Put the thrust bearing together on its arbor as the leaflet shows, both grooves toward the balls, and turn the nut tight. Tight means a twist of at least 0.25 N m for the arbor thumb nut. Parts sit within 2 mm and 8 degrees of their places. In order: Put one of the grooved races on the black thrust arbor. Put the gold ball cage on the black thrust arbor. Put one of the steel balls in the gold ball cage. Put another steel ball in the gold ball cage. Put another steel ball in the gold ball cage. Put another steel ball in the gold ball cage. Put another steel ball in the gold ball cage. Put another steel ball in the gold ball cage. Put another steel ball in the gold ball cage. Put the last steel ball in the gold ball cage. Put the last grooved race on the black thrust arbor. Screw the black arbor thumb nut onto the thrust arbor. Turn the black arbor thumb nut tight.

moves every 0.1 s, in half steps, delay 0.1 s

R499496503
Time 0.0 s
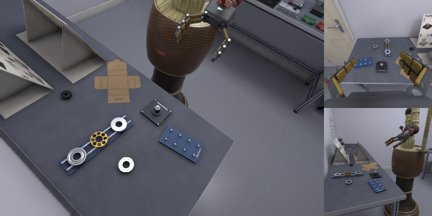C555 R540597378449548429419501559132e553474474

R499500503
R499512504e501514497
R499526504e501530497
R499540504e501542497
R499548503e505548490
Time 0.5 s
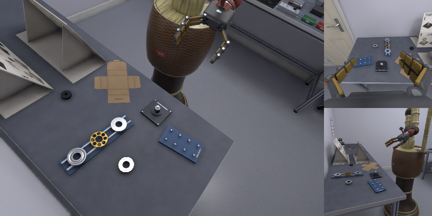C555 R540600378449548429419501559132e553476474

R499552503e505550490
R499548503e504550492
R499542504e502546499
R499540504e500544500
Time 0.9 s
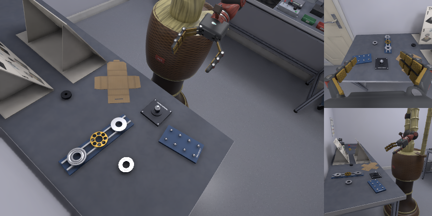C555 R540611378449548429419501559132e554486473

R499542504e501546497
R501540502e501546497
R501540502e501544497
R501538502e500544500
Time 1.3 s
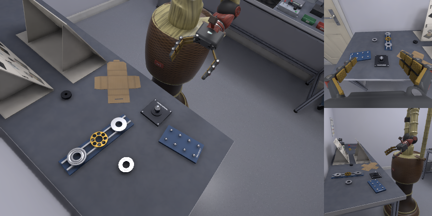C555 R540620378449548429419501559132e554496473

R499540503e500544500
R499538503e498544501
R499530503e496540508
R499516504e496526508
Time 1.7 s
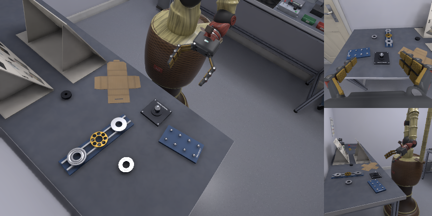C555 R540629378449548429419501559132e554505473

hold
hold
hold
hold
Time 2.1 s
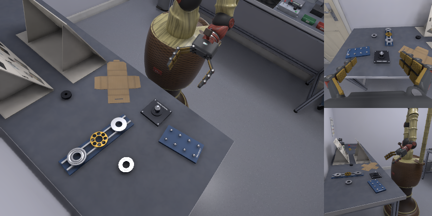C555 R540631378449548429419501559132e553508475

hold
R486496490496506489460
R472496478492514477460
R463496470490520470460
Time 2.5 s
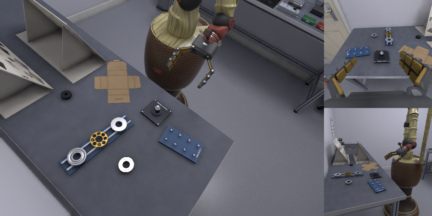C555 R539632377449549429420503560132e553508475

R463498470491520467500
R463498470491520467500
R463498470491520467460
R463498470491522467460
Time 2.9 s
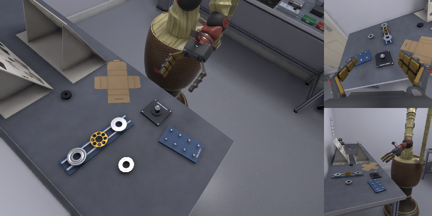C555 R531632371451556433433525570123e550508476

R463498470492524469463
R463498470492524469500
R463498470492524469500
R462498473492524469500
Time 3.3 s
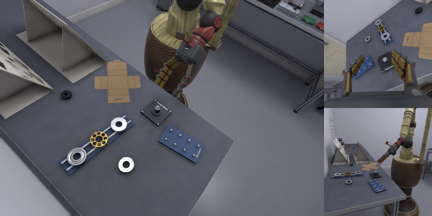C555 R524632364454563437453543577087e549509474

R463498470491526472500
R463498470493526471500
R463500470493526471500
R461498471493526471500
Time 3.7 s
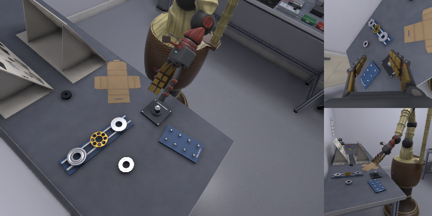C555 R516633357458569441478555581078e547509469

R461498471493528473500
R462496468493528473500
R463500470496528474500
R463498470496530474500
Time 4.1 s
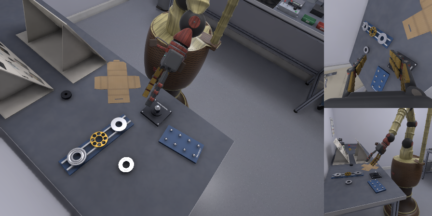C555 R508633350461575446506561579078e544508461

R463498470496530474500
R460498469494530475500
R460498469494530475500
R461498471496530476500
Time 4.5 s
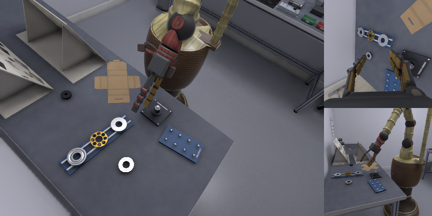C555 R500634344465580451534559573078e540506451

R463498470497532478500
R463498470497532478500
R460498469497532478500
R459498471496532476500
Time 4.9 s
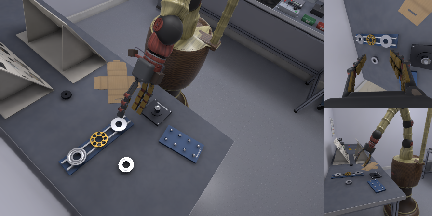C555 R492634337469585456559553561078e535505441

R461498471497534478500
R461498471499534479500
R462498468499534479500
R462498468499534479500
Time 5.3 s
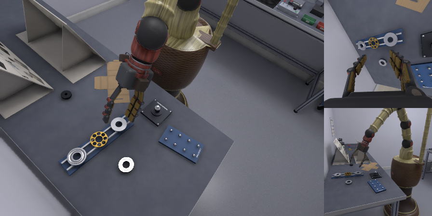C555 R484635330474589462580542543078e530508434

R463500470499534479500
R461500471500534481500
R461498471501536483500
R463498470501536483500
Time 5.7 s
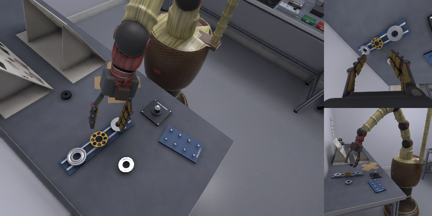C555 R477635324478592468592530525078e524513427

R461500471501536483500
R461500471501536483500
R463502470501536483500
R463502470501536485500
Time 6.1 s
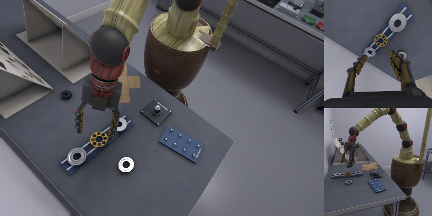C555 R468636317483595475599516497078e518520419

R461504471504536486500
R463508470504536486500
R463510472504536486500
R466516473503534489500
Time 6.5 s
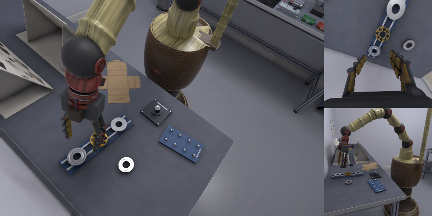C555 R460638310488597481596506471078e511529411

R470520478503528491500
R481518487501516496500
R492510496499506498500
R501502502
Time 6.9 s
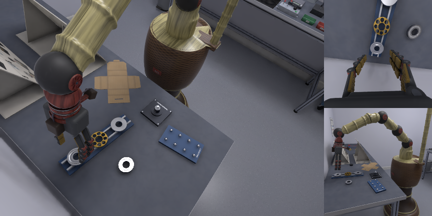C555 R454641305492599485589500454078e506539404

R501498504
hold
hold
R499498503
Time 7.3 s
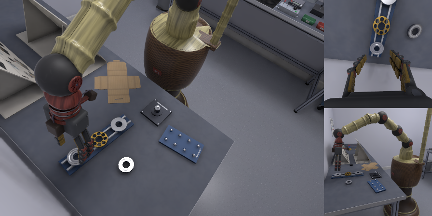C555 R454643305492599485588500453078e506540404

hold
R499494504
R500492506
hold
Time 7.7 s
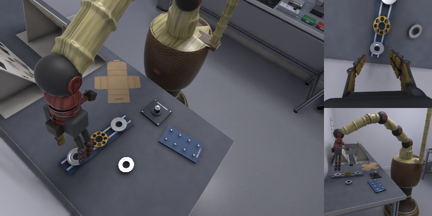C555 R454643305492599485588500453078e506540404

R499496504
hold
hold
R497520505
R496544508
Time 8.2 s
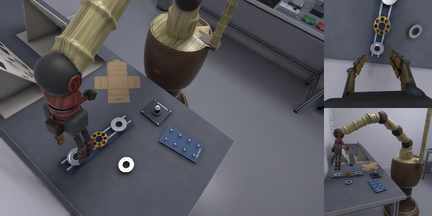C555 R453643305492599485588500453078e506539404

R496564508
R497562503
R499548504
R499530504
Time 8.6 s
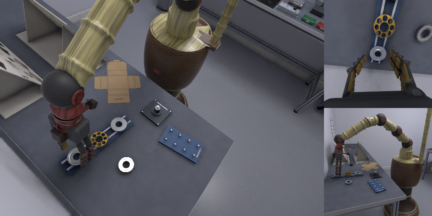C555 R453654306492599485588500453078e504544402

R499508504
hold
hold
R501496502500500500474
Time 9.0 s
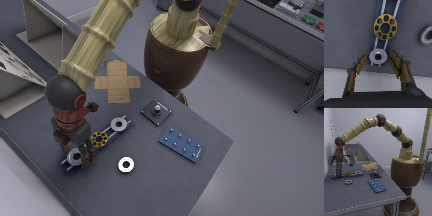C555 R453658306492599485588500453078e504545401

hold
hold
hold
hold
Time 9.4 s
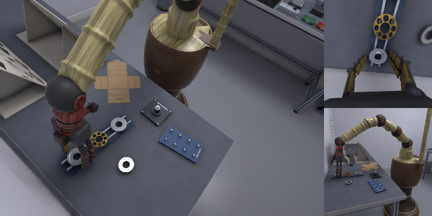C555 R453658306492599485588500453077e504546401

hold
hold
hold
hold
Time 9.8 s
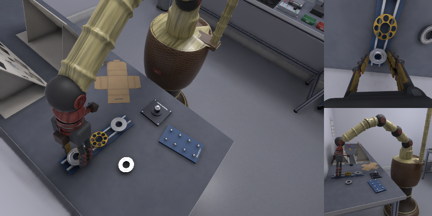C555 R453658306492599485588500453059e504546401

hold
R499496503498500501504
hold
hold
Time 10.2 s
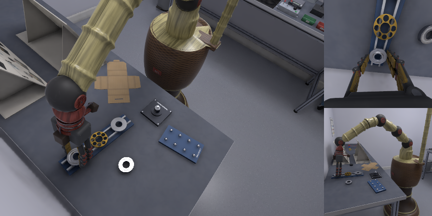C555 R453658306492599485588500453059e504546401

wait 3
R501476504
R505454509
R526434523500496500500
R549436541500492500500
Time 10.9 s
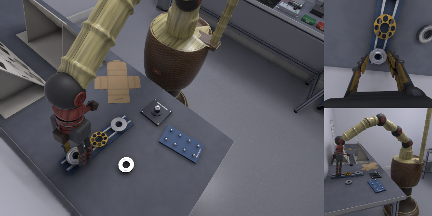C555 R453656306492598485588500453059e505543402

R571450557500490500500
R583468565502490499500
R586480569501490497500
R586484569501490497500
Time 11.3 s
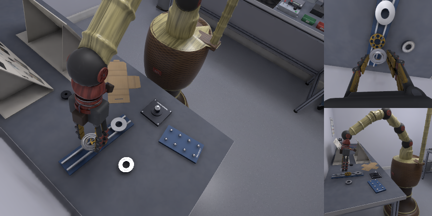C555 R466645316492598484591501459059e513528412

R586486569501490497500
R586486570504490499500
R588484568502490499500
R588484568502490499500
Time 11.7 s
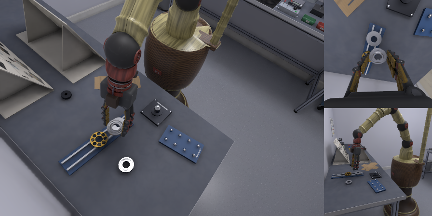C555 R485643329493598483594500465059e523517423

R586484569501492497500
R586484569501492497500
R585486567501490497500
R580488564502490499500
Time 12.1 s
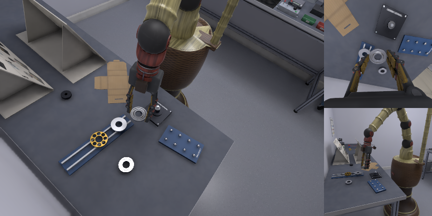C555 R503640343494598483596500471059e532508434

R564502553502492499500
R544514536
R521518518501498497500
R506512506
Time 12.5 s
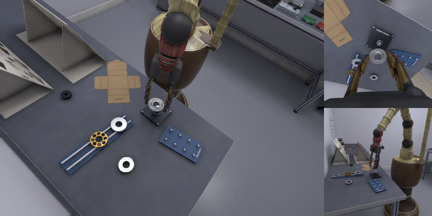C555 R517641353495598483597501476059e538504442

R501504504
hold
hold
hold
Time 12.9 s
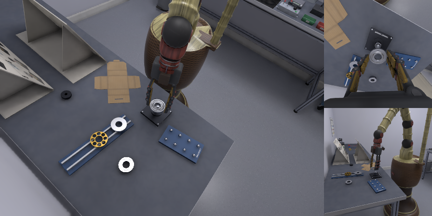C555 R518643354496599484597500477059e538504441

R503500516
R506508530
R506524532
R506534523
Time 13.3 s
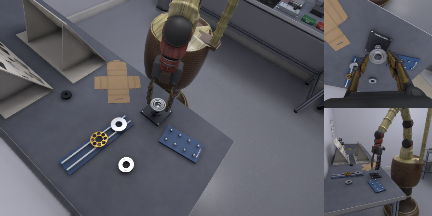C555 R519644356496599483597500477059e538504442

R502534512
R500526506
R499520503
R499518504
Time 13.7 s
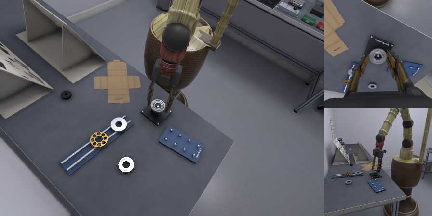C555 R519651359496599483597500477059e538506440

R501516504
R501516504
R499516503
R499516503
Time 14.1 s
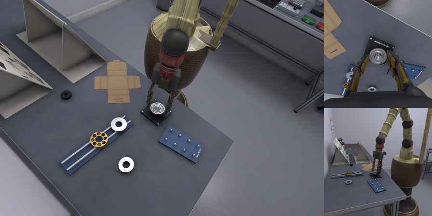C555 R519656359496599483597500477059e537508437

hold
hold
hold
R499498504500500500511
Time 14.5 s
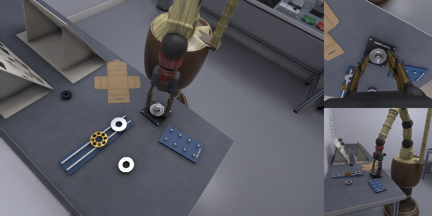C555 R519658359496599483597500477059e537509435

hold
hold
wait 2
R501496502
hold
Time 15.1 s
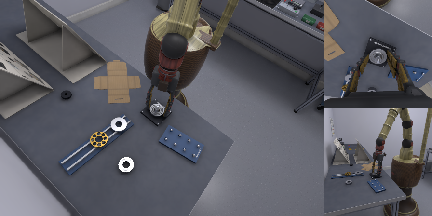C555 R519658359496599484597500477066e537509435

hold
hold
hold
R499476503
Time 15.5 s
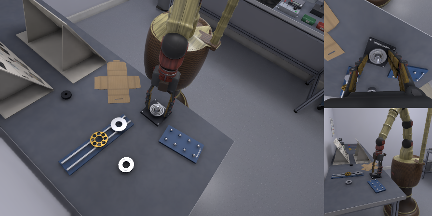C555 R519658359496599484597500477070e537509435

R496452501498500501508
R487426494492500503500
R476418485486502502500
R451438466480504504500
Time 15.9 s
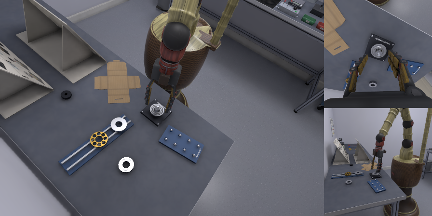C555 R518650358495598481597500477070e538505441

R426468447477504506500
R410486437475506506500
R407488436473506507500
R410488439473508507500
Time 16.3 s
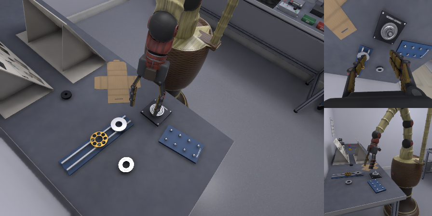C555 R505642349491594467597500474078e534504444

R410488439477512506500
R410488439485516505500
R410490439494520502500
R411492441504522499500
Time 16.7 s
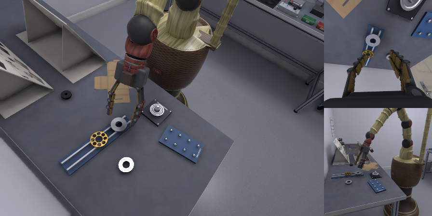C555 R487640336485588454594499467078e528508438

R417498445512518498500
R437512462512514498500
R463526478508510499500
R485524494
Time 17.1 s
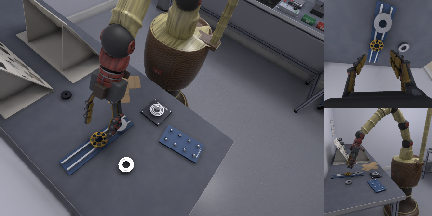C555 R469642324482591463589499454078e520515427

R496512499500502500500
R499504504
hold
hold
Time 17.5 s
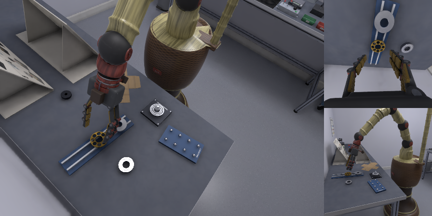C555 R468645323481591464588500453078e518518424

hold
R501518502
R501538502
R501556502
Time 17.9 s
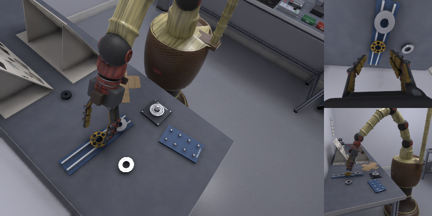C555 R468646323481591464588500453078e518519423

R498552501
R499542503
R499524504
R501506502
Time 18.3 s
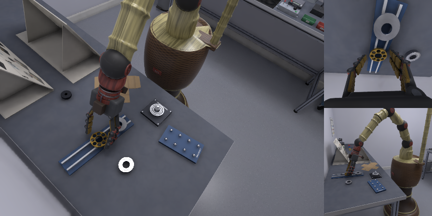C555 R468658323481592464588500453078e516524418

hold
R501496502
R499498503500500500474
hold
R499496503
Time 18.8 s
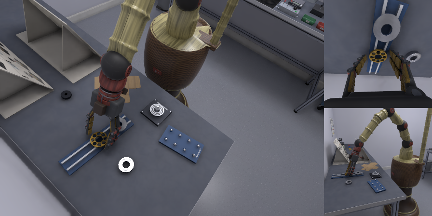C555 R468659323481591464588500453078e516525418

hold
hold
hold
hold
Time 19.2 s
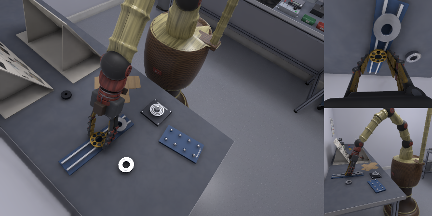C555 R468659323481591464588500453058e516525418

hold
hold
hold
R501474504
R506450506
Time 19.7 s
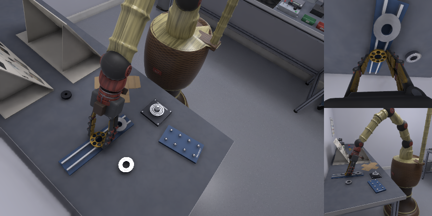C555 R468659323481592464588500453057e516525418

R528430520500502500500
R554432541500504500500
R576448557500506500500
R586468564
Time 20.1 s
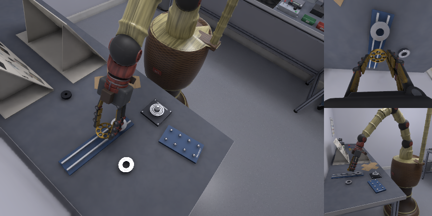C555 R474648327480591464587500451057e521517425

R591482567502504499500
R593486566502506499500
R594486568501506497500
R595486570501506497500
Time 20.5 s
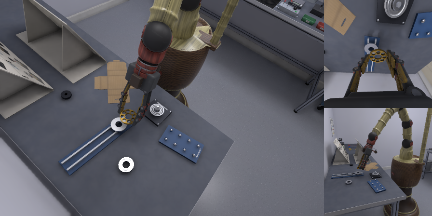C555 R492643339478591465586500448057e532508437

R592484569
R589486565502504499500
R572500552502504499500
R550516538501504497500
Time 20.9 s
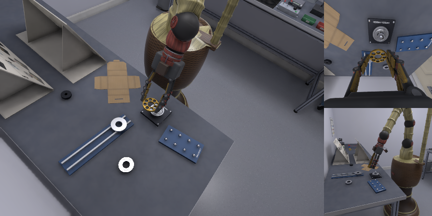C555 R514640354477591466583501445057e541504450

R526522521
R509516510
hold
hold
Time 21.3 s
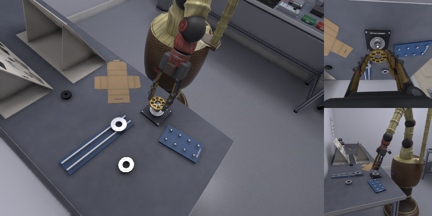C555 R518644357477591467583500444057e543504452

hold
hold
R503508509
R508518516
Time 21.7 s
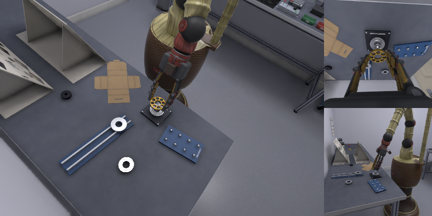C555 R519644357477591466583500444057e543504452

R508528516
R503530509
R501526504
R499520503
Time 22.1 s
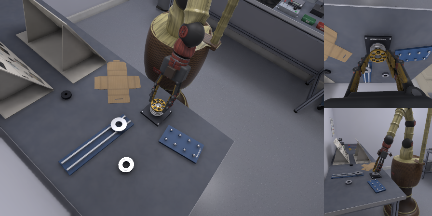C555 R520650360477591467583500444057e544506450

R499514503
R499514504
R501514504
R501514504
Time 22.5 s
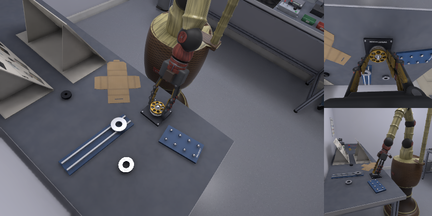C555 R520655359477591467583500444057e543509447

R499508503
hold
hold
hold
R501498504500500500512
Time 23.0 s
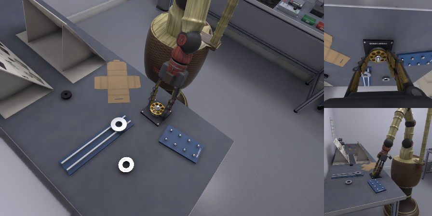C555 R520657359477591466583500444057e543510446

hold
hold
hold
hold
R499496503
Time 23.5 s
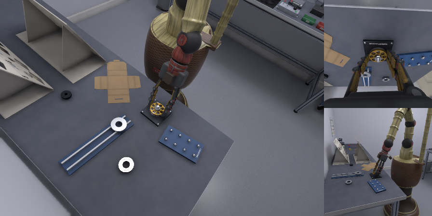C555 R520657360477591466583500444062e543511446

hold
hold
hold
hold
R501476502
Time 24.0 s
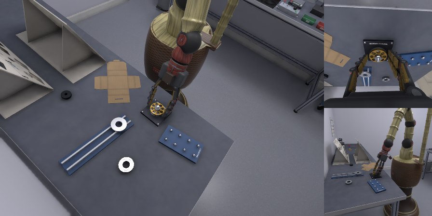C555 R520657360477591466583500444070e543510446

R501456502501500502500
R499446498508506504500
R503454495515514508460
R511468482517520513460
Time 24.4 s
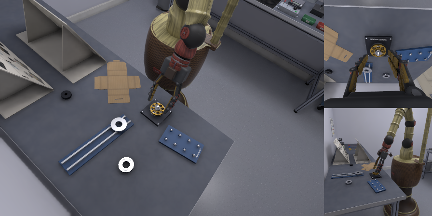C555 R520649359475592470581503442070e544507449

R517480473516524518460
R519488468506530513500
R521490468495532504500
R521494468489530493460
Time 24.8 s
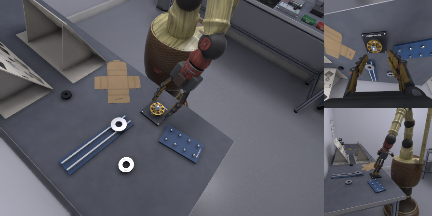C555 R523645353462591484568515428065e548509441

R521496468491528484460
R521500468498522475500
R521504468506516468500
R520504466510512465500
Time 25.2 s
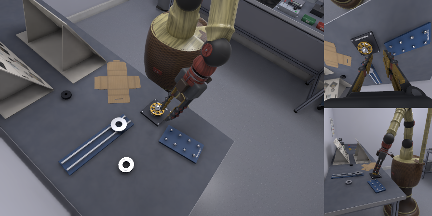C555 R528646346471595487554505416032e548511436

R522506465512510467500
R522508470514508466500
R520510472513508468500
R513510483508504480500
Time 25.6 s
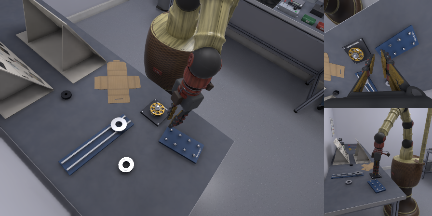C555 R532647340491600496549501413022e544515426

R506508494503502491500
R503504501
hold
hold
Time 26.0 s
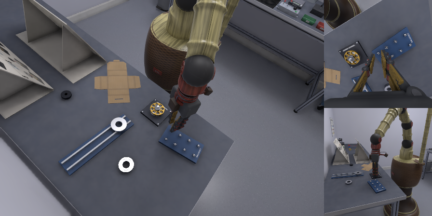C555 R534650337500600501547500412022e542518421

R499512503
R498530501
R496540501
R498536501
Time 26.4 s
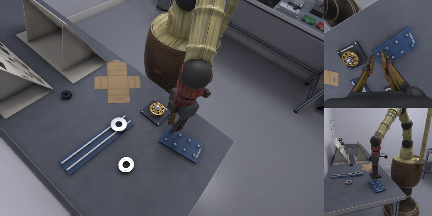C555 R534654337500600500547500412022e542520420

R499526503
R499516504
R499506504
hold
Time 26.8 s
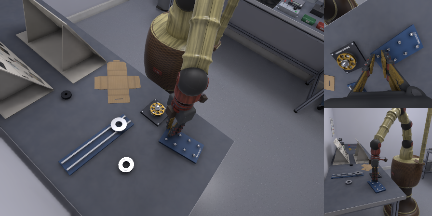C555 R533659337500600500547500412022e541522417

hold
R501496502500500500486
hold
hold
hold
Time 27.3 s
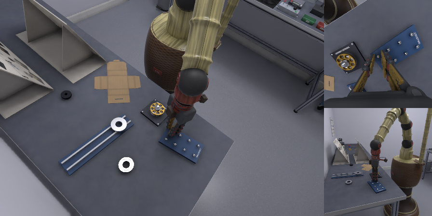C555 R534660337500600500547500412022e541523416

hold
hold
hold
hold
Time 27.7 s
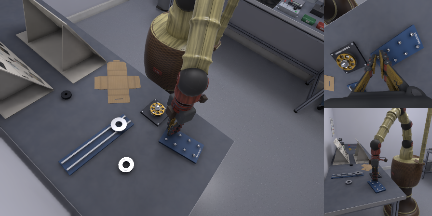C555 R534660337500600500547500412010e541523416

hold
hold
R497476505500502500500
R494456508499506496500
R485444518501516489500
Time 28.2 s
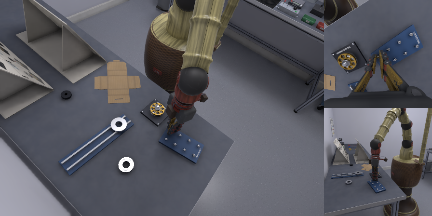C555 R533657337500600500546500411010e541522417

R472450530503526484500
R461460536506530481500
R456468540506532481500
R455476542508532480500
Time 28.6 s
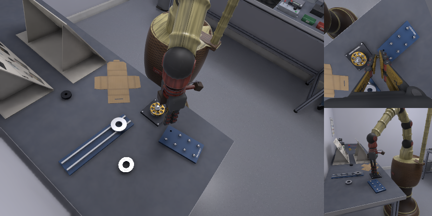C555 R528648343512599501530498405010e537517424

R456478544508532480500
R454482547511530482500
R454486547511530482500
R459494541510526484500
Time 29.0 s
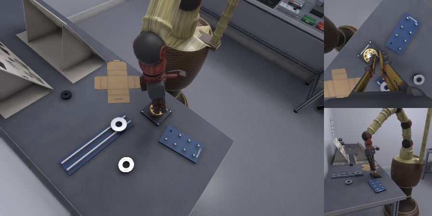C555 R520645350524597503510500401010e529515428

R465502535508522487500
R478508524506514492500
R489508512
R497504505
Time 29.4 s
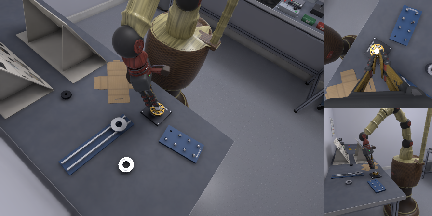C555 R512646357535594503494505400010e523516430

hold
hold
hold
R500510506
R502524506
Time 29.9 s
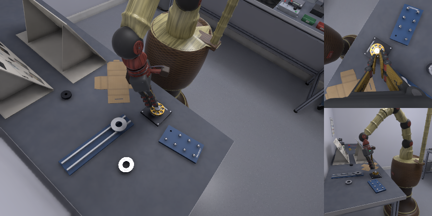C555 R512646357534594503494506400010e523516430

R502532506
R501526504
R499518504500500500500
R499512504500500500506
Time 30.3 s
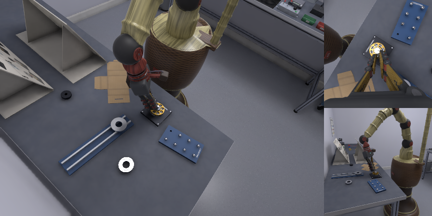C555 R513653358534594504494506400010e522518427

hold
hold
hold
hold
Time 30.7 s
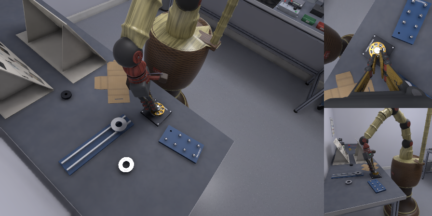C555 R512654358534594504494506400012e521519426

hold
hold
hold
R499476503
R503458497499498503506
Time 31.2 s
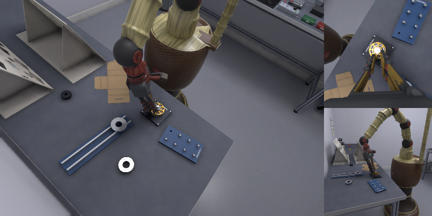C555 R513654358534594504494506400016e521519426

R515454470496494512500
R533468441494488521500
R546486417494484527500
R548500410492482528500
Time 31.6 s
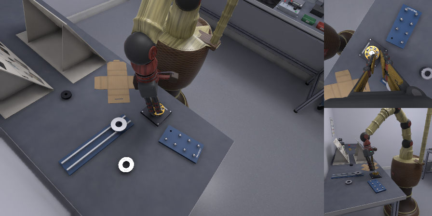C555 R515647352527596503498504400017e526516427

R547508413492482528500
R542510423494484525500
R533510441494488521500
R522510459494492515500
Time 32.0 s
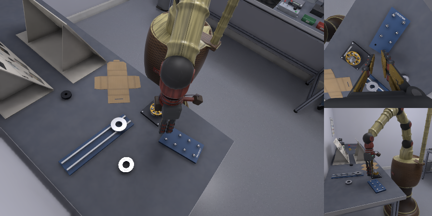C555 R526649332505600502511501401022e536521418

R512510479496496508500
R504508492499498503500
R500502500
hold
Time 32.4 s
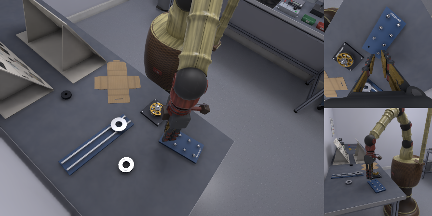C555 R528652327500600501514501401022e539524414

hold
R499518504
R499538503
R499542503
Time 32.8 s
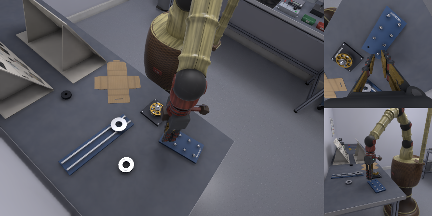C555 R528654327500600500514500401022e539524413

R498526501
R499510504
hold
hold
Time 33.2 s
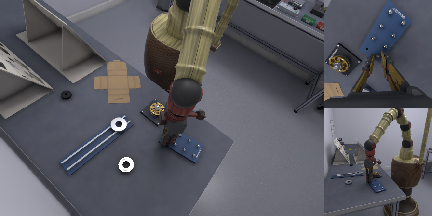C555 R528660327500600500514500401022e539527410

R501496502500500500486
hold
hold
hold
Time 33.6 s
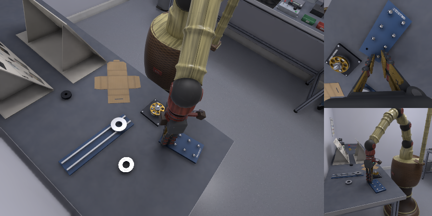C555 R528660327500600501514501401019e539527410

hold
hold
hold
hold
R498474507496500501500
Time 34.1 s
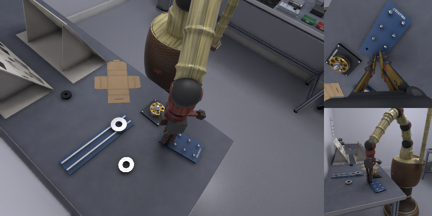C555 R528660327500600501514501401010e539527410

R497454511490498501500
R498442526478496503500
R497450543468494506500
R495458556468488504500
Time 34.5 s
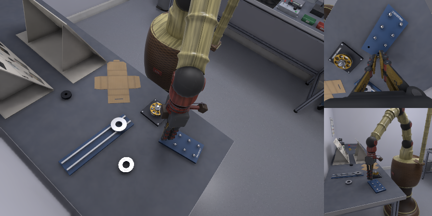C555 R528653329499600493515493401010e540521418

R495468563478484503500
R494478565497488511500
R497482566514492523500
R497486568523498532500
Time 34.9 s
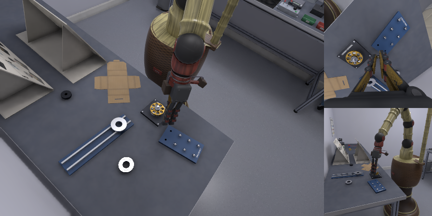C555 R527647340497597477524478405010e541511435

R493488570524500534500
R492494566521500533500
R492500558516500529500
R494506538511502520500
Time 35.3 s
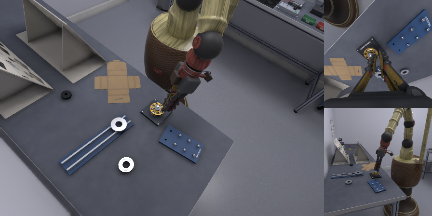C555 R526645355474596491529499404010e547509439

R497506518
hold
R499500503
hold
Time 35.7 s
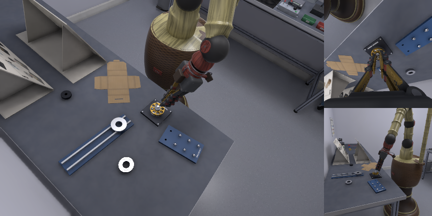C555 R526647359466594496528506404010e549510439

hold
R499516503
R498534501
R498538501
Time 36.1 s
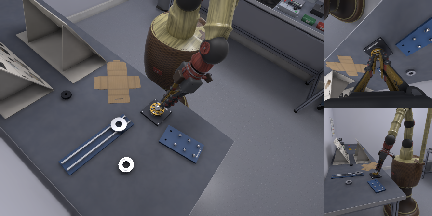C555 R526648359466594496527506404010e549510438

R498522501498500501506
R499508504
hold
hold
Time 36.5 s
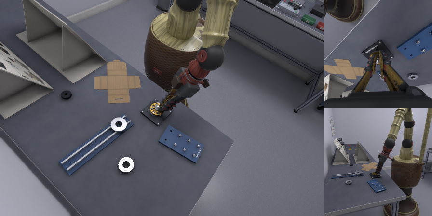C555 R526654359466594496527506404010e549513434

hold
hold
R499498503
hold
hold
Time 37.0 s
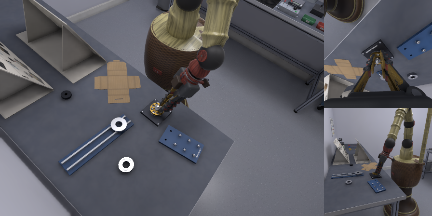C555 R526654359466594496527506404016e549513434

hold
R501476502
R503458497501498497506
R517454475504490488500
R532468450508484479500
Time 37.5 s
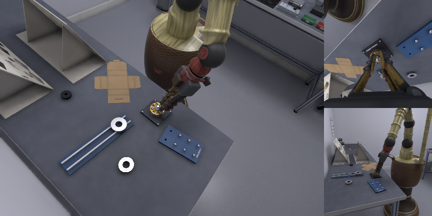C555 R526650359466594496528506404016e549511436

R542486429508480474500
R546502422508480472500
R548508423508478472500
R546510430506478473500
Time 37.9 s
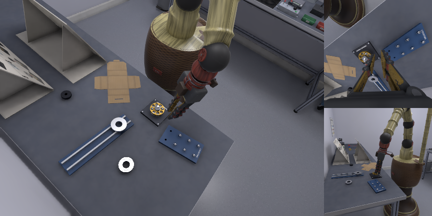C555 R534647346483598498541506409022e547513429

R536512444503482478500
R525514460501488483500
R514512479499494490500
R508508493
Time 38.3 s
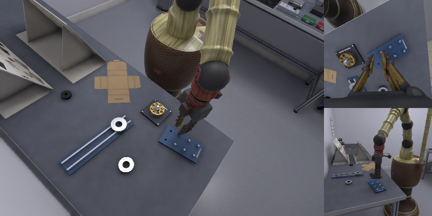C555 R541650334497600501552502414022e546520419

R503502501
R501500502
hold
hold
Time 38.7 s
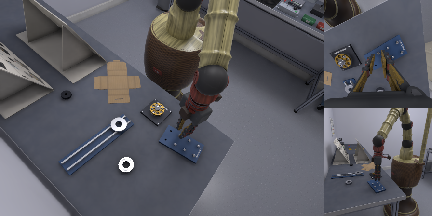C555 R542652332500600500553500415022e546521417

R501518502
R501536504
R501540504
R500524500
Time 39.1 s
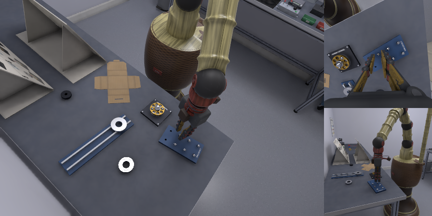C555 R542656332500600501553501415022e546523415

R499510503
hold
hold
R501496504500500500486
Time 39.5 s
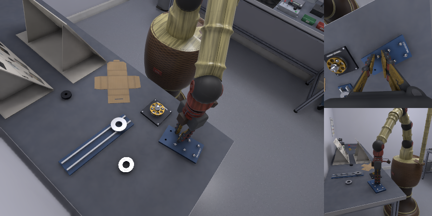C555 R542660332500600500553500415022e546524414

R501496502
hold
R499496503
hold
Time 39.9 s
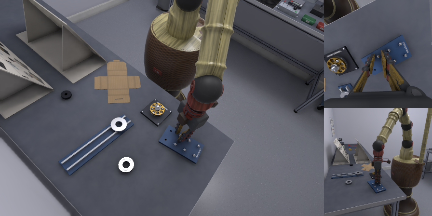C555 R542660332500600500553500415021e546525414

hold
hold
hold
hold
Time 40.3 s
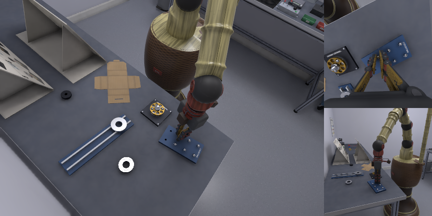C555 R542660332500600500553500415010e546524414

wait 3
R497476505501498497500
R490454509503498497500
R470440523508494491500
R446442541516490486500
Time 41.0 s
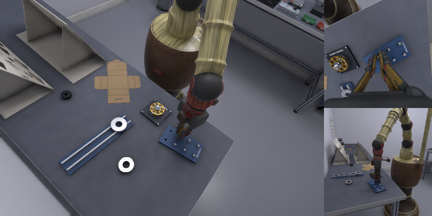C555 R542657332501600501554501416010e545523415

R427452554522488482500
R419464560523488480500
R418476563521488480500
R423484559520488483500
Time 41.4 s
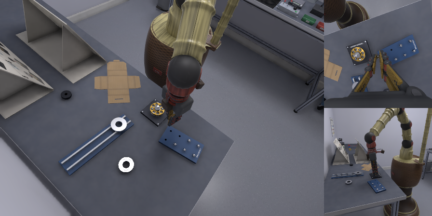C555 R529646342512598514561504421010e536520419

R438494550516490486500
R457502535511494490500
R475508521507496496500
R489508512
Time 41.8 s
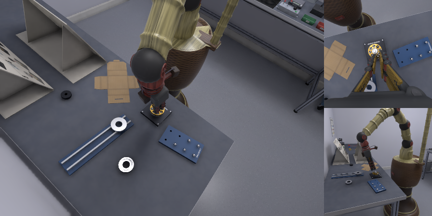C555 R516645352521594525566505425010e528522418

hold
hold
hold
R499512504
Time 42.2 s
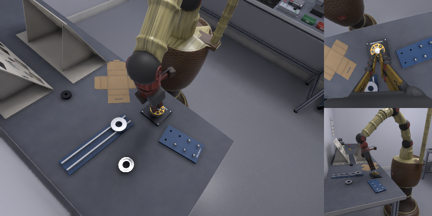C555 R515646353521594527567506426010e527522418

R499526504
R500532506
R499526504
R499518504
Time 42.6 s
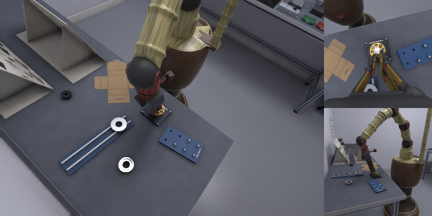C555 R515651353521594527567506426010e526524416

R499512503500500500506
R499504503
hold
hold
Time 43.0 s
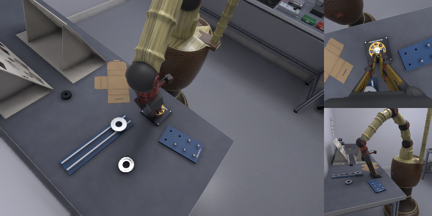C555 R515654353521594527567506426010e526526414

hold
hold
hold
hold
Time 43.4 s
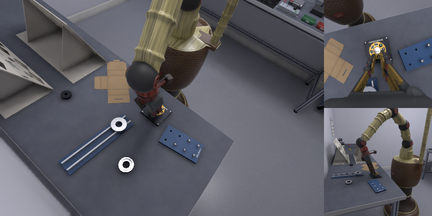C555 R515655353521594527567506426016e526526414

R501476502
R503456497496500501506
R522452472489494506500
R544468443482488510500
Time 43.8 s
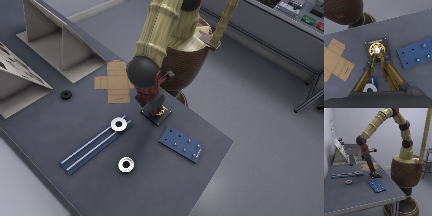C555 R515649352520595526567506426016e526524416

R562486421477482512500
R564500414475482513500
R563506416475482514500
R558508422477484514500
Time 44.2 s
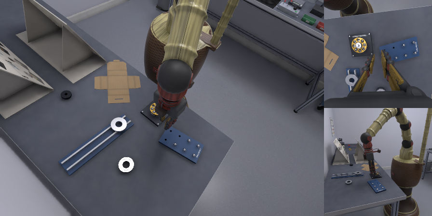C555 R527648336509599513575501434022e535523415

R548510436480486511500
R536514455484490509500
R521512474
R509508489494498502500
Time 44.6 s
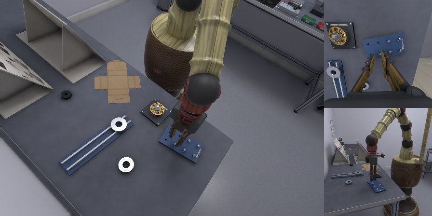C555 R536651323500600502581501441022e542525412

R501504497
hold
hold
hold
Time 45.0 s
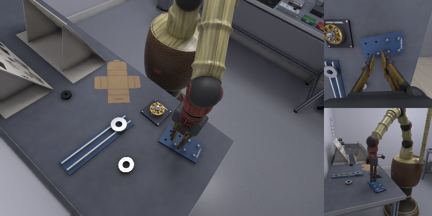C555 R537652322500600500581500441022e543526411

R499516504
R499536504
R499540504
R499526503
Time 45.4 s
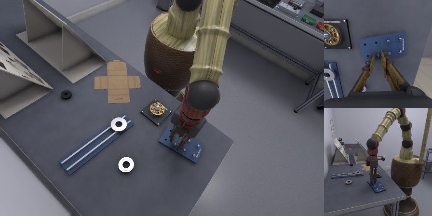C555 R537656322500600500581500441022e543528409

R499510504
hold
hold
R501494502500500500486
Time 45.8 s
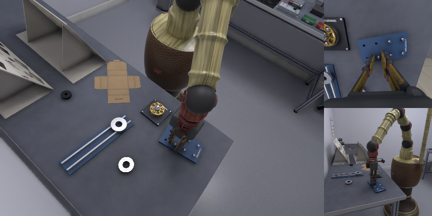C555 R537660322500600500581500441022e543529408

hold
hold
R499498503
hold
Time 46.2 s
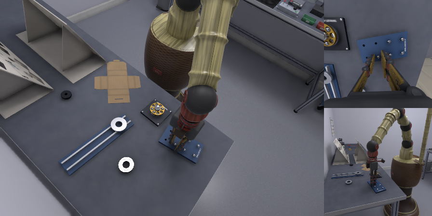C555 R537660322500600500581500441019e543529408

hold
hold
hold
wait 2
R499476504
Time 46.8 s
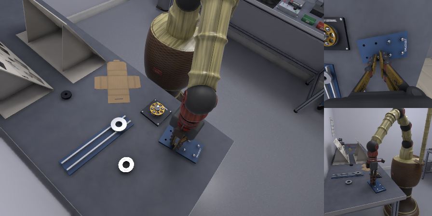C555 R537660322500600500581500441010e543530408

R496458512496500501500
R488444533486498502500
R480446561476498504500
R473452583469496502500
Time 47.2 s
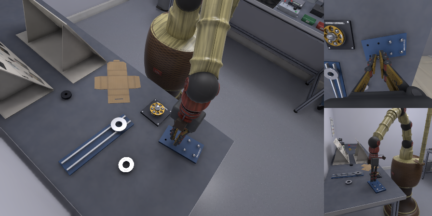C555 R535652326499600494581498442010e543524414

R469464592470494504500
R466476595479490507500
R469482592492486513500
R469488590499490521500
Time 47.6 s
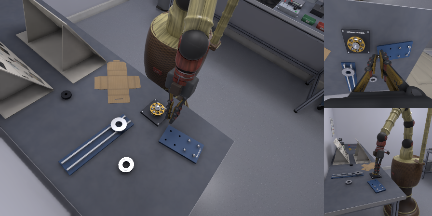C555 R530646343497597476584490447010e542510438

R470492588500496525500
R476496573499498523500
R480502555499500517500e508490523
R489508531499500511500e504496501
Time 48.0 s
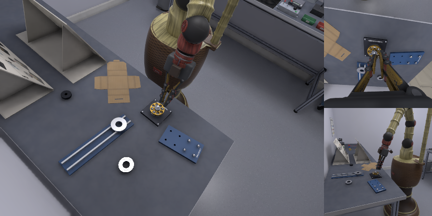C555 R525645360483595474587502451010e544506452

R494508515
hold
R499498503
hold
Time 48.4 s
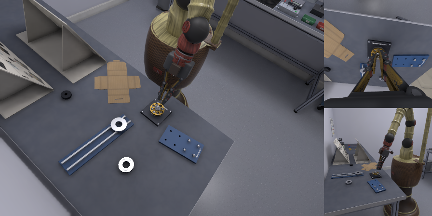C555 R523647364479594473587506451010e545505453

hold
R501516502
R501534502
R499538503
R498522501498500501506
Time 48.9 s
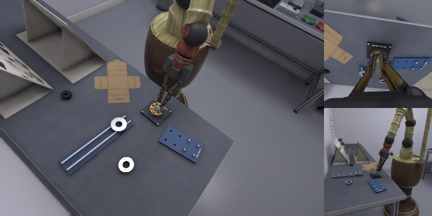C555 R523652364479594474587506451010e544507450

R499508504
hold
hold
hold
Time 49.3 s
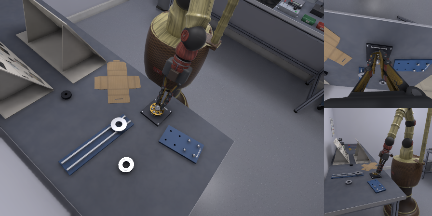C555 R523654364479594473587506451011e544508449

hold
hold
hold
R499478503
R503460497502498499506
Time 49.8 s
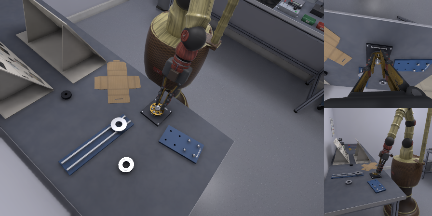C555 R523654364479594473587506451016e544508449

R521456474508494497500
R541468446515488493500
R555484425520484491500
R562496419522482489500
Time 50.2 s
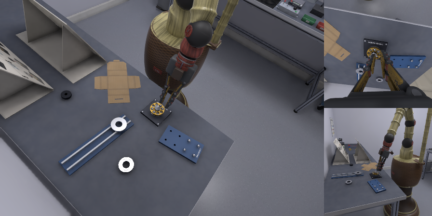C555 R526648361480595476588506454016e545506447

R564504420519480487500
R565504422519480487500
R563506424517482488500
R558510428515484487500
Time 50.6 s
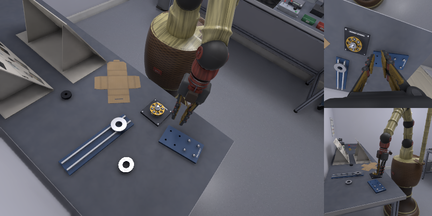C555 R538647343490599488594506467022e547512429

R546514443513486487500
R532512458510488491500
R518510477
R508506491
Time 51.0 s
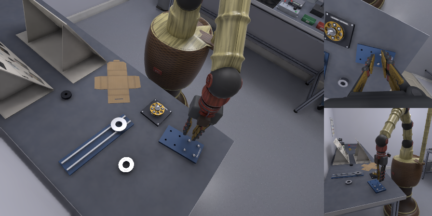C555 R549650329499600500597501477022e549521415

R503502501
hold
hold
hold
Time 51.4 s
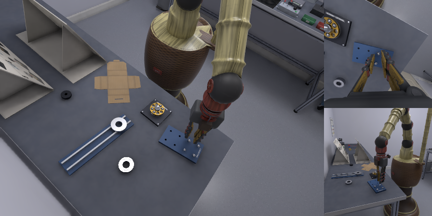C555 R551652327500600500598500479022e550522414

R501518502
R501536502
R501540504
R501524502
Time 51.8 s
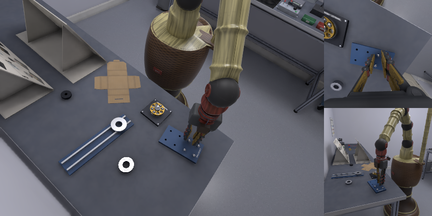C555 R551657327500600501598500479022e550524412

R501508502
hold
hold
R499496503500500500486
hold
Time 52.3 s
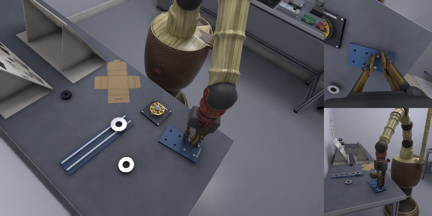C555 R551660327500600500598500479022e550526410

hold
hold
hold
hold
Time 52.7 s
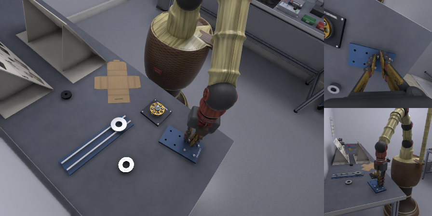C555 R551660327500600500598500479012e550526410

hold
hold
hold
hold
R496474506
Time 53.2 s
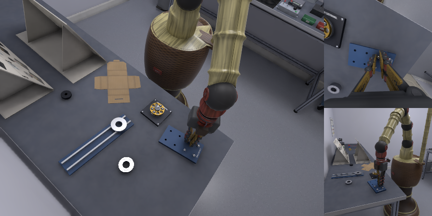C555 R551660327500600500598500479010e550526410

R489452512504498501500
R464438531513494502500
R438442550521490501500
R418454563526490502500
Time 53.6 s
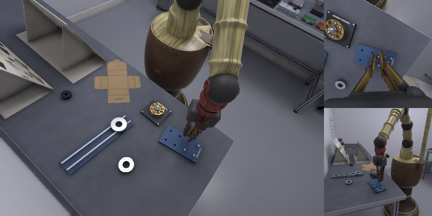C555 R548652329499600504598502481010e548523413

R411468567528488501500
R409478570530488503500
R413484569528490501500
R430494557523492501500
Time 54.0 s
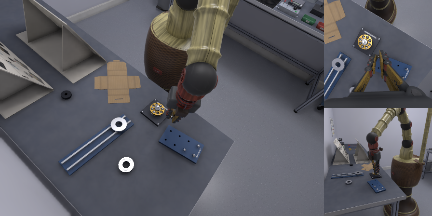C555 R529645344498597525599505491010e541521415

R449502542517494501500
R470508525
R485508513
hold
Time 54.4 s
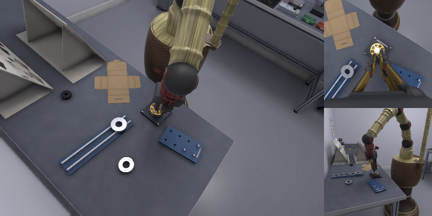C555 R520646351497594534600505494010e537522414

R499500504501498502500
hold
hold
R499510503
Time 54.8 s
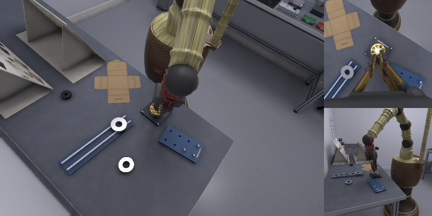C555 R520647352496594534600506495010e537522414

R499524504
R499530504
R501524502
R501518502
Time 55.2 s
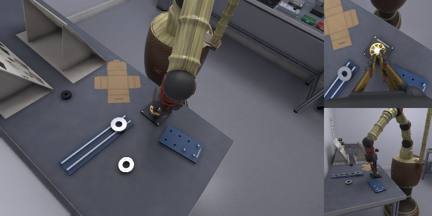C555 R519652352496594534600506495010e536524412

R501512504500500500506
R499504504
hold
hold
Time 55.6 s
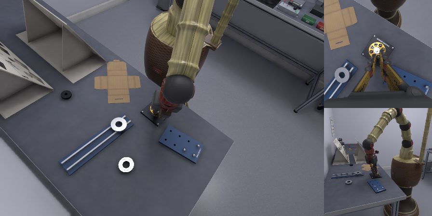C555 R520654352496594535600506495011e536526411

hold
hold
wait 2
R501474502497500499500
R504454494496498499506
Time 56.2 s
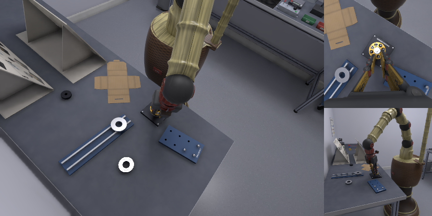C555 R520654352496594534600506495016e536526411

R527452466488494496500
R553472436481488494500
R569488414477482493500
R573500409474482492500
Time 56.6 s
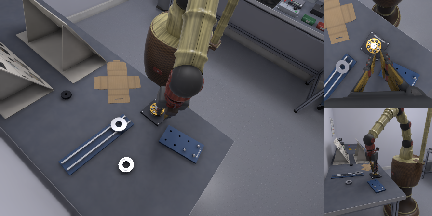C555 R523647347497596529600504498016e539523413

R572506411472482492500
R567508415473482494500
R558510428475484495500
R543512446482488496500
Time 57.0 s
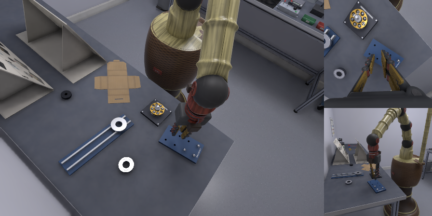C555 R539648326498600509599500512022e545525410

R525512468489494497500
R510510486493498498500
hold
hold
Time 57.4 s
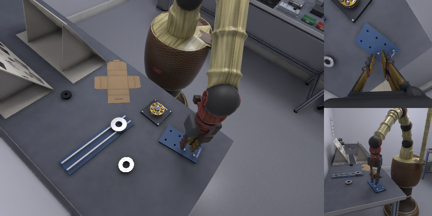C555 R546651317500600501598500518022e547528407

hold
hold
R501518502
R499538503
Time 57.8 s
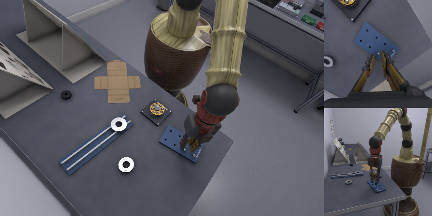C555 R546652317500600500598500518022e547528407

R499542504
R499526503
hold
R499500504
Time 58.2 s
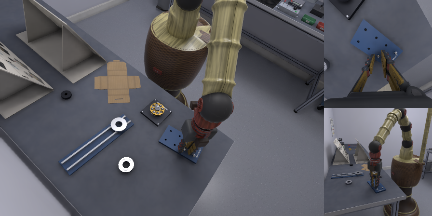C555 R546659317500600500598500518022e547531405

hold
R499496504500500500486
hold
hold
hold
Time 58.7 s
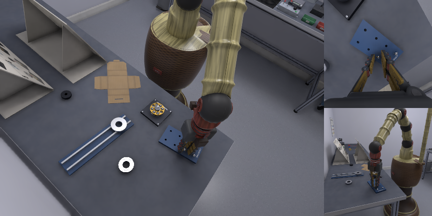C555 R546660317500600500598500518022e547531405

hold
hold
hold
hold
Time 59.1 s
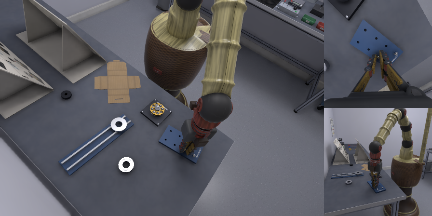C555 R546660317500600500598500518011e547531405

hold
R501496502500500500497
hold
hold
hold
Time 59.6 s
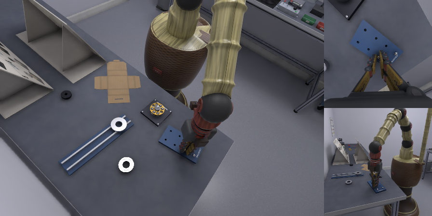C555 R546660317500600500598500518010e547531405

hold
hold
hold
R496476508497500499500
R489454518494500500500
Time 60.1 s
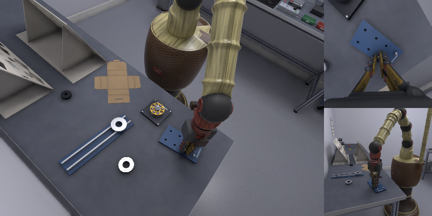C555 R546659317500600500598500518010e547531405

R473440545484498501500
R457446573475498502500
R445456594469498502500
R442468599469498502500
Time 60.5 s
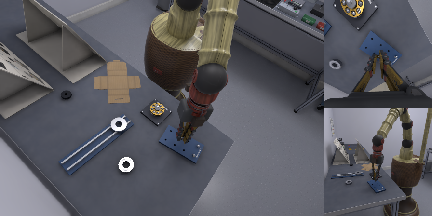C555 R541650325499599490598503518010e545520418

R440478600470496506500
R440482598475494508500
R440486600489490506500
R442490599501488502500
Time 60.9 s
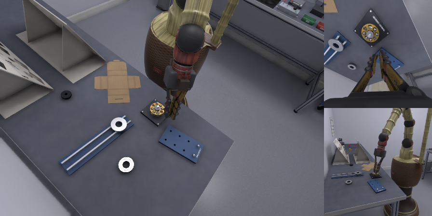C555 R528645348497594467597511521010e542507443

R450498584503490495500
R463506567499492490500
R478508541499496490500
R490508520
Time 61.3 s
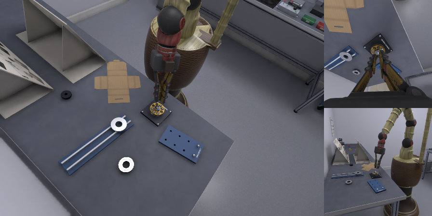C555 R519645363502594466596508527010e539505455

R496504506
hold
R499496503501500502500
hold
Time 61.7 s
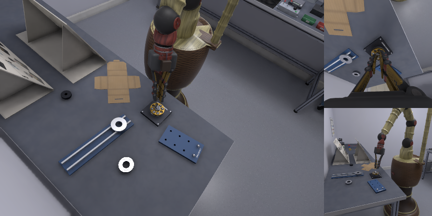C555 R518647365504594466596506527010e538505456

hold
R501512504
R503524503
R503530503
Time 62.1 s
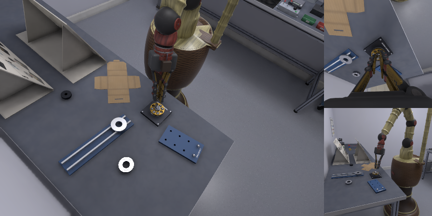C555 R518648365504594466596506527010e538505455

R501522502
R499516503
R499510503500500500506
R499504504
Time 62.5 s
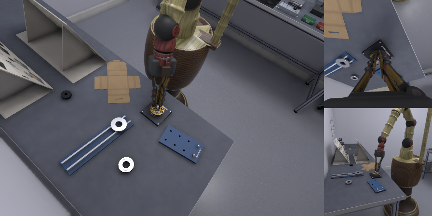C555 R518654365504594467596506527010e537508452

R499500503
hold
hold
hold
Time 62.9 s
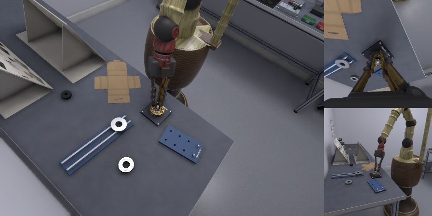C555 R518654365504594467596506527016e537508451

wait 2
R501476502
R506456498500498500506
R528454476505494503500
R553470451512488504500
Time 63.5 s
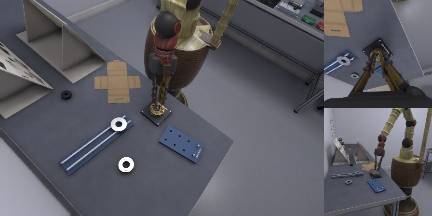C555 R519650365504594467596506528016e537506453

R569486429516486505500
R574496423516486505500
R575500427516484505500
R576498429516484505500
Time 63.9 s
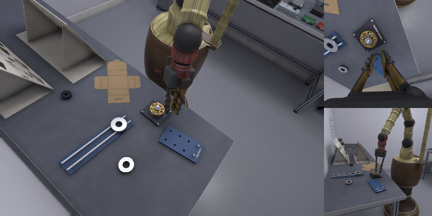C555 R533647349502598479592506538022e541507442

R576500429516484503500
R575504427516484503500
R573506428515484501500
R569508433515486501500
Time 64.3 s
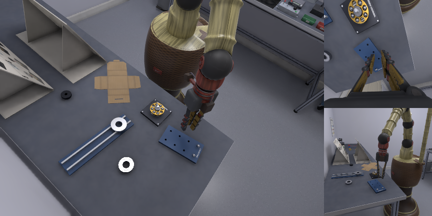C555 R547648336500600490588504548022e547515426

R556510448511488501500
R542510461506490500500
R523506480504494499500
R510504492
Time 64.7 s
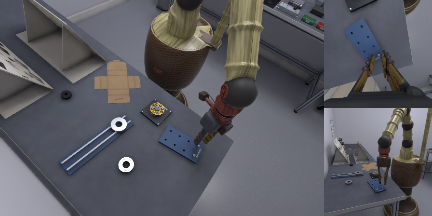C555 R559651323500600500583500556022e553524412

R502502499
hold
hold
hold
R499518503
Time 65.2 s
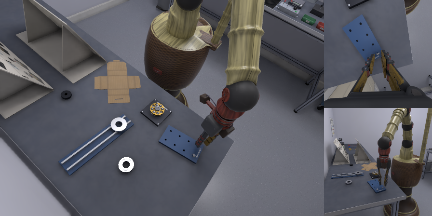C555 R560652322500600501583500556022e554526410

R500536500
R501540502
R500524500
R499510504
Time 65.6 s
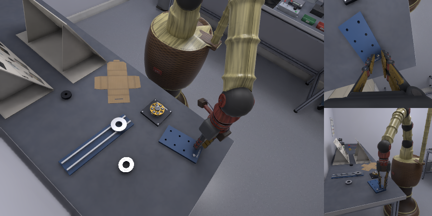C555 R560658322500600501583499556022e554529408

hold
hold
R499496503500500500486
hold
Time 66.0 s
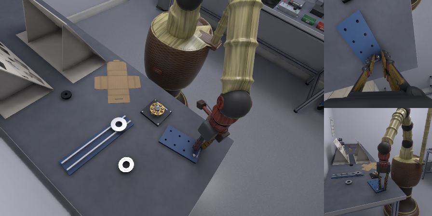C555 R560660322500600500583500556022e554529407

hold
hold
hold
hold
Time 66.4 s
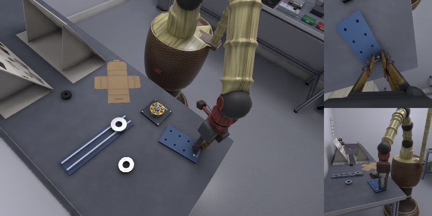C555 R560660322500600501583500556022e554529407

hold
hold
hold
hold
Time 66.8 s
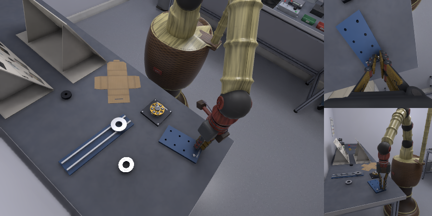C555 R560660322500600501583500556011e554529407

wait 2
R496474506496500501500
R491454511490500501500
R475444525477498501500
R458452539468494500500
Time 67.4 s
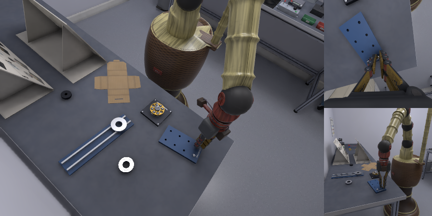C555 R559656322499600498582502556010e554526411

R448460547469490502500
R444470548478486503500
R443480550501488510500
R442484553522494516500
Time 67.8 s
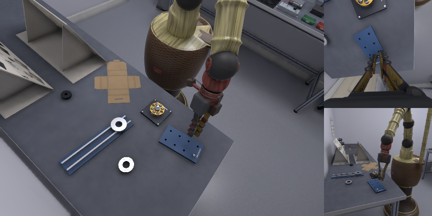C555 R550648331499597477579514560010e549514428

R442486553534498520500
R442486555537500522500
R441488557537500522500
R440488555535500522500
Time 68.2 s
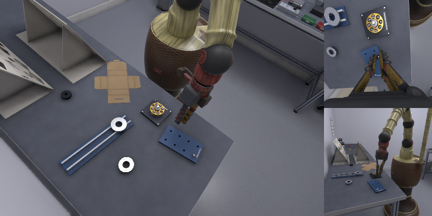C555 R538646342488599496575511565010e547513428

R444496552532502521500
R450502546530502520500
R468506532519500513500
R485508518508500506500
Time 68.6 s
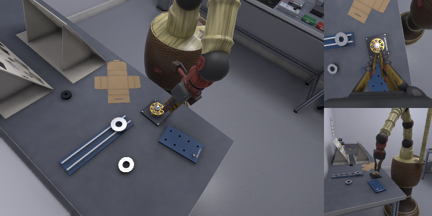C555 R527645352476595518574507567010e546516424

hold
hold
hold
hold
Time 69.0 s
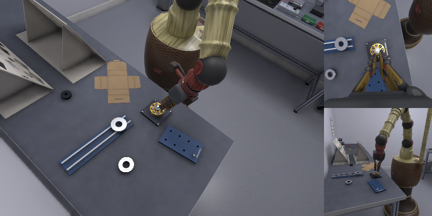C555 R525647354473594521574506567010e546517422

R498512501
R496524501
R497530503
R499524503
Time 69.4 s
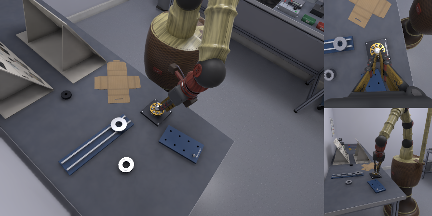C555 R524649354473594521574506567010e546518421

R499516503
R499510504500500500506
R499504503
hold
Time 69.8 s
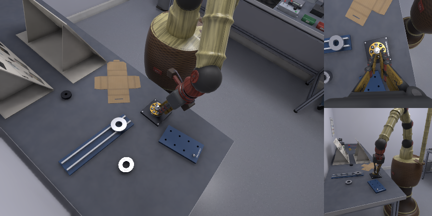C555 R524654354473594522574506567010e546520419

hold
hold
hold
hold
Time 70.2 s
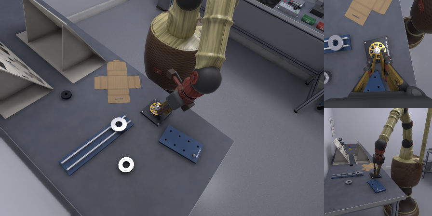C555 R524654354473594522574506567016e546520418

hold
R501476502
R505456496497498499506
R525454468495494491500
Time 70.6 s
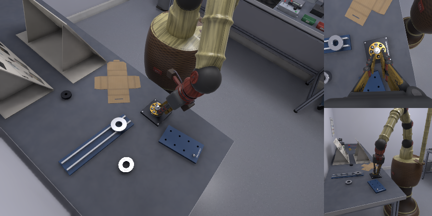C555 R524653354473594522574505567016e546520419

R546468441493490485500
R562486419492486482500
R566498413489484480500
R566502413489484480500
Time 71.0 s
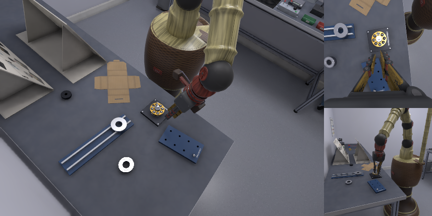C555 R532647343480597516570503572016e547519418

R567502415487486481500
R565504415487486481500
R562510419487486481500
R551512432488488483500
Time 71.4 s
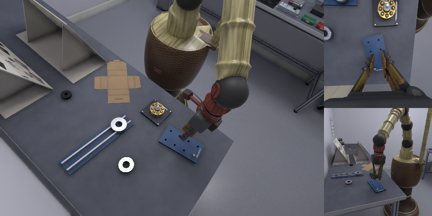C555 R544648326490599508563500578022e550525410

R538512450490490489500
R523510474492494494500
R510506491
R502502499
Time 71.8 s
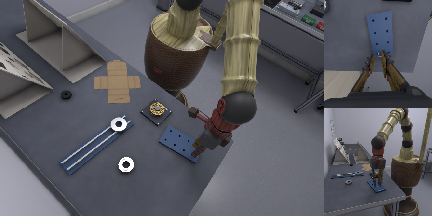C555 R554651312499600501556500583022e552531405

R499500503499500498500
R499498503
hold
R501500502
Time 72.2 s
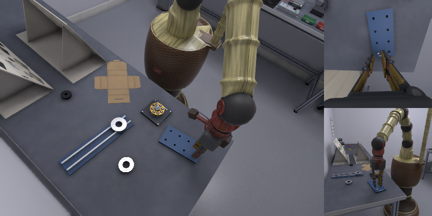C555 R555652312500600500556500583022e551531404

R499518504
R499536504
R499538504
R501524502
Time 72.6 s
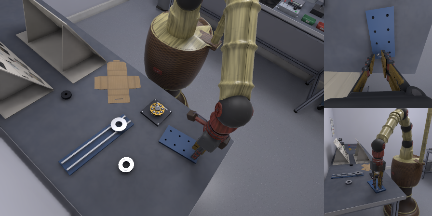C555 R555656312500600501556500583022e552533403

hold
R499500504
hold
R499498504500500500486
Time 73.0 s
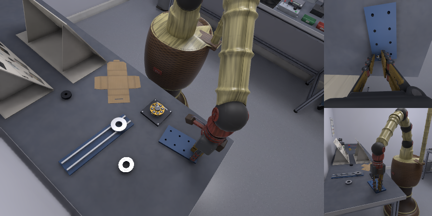C555 R555660312500600500556500583022e552535402

R499496503
hold
hold
hold
hold
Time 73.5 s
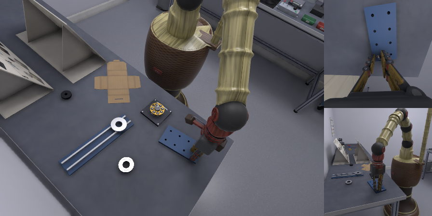C555 R555660312500600500556500583016e552535402

hold
hold
hold
hold
R496476508497500499500
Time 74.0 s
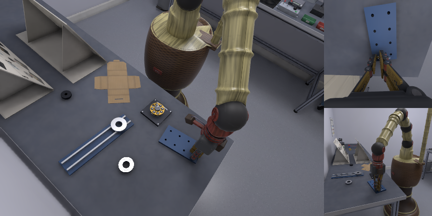C555 R555660312500600500556500583010e552535402

R490454514493500498500
R468440538482498497500
R447448564474498498500
R432458581469498502500
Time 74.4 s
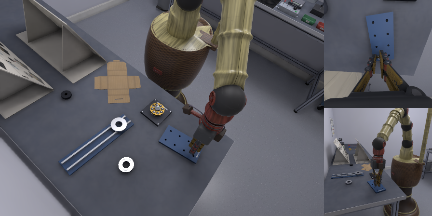C555 R551652317501600492555506583010e550527409

R427468585473496507500
R428480587484494509500
R429484585497490505500
R427488585506490492500
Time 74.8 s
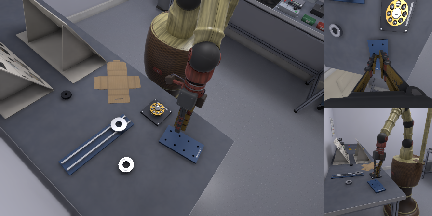C555 R538647332498597476552521582010e545513430

R426486588507492477500
R426490590505494469500
R431490586503496470500
R443498571500496475500
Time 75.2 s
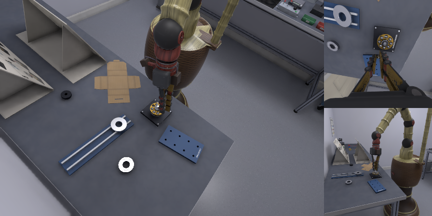C555 R521645353515596478549512586010e536508441

R459504554500496481500
R475510532501498489500
R488508515
R498504507502500499500
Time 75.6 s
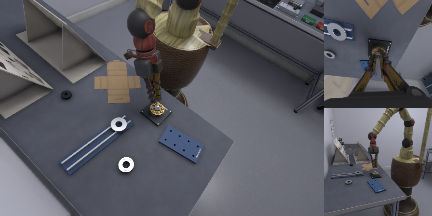C555 R514646362527594478549507587010e529509446

hold
hold
hold
R499510503
R501524504
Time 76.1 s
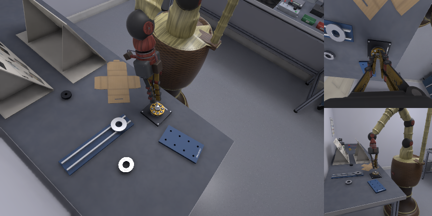C555 R514647362527594479549506587010e528509445

R501530504
R499524503
R499516503
R499512504500500500506
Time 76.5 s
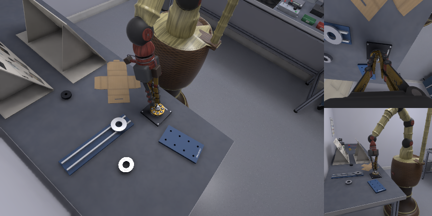C555 R514652362527594479549506587010e527512442

hold
hold
R501496502
hold
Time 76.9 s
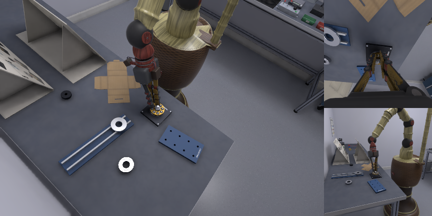C555 R514654362527594479549506587016e527512441

hold
hold
R499478503
R499458503499502503500
R496452499495512510500
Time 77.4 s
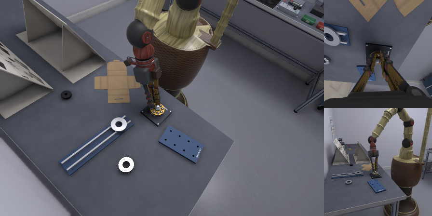C555 R514654362527594479549506587016e527512442

R493460498494522519540
R485470492492528526540
R477474487492530526540
R473482482490532522540
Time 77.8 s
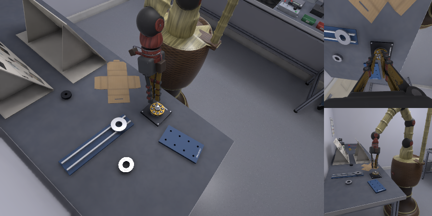C555 R513646362515595474557513581016e533506450

R470484480487534519540
R471488482488536515540
R473488482487536511540
R472490480489536504538
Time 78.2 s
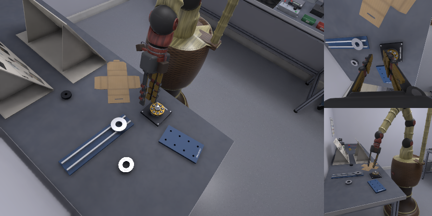C555 R506643357491593465573530562040e536504452

R473494482489538497500
R470494480491538490500
R471492482491538486500
R471492482492538484500
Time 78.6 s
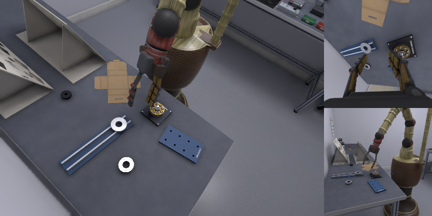C555 R501642353483591462586533538076e536505450

R473494482492538484500
R473494482493536485500
R473492482493536485500
R473492482494536483500
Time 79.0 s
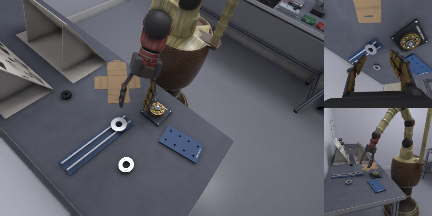C555 R495641348483591462597523512078e534507447

R473492482494536483500
R471492482494536483500
R473492482497536484500
R473496483498536486500
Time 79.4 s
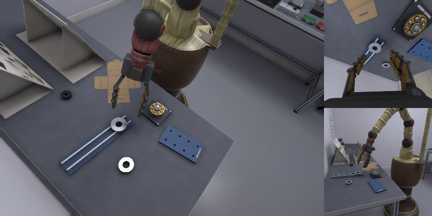C555 R489640344484591462598511485078e531508443

R475500483494536489500
R479512488493534492500
R487520494494530494500
R494522500497518497500
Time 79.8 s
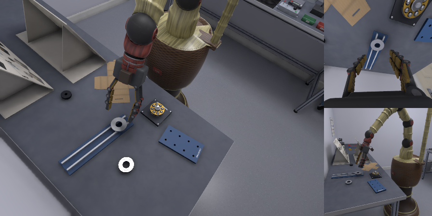C555 R485640340483592464593503463078e528510439

R498516501
R499506503
R499500504500500500500
hold
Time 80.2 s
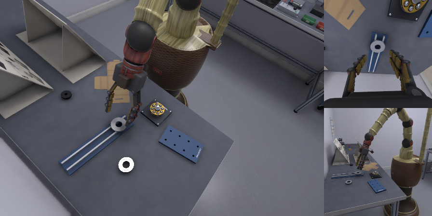C555 R484645340481591464588500453078e527512437

hold
R499516503
R499538503
R499554503
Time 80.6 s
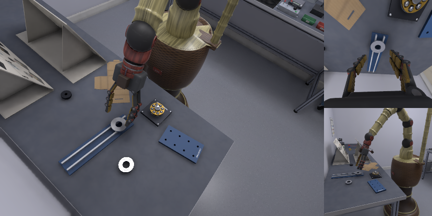C555 R484646340481591464588500453078e527513436

R501552502
R501540504
R501524504
R499508504
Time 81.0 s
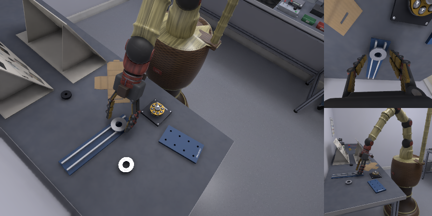C555 R484657340481592465588500453078e525518431

hold
hold
R501496502500500500474
hold
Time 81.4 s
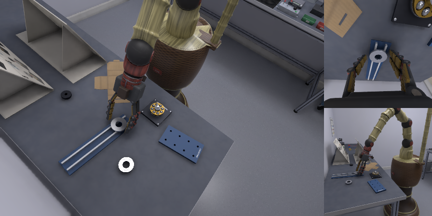C555 R483659340481592464588500453078e525518430

hold
hold
hold
hold
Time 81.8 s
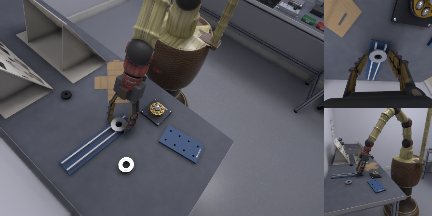C555 R484659340481592465588500453069e525518430

hold
hold
hold
hold
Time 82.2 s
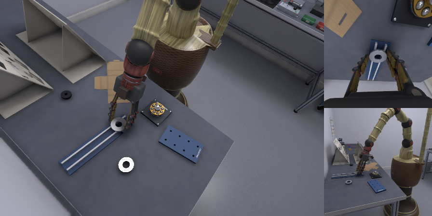C555 R484659340481592465588500453059e525518430

R499498503500500500504
hold
hold
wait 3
R499478503
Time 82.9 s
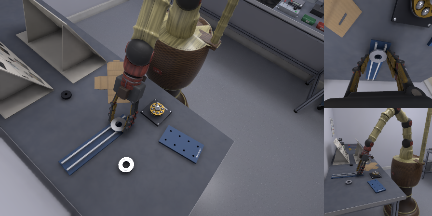C555 R484659340481592465588500453059e525518430

R502456506
R518434511498496501500
R539428521500492500500
R561438532500490500500
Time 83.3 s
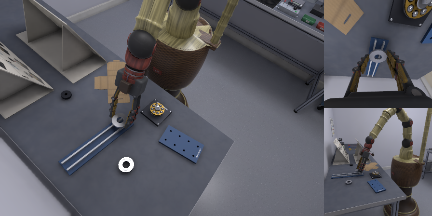C555 R486650341481591464589500455059e527514434

R579458541500488500500
R590476548500488500500
R592480548499488498500
R589480546501488497500
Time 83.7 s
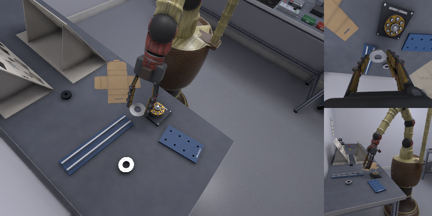C555 R502643349484591462592501462059e535507446

R581482543501490497500
R561498532501492497500
R539516521499494498500
R516520510
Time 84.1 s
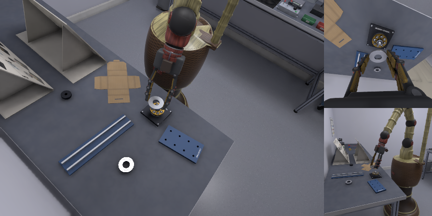C555 R517641357487591462595500468059e541504455

R506512504500498500500
R501502504
hold
hold
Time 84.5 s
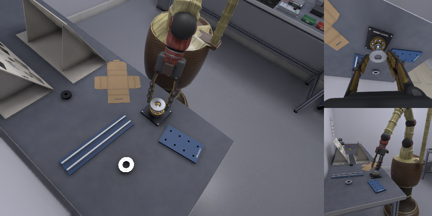C555 R518644357487591462595500469059e541505454

hold
R502504514
R507514521
R507524521
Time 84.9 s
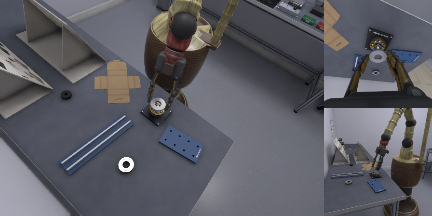C555 R519645358487592462595500469059e542505454

R504528511
R500526506
R499522504
R499516504
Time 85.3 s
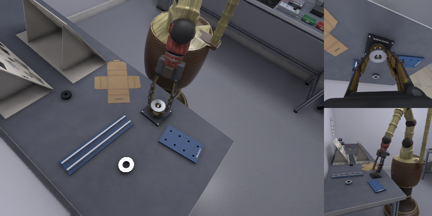C555 R520651360487591462595500469059e541507452

R501512504
R501504502
hold
hold
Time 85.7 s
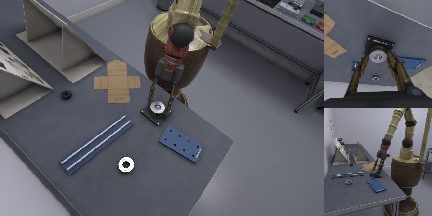C555 R520654360487591461595500469059e541509450

hold
R499498504500500500511
hold
hold
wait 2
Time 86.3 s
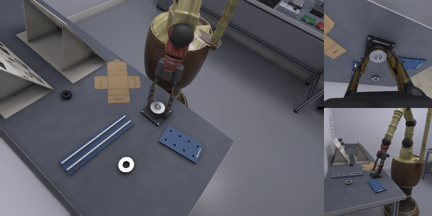C555 R520654360487591461595500469059e541509450

hold
R500496500
hold
hold
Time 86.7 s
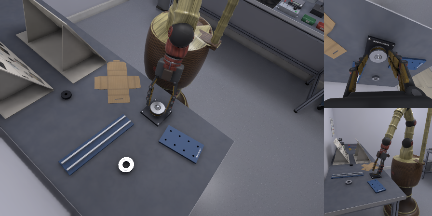C555 R520654360487591462595500469070e541509450

hold
R499476504
R494454502498496501488
R466446501498486507500
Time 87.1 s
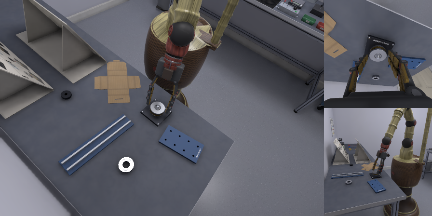C555 R520652360487591461595500469070e541508451

R436456498498476513500
R410476496496472518500
R397492494493472523500
R394504497499474528500
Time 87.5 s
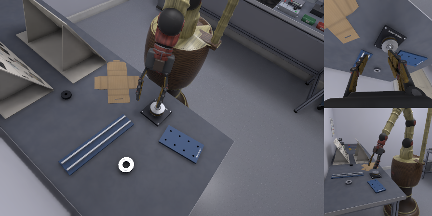C555 R506645359486589457599509485064e538504454

R393502495503474528500
R393502493507474527500
R391500490509474527500
R391500490513474525500
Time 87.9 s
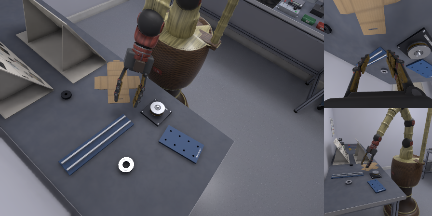C555 R488646358478587456597525502058e531506449

R391496488516474522500
R393496487522476516500
R394496486526478508500
R396496492527480499500
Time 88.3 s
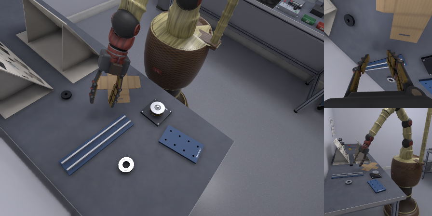C555 R464647354474590464590536526058e522509442

R397498500529482493500
R399498514530482488500
R404498529529484486500
R413498548528486482500
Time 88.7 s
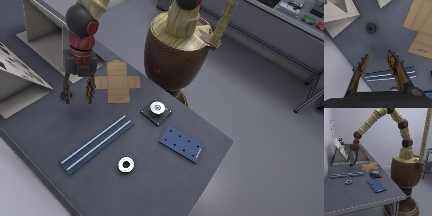C555 R445647355483596478587525542058e508515435

R423500561528488482500
R441504557522490484500
R458510545518492490500
R477510526511494494500
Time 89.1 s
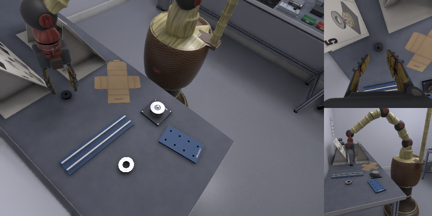C555 R429647365497600495585505553058e495523432

R491510511
hold
hold
R503496501
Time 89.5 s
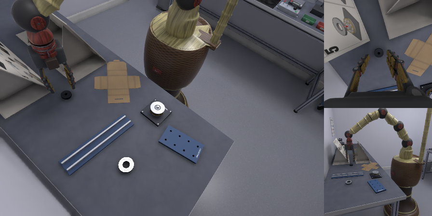C555 R426650369500600500583500556058e491526431

hold
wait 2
R503496501
R504496501
hold
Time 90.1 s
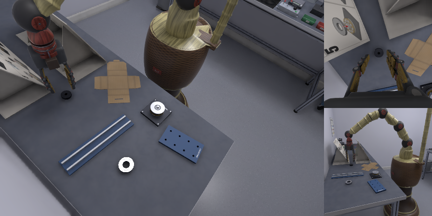C555 R426650369500600500583500555058e491526431

hold
hold
R504514501
R507530502
R507544502
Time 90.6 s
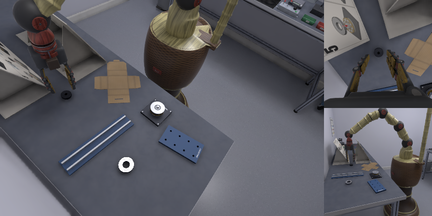C555 R426650369500600500583500555058e491526430

R503542501
R503534501
R503520501
R503506501
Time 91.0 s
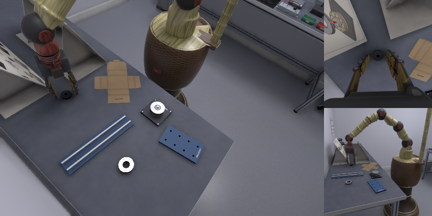C555 R427660368500600500583499555058e489530428

hold
hold
R501496502500500500473
hold
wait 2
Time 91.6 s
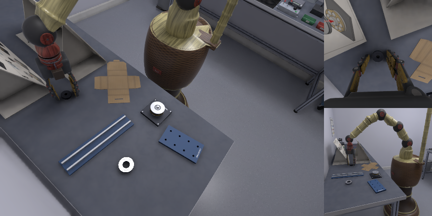C555 R427661368500600500583500555058e489531428

hold
hold
hold
hold
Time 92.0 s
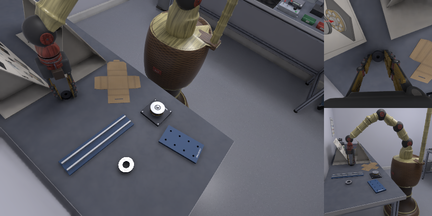C555 R427661368500600500583500555043e489531428

hold
hold
hold
hold
R503474501
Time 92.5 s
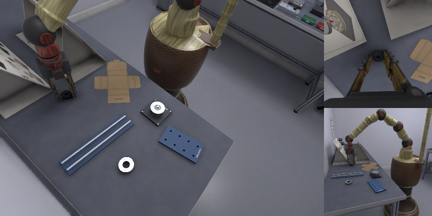C555 R427661368500600500583500555038e489531428

R504450501499498503500
R507430496494490506500
R515430495490480509500
R527438487488472515500
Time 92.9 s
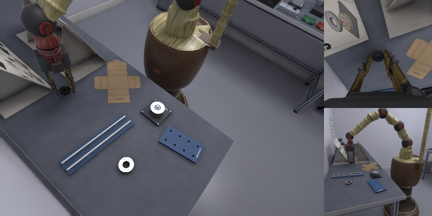C555 R428652368497600497581504559038e492526430

R537448479487468517500
R550466473487466517500
R556478471486466515500
R561490474488466515500
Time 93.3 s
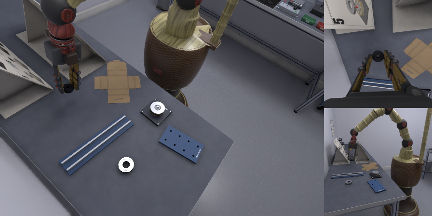C555 R436643363487598487564518575038e502516436

R561492476488466515500
R564494483490464514500
R566496491494464513500
R564496502497462511500
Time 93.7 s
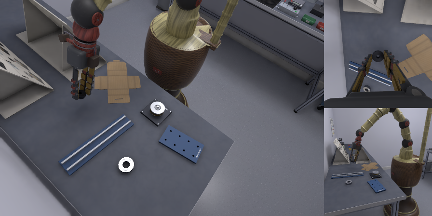C555 R449643358482595476541530586038e512512439

R565496512501462510500
R565496519503462508500
R565494519503462508500
R564496517504460507500
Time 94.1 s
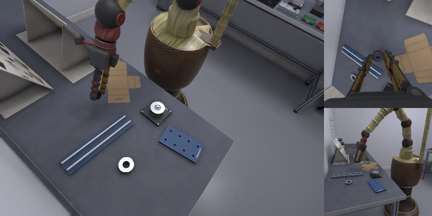C555 R463642360482594471513532594038e519508444

R566496514504460507500
R566496510504462507500
R568496507504462507500
R568498507506460506500
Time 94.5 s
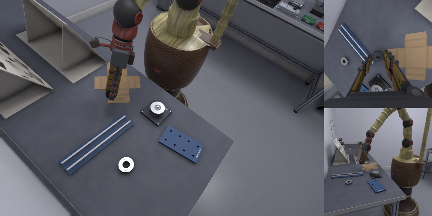C555 R476642361484594469485528595038e525505448

R566496508508460506500
R566496508508462506500
R567496505509462503500
R567496505513464502500
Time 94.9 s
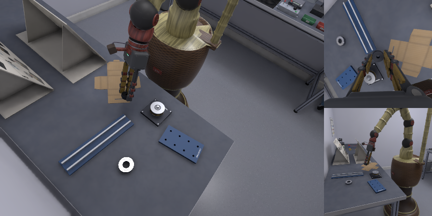C555 R489642362487595471461522589038e530503450

R567498505518464498500
R567498505520466498500
R567498505522466497500
R567498505522466497500
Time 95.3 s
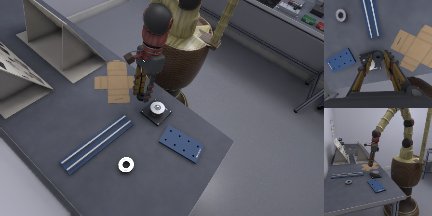C555 R504643363494598481437511577038e534503448

R565498506522466495500
R563502507520470496500
R557502507518472496500
R540504506513482496500
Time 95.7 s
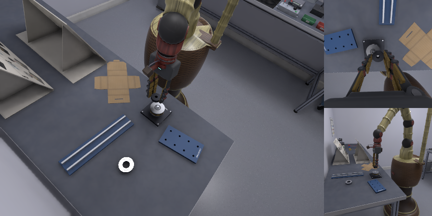C555 R516643363498600494422502563038e537504443

R520504502506488498500
R505502503501482497500
R501498504499472498500
R499496503500478500500
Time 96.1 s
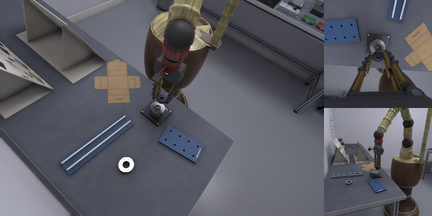C555 R522645363500600500413500550038e538506440

R499496503
hold
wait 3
R497496505
hold
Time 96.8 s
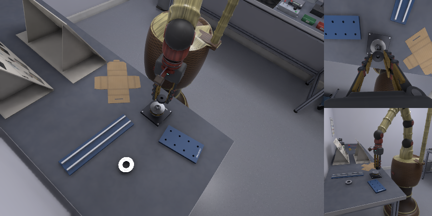C555 R522645363500600500410500544038e538506440

hold
hold
R491500486
R484504471
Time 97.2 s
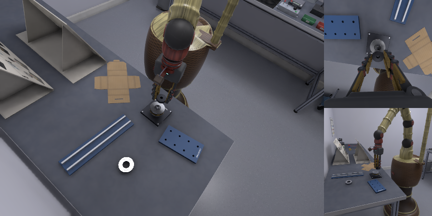C555 R522645363500600500410500544038e538506440

R485514473
R492518488
R498518501
R502512506
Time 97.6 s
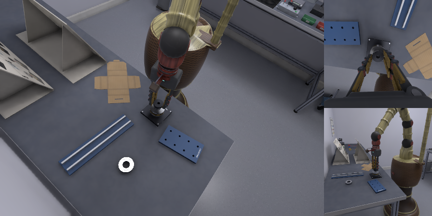C555 R519648358500600501410500544038e536509434

R502506506
hold
hold
R499498504500544500500
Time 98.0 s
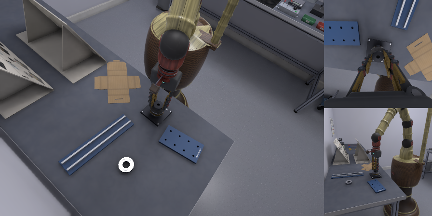C555 R519650358500600500410500544038e536509434

R499498504500586500500
R499498504500608500500
R499498504500610500500
R497498505500610500500
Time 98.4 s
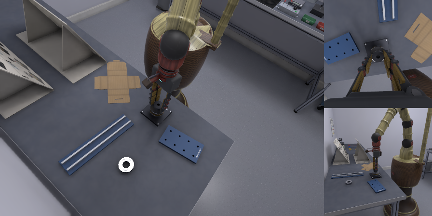C555 R519650358500600500440500580038e536509434

R497498505500610500500
R498498507500612500500
R498498507500612500500
R498498507500610500500
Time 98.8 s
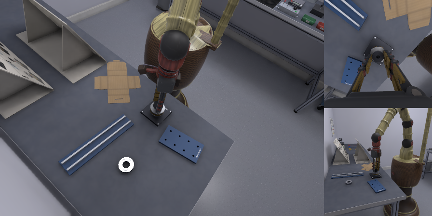C555 R519650358500600500514500599038e537509434

R498498507500610500500
R498498507500610500500
R498498507500610500500
R501498508500610500500
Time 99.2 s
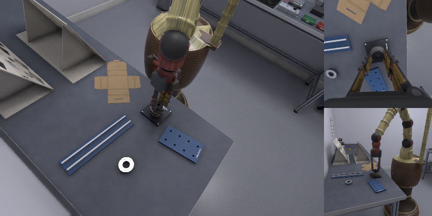C555 R519650358500600500574500568038e536509434

R501498508502610499500
R501498508502610499500
R501498508502612499500
R501498508502612499500
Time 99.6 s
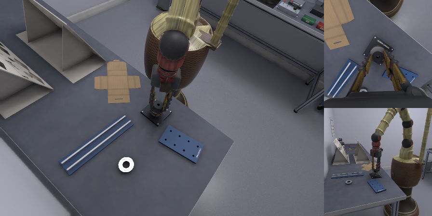C555 R519650358500600500600500497038e536509434

R501498508502610499500
R501498508502610499500
R503498508499610498500
R503498508499610498500
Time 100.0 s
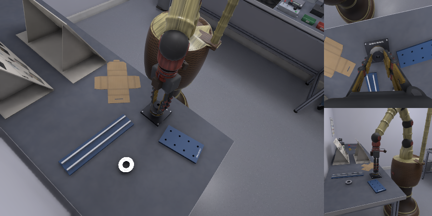C555 R519650358500600500561500421038e536510434

R502498506501610497500
R502498506502610499500
R502498506502610499500
R502498506502610499500
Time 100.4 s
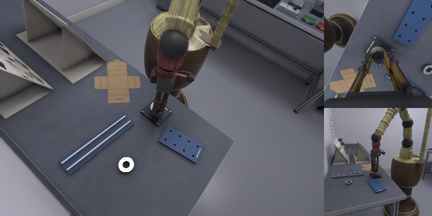C555 R519650358500600500488500401038e536510434

R502498506499612498500
R501498504499612498500
R501498504502610499500
R501498504502610499500
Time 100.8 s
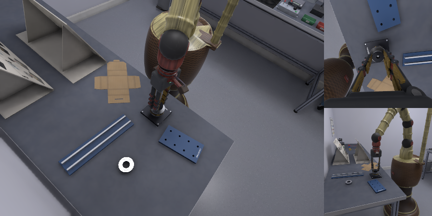C555 R519650358500600499427499431038e536510434

R501498504502602499500
R499498504499566498500
R499498504499526498500
hold
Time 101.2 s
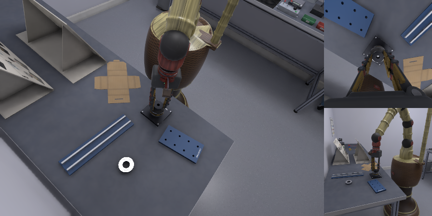C555 R519650358499600500400499498038e537510434

hold
R499500504502500499510
R499500504502500499509
hold
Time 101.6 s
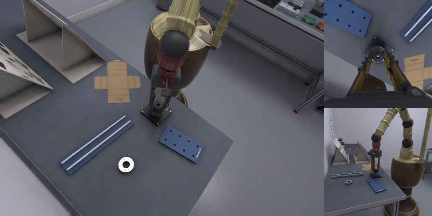C555 R519650358500600500400500503038e537510434

Re497494484
hold
hold
R501496502500492500500
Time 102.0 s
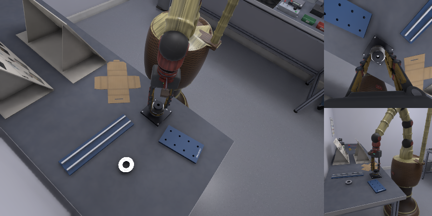C555 R519651359500600500400500503047e536509433

R501496502498456501500
R501496502497416499500
R499496504500396500500
R499496503500392500500
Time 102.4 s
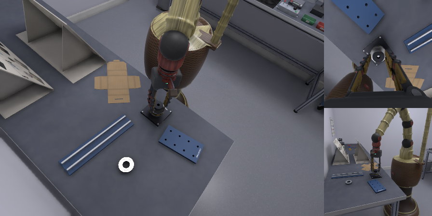C555 R519650359500600500407500464047e536509433

R499496503500390500500
R499496503500390500500
R499496503500390500500
R501496502500390500500
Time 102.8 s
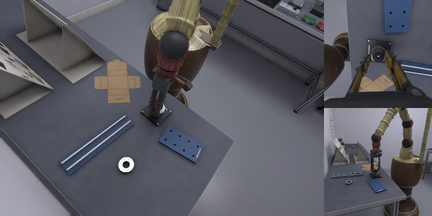C555 R519650359500600500459500409047e536509434

R501496502500390500500
R499498503500390500500
R499498503499390498500
R499496503499390498500
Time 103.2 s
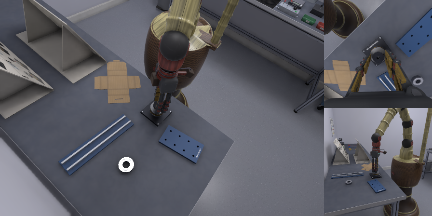C555 R519650359500600500527500404047e536510433

R499496503500392500500
R499496504500392500500
R501496504500390500500
R501496502498390501500
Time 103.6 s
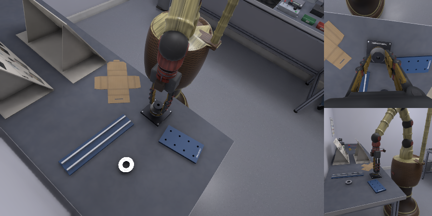C555 R519650359500600500591500459047e536510433

R499498503498390501500
R499498503500390500500
R499496503500390500500
R501496502500390500500
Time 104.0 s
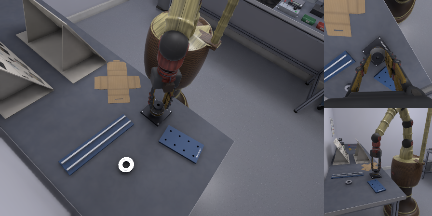C555 R519650359500600500593500536047e536510434

R501496502500390500500
R499496503500390500500
R499496503498392501500
R499496503498392501500
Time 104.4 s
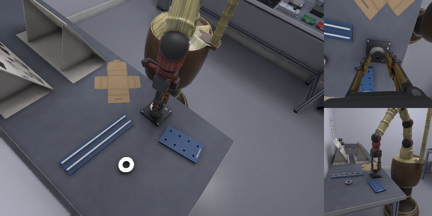C555 R519650359500600501540500592047e536510433

R501496502500390500500
R501496502500390500500
R499498503500390500500
R499496503499390498500
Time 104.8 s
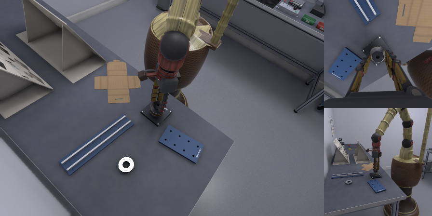C555 R519650358500600500463500593047e537510434

R499496503499390498500
R499496504500398500500
R499498504500434500500
hold
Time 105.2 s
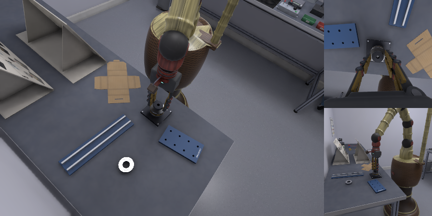C555 R519650358500600500413500550047e536510434

Re496494487
R501496502498500501481
hold
R501496504500500500500
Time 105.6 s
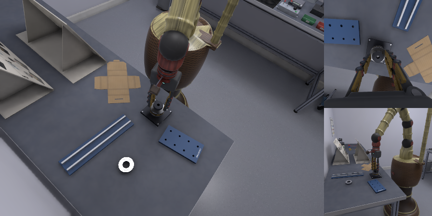C555 R519650358500600500408500540047e536509433

hold
R499498503
hold
hold
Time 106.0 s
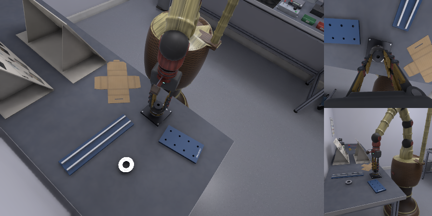C555 R519650359500600500408500540039e536509433

hold
R499498503500508500500
R499498503500544500500
R499498503500584500500
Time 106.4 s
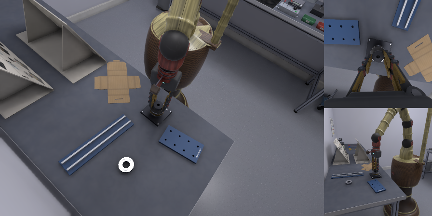C555 R519650359500600500410500544038e536509433

R499498503500606500500
R499498503500610500500
R497498503500610500500
R497498503500610500500
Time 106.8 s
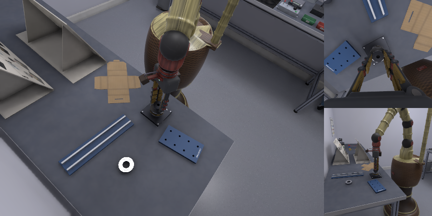C555 R520650358500600500463500593038e536509433

R497498505500610500500
R497498505500610500500
R497498505500610500500
R498498507500610500500
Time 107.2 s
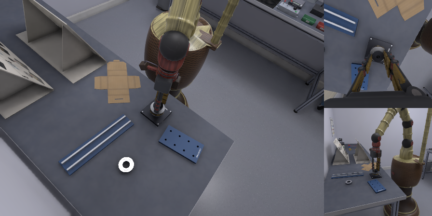C555 R520650358500600500540500592038e536510433

R498498507502610499500
R498498507502612499500
R498498507502612499500
R499498509502610499500
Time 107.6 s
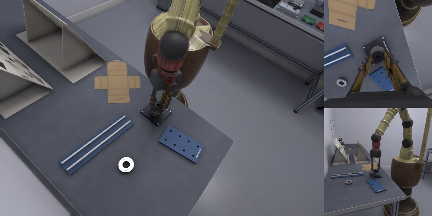C555 R519650358500600499589500545038e536510434

R501498508502610499500
R501498508502610499500
R501498508502610499500
R503498508502610499500
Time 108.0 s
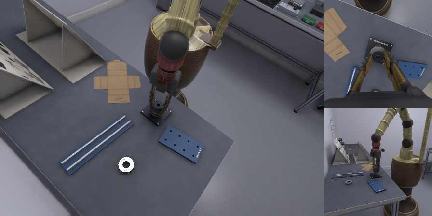C555 R519650358499600499592500460038e536510434

R503498508501610497500
R503498508501610497500
R503498508501612497500
R504498505500612500500
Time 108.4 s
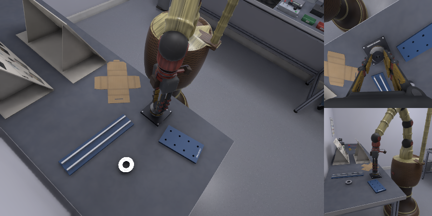C555 R519650358500600500546500411038e536510434

R504498505500610500500
R504498505499610498500
R503498503499610498500
R503498503499610498500
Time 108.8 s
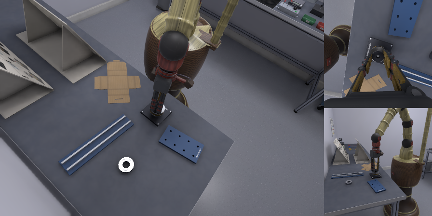C555 R519651359500600500460500409038e536510434

R503498503499610498500
R503498501499610498500
R503498501500610500500
R503498501500604500500
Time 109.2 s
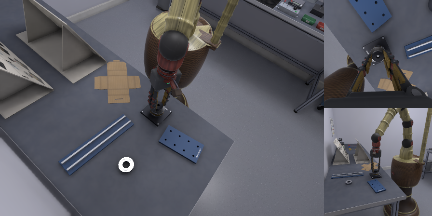C555 R519651359500600500407500464038e536510434

R501498502500568500500
hold
hold
hold
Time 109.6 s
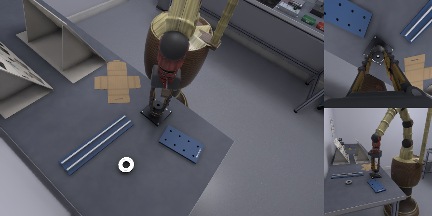C555 R519651359500600500400500502038e536510434

R501498502500500500510
R501498502500500500509
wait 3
R499496503
R499496503497478499500
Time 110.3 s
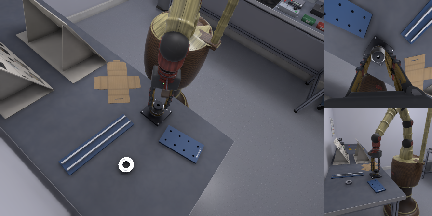C555 R519651358500600500400500502047e536510433

R499496503499436498500
R499496504500404500500
R499496503500392500500
R501496504500390500500
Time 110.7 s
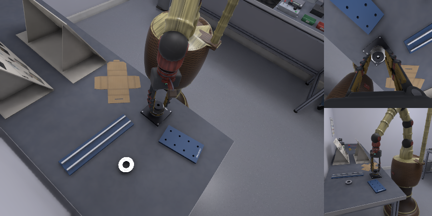C555 R519651358500600500407500465047e536510434

R499498503500390500500
R499498503500390500500
R499496503500390500500
R501496504499390498500
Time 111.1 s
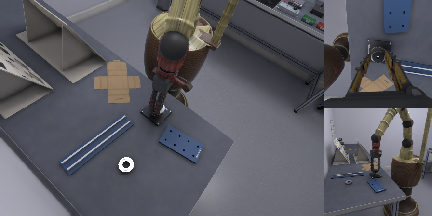C555 R519651358500600500459500409047e536510433

R501496504499390498500
R499498503500390500500
R499496503498390501500
R499496503500390500500
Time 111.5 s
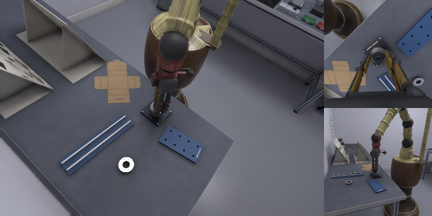C555 R519651359500600500527500404047e536510434

R499496503500392500500
R499498503500392500500
R499498503500390500500
R499496503500390500500
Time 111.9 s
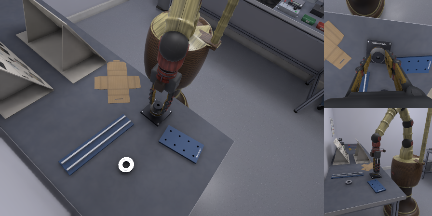C555 R519651359500600500591500459047e536510434

R501496502500390500500
R501496502499390498500
R501496502499390498500
R499496503498390501500
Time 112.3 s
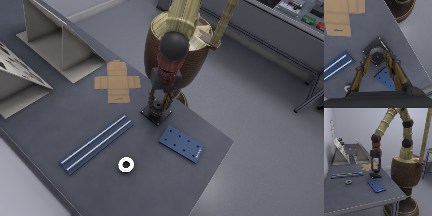C555 R519651359500600501593500536047e536511434

R499496503498390501500
R499496504500392500500
R499496503500392500500
R501498502500390500500
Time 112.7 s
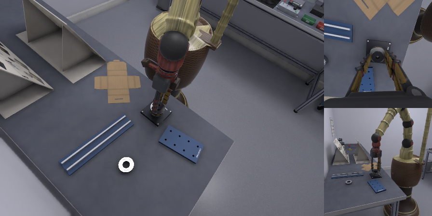C555 R519651359500600500540500592047e536511434

R501498502500390500500
R499496504500390500500
R499496504497390499500
R499496503497390499500
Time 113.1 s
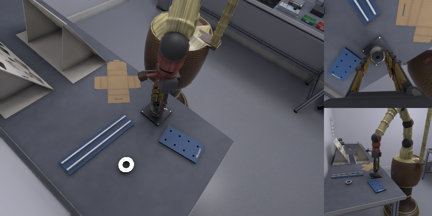C555 R519651358500600501473499596047e537511434

R499496503500392500500
R501496502500414500500
R501498502500456500500
hold
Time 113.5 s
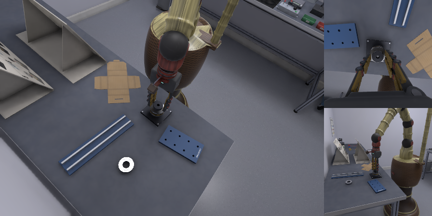C555 R519651359500600500413500550047e536511434

hold
R499496504500500500481
hold
hold
hold
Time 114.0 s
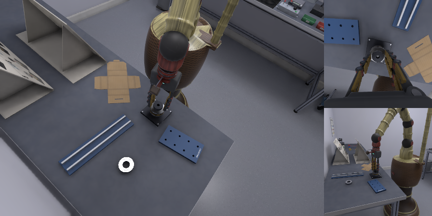C555 R519651359500600500408500540046e536511434

hold
R499496503
hold
hold
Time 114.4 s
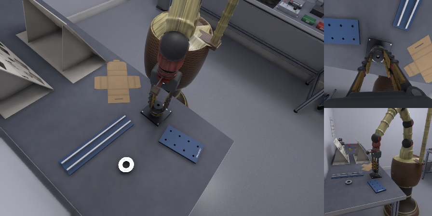C555 R519651359500600500408500540038e536511434

R499496503500524500500
R499496503500566500500
R499496503500596500500
R499496503500608500500
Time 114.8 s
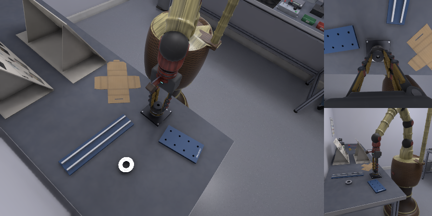C555 R519651359500600500418500558038e536511434

R497496503500610500500
R497496503500612500500
R497496505500612500500
R497496505500610500500
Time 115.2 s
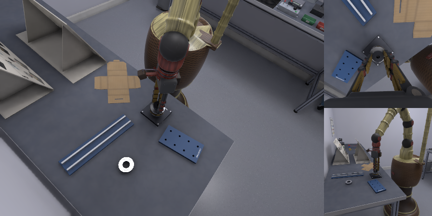C555 R520651358500600500492500600038e536511434

R497496505500610500500
R498496507501610502500
R498496507501610502500
R498496507502610499500
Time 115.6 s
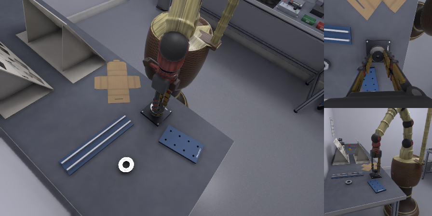C555 R519651358500600500565500576038e536511434

R498496507502612499500
R499496509502612499500
R499496509502610499500
R501496508502610499500
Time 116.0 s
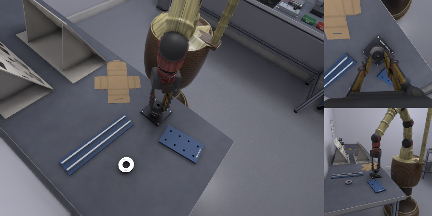C555 R519651358500600499600500508038e536511434

R501496508502610499500
R501496508502610499500
R503496508502612499500
R503496508502612499500
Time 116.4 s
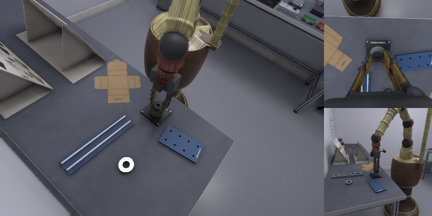C555 R519651358500600500576500435038e536511434

R503496508501610497500
R503496508501610497500
R504496507499610498500
R504496505500612500500
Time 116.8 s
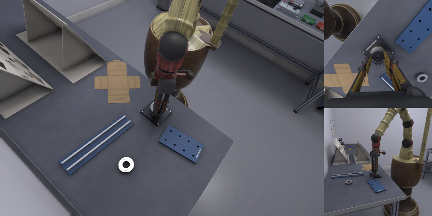C555 R519651358500600500508500400038e536511434

R504496505500612500500
R504496505499610498500
R503496503499610498500
R503496503499610498500
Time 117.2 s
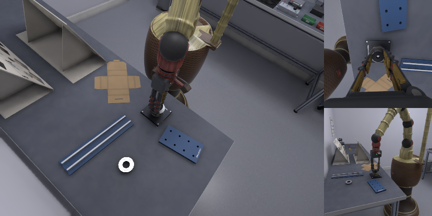C555 R519651359499600500442500418038e537511434

R503496503499610498500
R503496501500610500500
R501496502500588500500
R501496502499546498500
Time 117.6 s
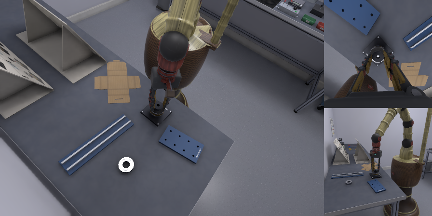C555 R519651359500600500402500483038e537511434

hold
hold
R501496502500500500510
R501496502500500500509
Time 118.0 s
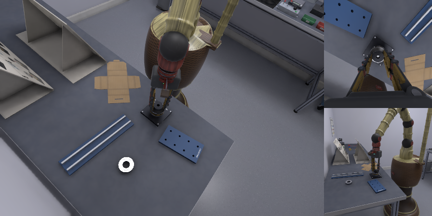C555 R519651359500600500400500503038e537511434

hold
hold
hold
hold
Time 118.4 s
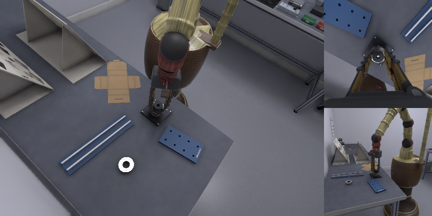C555 R519651358500600500400500503047e537511434

R499498504499494498500
R499498503499456498500
R499496503500416500500
R499496503500394500500
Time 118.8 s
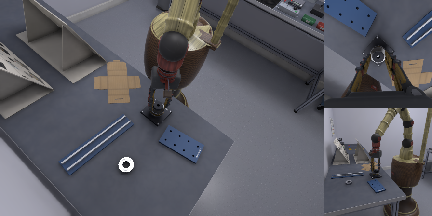C555 R519651358500600500402500483047e536511434

R501496504500392500500
R499498504500390500500
R499496503498390501500
R499496503499390498500
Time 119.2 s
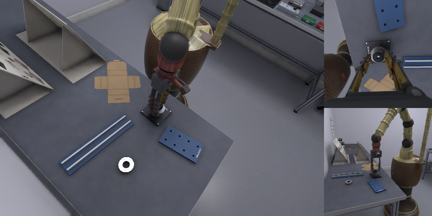C555 R519651359500600500435500424047e537511434

R499496503499390498500
R499498503500390500500
R501496502500390500500
R501496502500390500500
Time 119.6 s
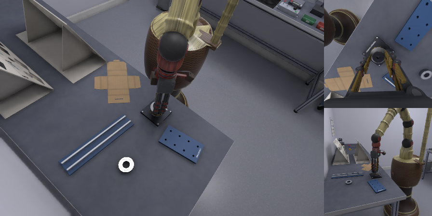C555 R519651359500600500517500402047e536511434

R499496503500392500500
R499496503498392501500
R499496503498390501500
R499496504500390500500
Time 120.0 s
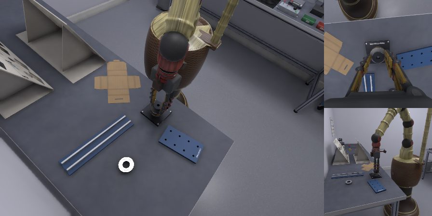C555 R519651358500600500582500442047e537511434

R499498504500390500500
R501498502500390500500
R501496502500390500500
R501496502500390500500
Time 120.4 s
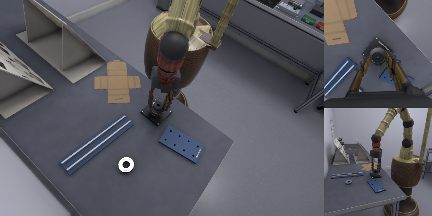C555 R519651359500600500600500508047e537511434

R499496503500390500500
R499496503500392500500
R499496503500392500500
R499496503500390500500
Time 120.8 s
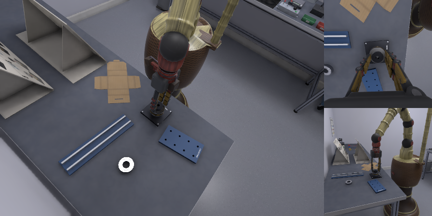C555 R519651359500600501565500576047e537511434

R501498502499390498500
R501498502499390498500
R499498503498390501500
R499496503498390501500
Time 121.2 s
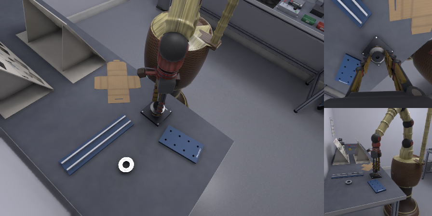C555 R519651359500600501482499598047e536512434

R499496504500390500500
R499496504500390500500
R501496502500398500500
R501496502499434498500
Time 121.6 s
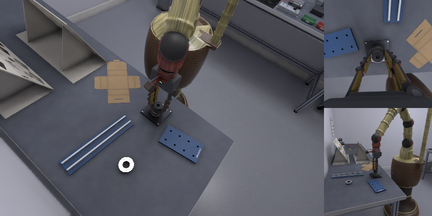C555 R519651359500600500424500565047e537511434

hold
hold
R499496503500500500481
hold
hold
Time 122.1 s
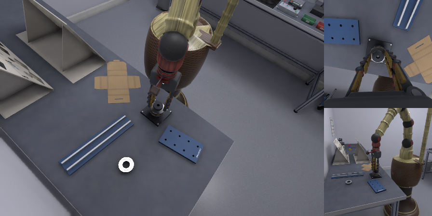C555 R519651359500600500408500540047e536512434

hold
hold
hold
hold
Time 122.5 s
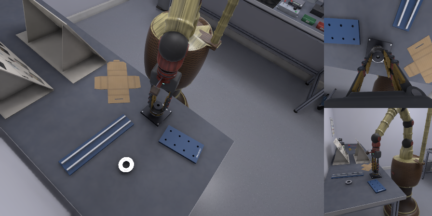C555 R519651359500600500408500540039e536512434

hold
R499498504498508501500
R499498504498544501500
R499498504500584500500
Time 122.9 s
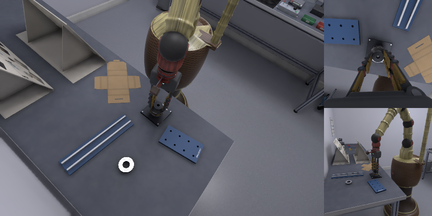C555 R519651359500600500409500541038e537511435

R499498504502606499500
R499498504502610499500
R499498504500610500500
R497498505500610500500
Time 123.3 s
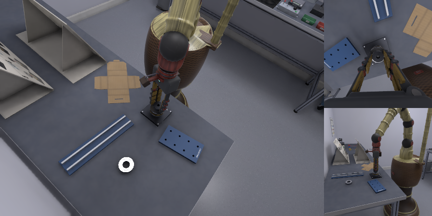C555 R519651358500600500454500589038e537511435

R497498505502612499500
R498498507502612499500
R498498507502612499500
R498498507502610499500
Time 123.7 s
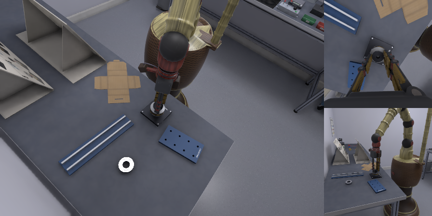C555 R519651358500600500521500598038e537511435

R498498507502610499500
R499498509502610499500
R501498508502612499500
R501498508502612499500
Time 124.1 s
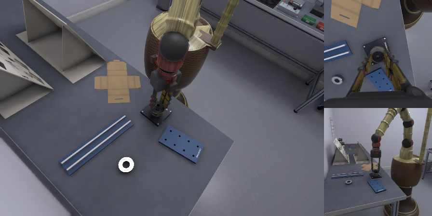C555 R519651358500600499589500546038e537511435

R501498508502610499500
R501498508502610499500
R501498508501610497500
R501498508501612497500
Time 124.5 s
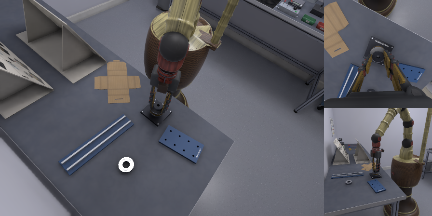C555 R519651358499600499595501469038e537512435

R503498508501612497500
R503498508501610497500
R503498508499610498500
R503498508499612498500
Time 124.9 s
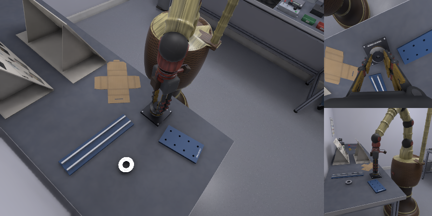C555 R519651358500600500546500411038e537512435

R502498506499612498500
R502498506499610498500
R504498505500610500500
R504498505500610500500
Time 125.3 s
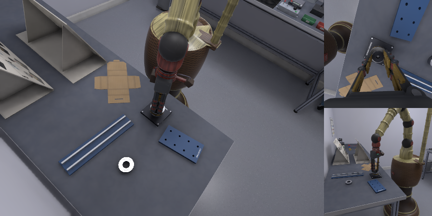C555 R519651358500600500469500405038e537512435

R503498503499612498500
R501498504499612498500
R501498504500610500500
R501498504500602500500
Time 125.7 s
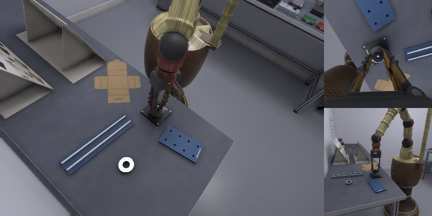C555 R519651359500600500416500446038e537512435

R501498504500566500500
R501498504500528500500
hold
hold
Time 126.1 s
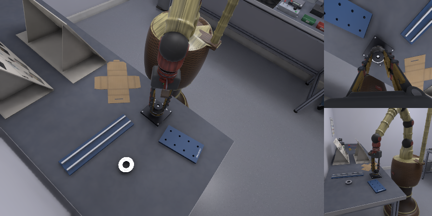C555 R519651359500600500400500502038e537512435

R499498504500498500510
R499498504500498500509
hold
hold
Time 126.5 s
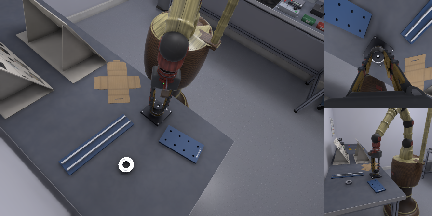C555 R519651359500600500400500503038e537512435

hold
R501496502
hold
hold
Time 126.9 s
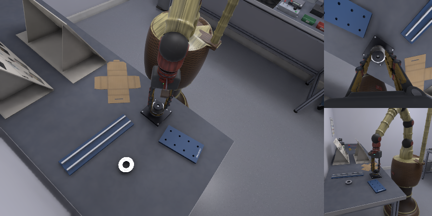C555 R519652359500600500400500502047e537512435

R499496503500494500500
R499496503500458500500
R499496503499416498500
R499496503499394498500
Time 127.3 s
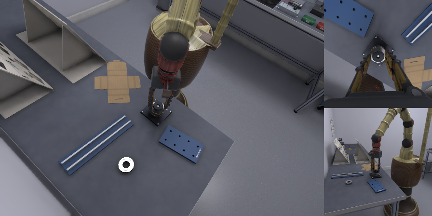C555 R519651359500600500400500491047e537512435

R499496503500390500500
R501498502500390500500
R501498502500390500500
R499496503500390500500
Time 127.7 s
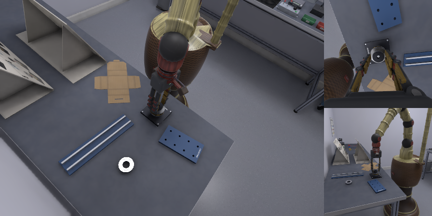C555 R519651359500600500435500424047e537512434

R499496503498390501500
R499496503499390498500
R499496504499390498500
R499496503500392500500
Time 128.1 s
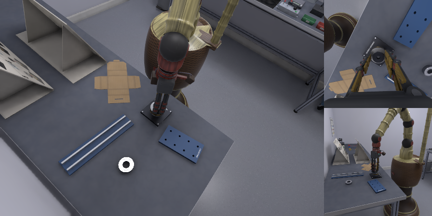C555 R519651359500600500508500400047e537512435

R499496503500392500500
R501498502500390500500
R501498502500390500500
R499496503498390501500
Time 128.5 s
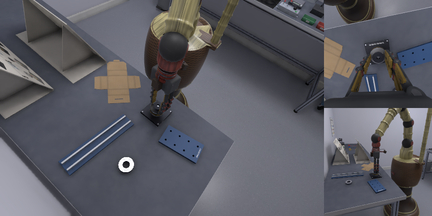C555 R519651359500600501576500435047e536512434

R499496503498390501500
R499496503500390500500
R501498504500390500500
R501496502500390500500
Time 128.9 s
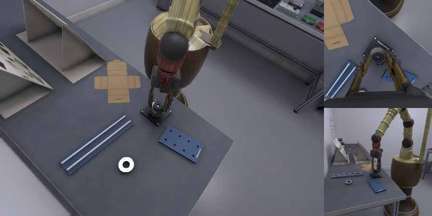C555 R519651359500600500600500508047e537512435

R499496503500390500500
R499496503500390500500
R499498503500390500500
R501496502500390500500
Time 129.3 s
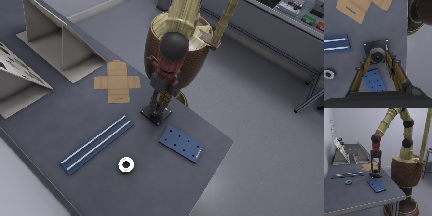C555 R519651359500600500564500576047e537512435

R501496502500392500500
R499496503499392498500
R499496503499390498500
R499496503498390501500
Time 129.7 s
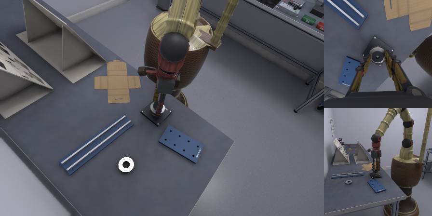C555 R519651359500600501492499600047e537512434

R501496502498390501500
R501498504500390500500
R499498504500398500500
R499498503500434500500
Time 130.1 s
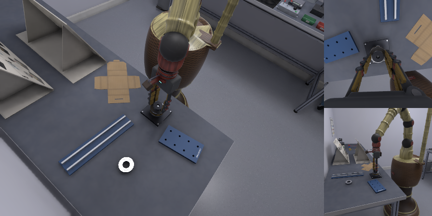C555 R519651358500600500430500572047e537512435

R499496503
R499496503500496500500
R499496503499500498481
hold
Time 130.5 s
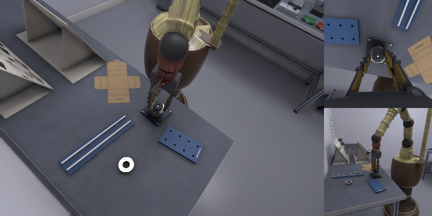C555 R519651359500600500408499539047e537512435

hold
Re501496489
hold
hold
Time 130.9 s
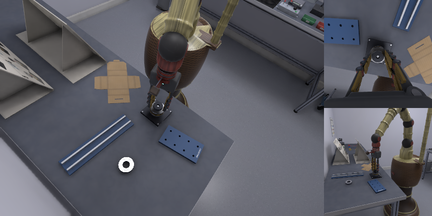C555 R519651359500600500408500539046e536512434

hold
hold
hold
hold
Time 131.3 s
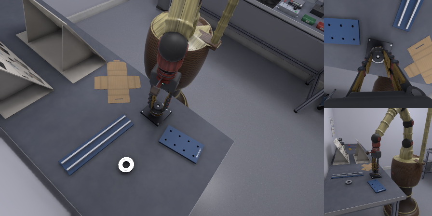C555 R519651358500600500408500539038e536512434

R499498504500506500500
R499498504501542502500
R499498504501582502500
R499498504500604500500
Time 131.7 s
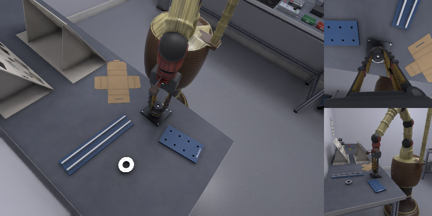C555 R519651358500600500413500549038e536512434

R499498504500608500500
R499498504500610500500
R499498504502610499500
R499498504502608499500
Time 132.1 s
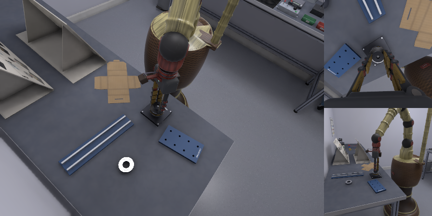C555 R519651358500600499461500592038e537512435

R499498504502608499500
R500498506502608499500
R500498506502608499500
R500498506502608499500
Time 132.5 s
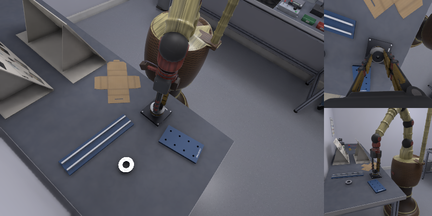C555 R519651358500600500546500589038e537512435

R500498506502610499500
R500498506502610499500
R500496506502604499500
R501496504500568500500
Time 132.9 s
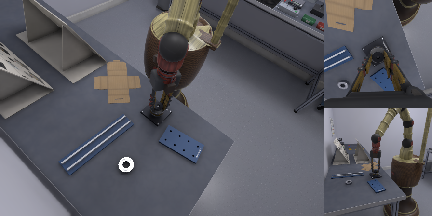C555 R519652358500600500595500532038e537512434

R501496502500530500500
hold
hold
R501496504500544500500
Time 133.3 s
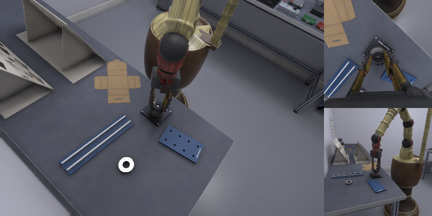C555 R519652358500600500600500503038e537512434

R501496504500590500500
R501496504499612498500
R499496504499614498500
R501496504499614498500
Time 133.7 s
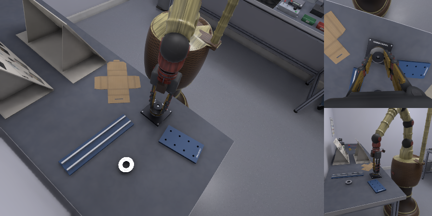C555 R519652358499600500589501455039e537512434

R499496503500616500500
R501496504499616498500
R499496504499616498500
R499496504500614500500
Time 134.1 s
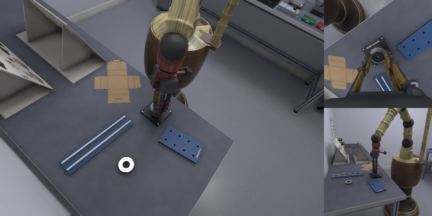C555 R519652358500600500530500404039e536512434

R499496504502606499500
R499496504502570499500
R502498506500530500500
hold
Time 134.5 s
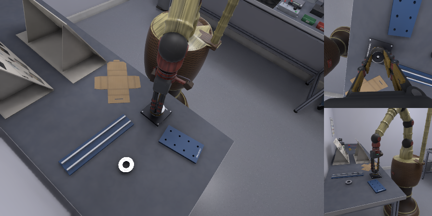C555 R519651358500600500466500406039e536512434

hold
R501496504500542500500
R501496504500582500500
R499496504500604500500
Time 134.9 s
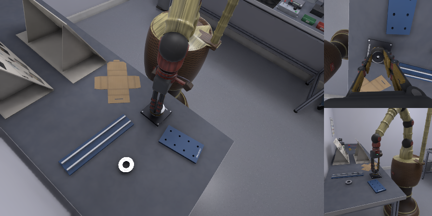C555 R519651358500600500452500412039e537512435

R498498507500600500500
R499498504500566500500
hold
hold
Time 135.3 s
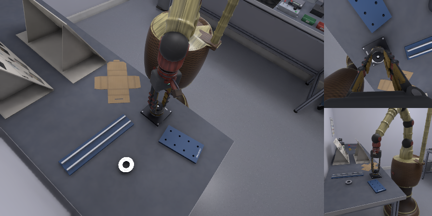C555 R519651358499600499410499457038e537512435

hold
R501498504499538498500
R501498504499568498500
R499496504502556499500
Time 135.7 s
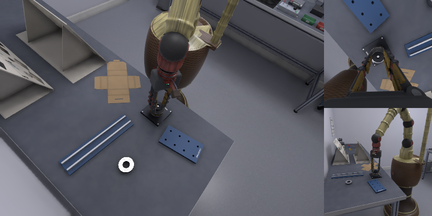C555 R519651358500600500408499460038e537512435

R500496506502524499500
hold
hold
R501496504500514500500
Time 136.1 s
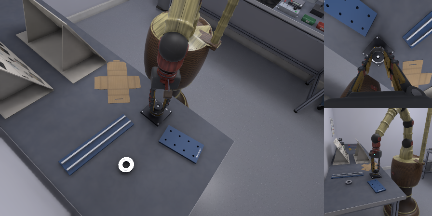C555 R519652358500600500400500490038e537512435

R501496504500524500500
R501496504500520500500
hold
hold
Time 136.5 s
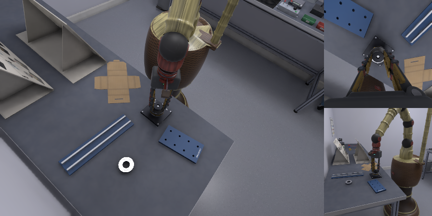C555 R519652359500600500400500500038e537512435

R499496503500502500522
hold
hold
hold
hold
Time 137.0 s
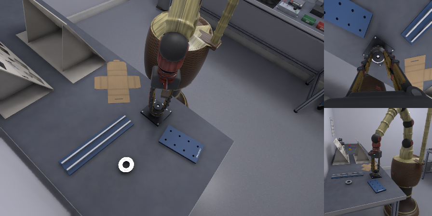C555 R519652359500600500400500501044e537512435

hold
hold
hold
R501494504
R501476504
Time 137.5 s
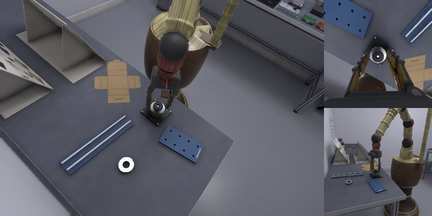C555 R519651359500600500400500501060e537512435

R501458502497496499500
R499446503489486499500
R499448509481476500500
R501448510477470501500
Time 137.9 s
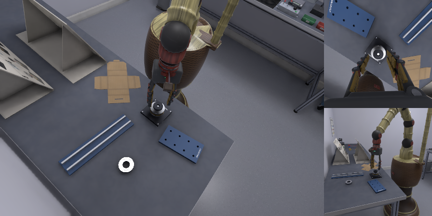C555 R519644359500600495400500495060e537509440

R502450512477470501500
R502450512477470501500
R501450515477470499500
R502452518477470499500
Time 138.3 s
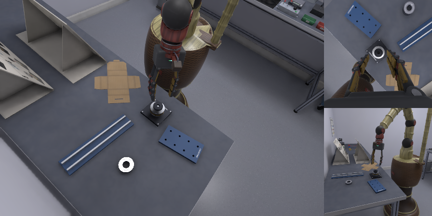C555 R520635360501598481403497476060e540503454

R502452520477470499500
R505452522477470501500e511486559
R505454522477470501500e512490557
R505458522479470501500e511494551
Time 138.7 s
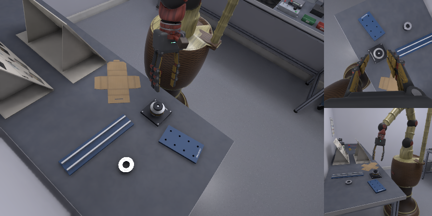C555 R521624364508593463411489455060e542500469

R502464520481474500500
R502474512489484499500
R500490506496494499500
hold
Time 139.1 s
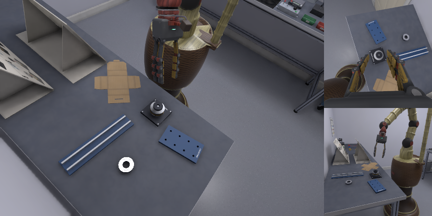C555 R522619367513588455419484444060e545499479

R501498502
hold
hold
R500496506
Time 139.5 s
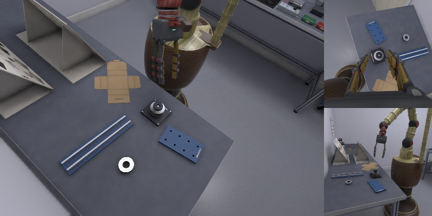C555 R522619367514588455419484443060e545499479

hold
R499496504
hold
hold
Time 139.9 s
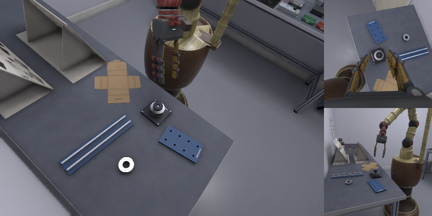C555 R522619368514588455419484443060e545499479

hold
hold
hold
hold
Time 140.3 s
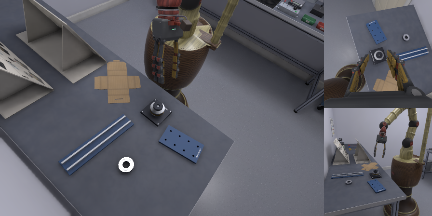C555 R522619368514588455419484443060e545499479

hold
hold
hold
hold
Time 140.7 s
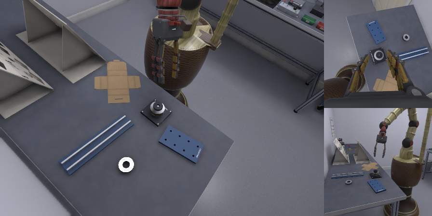C555 R522619368514588455419484443060e545499479

done
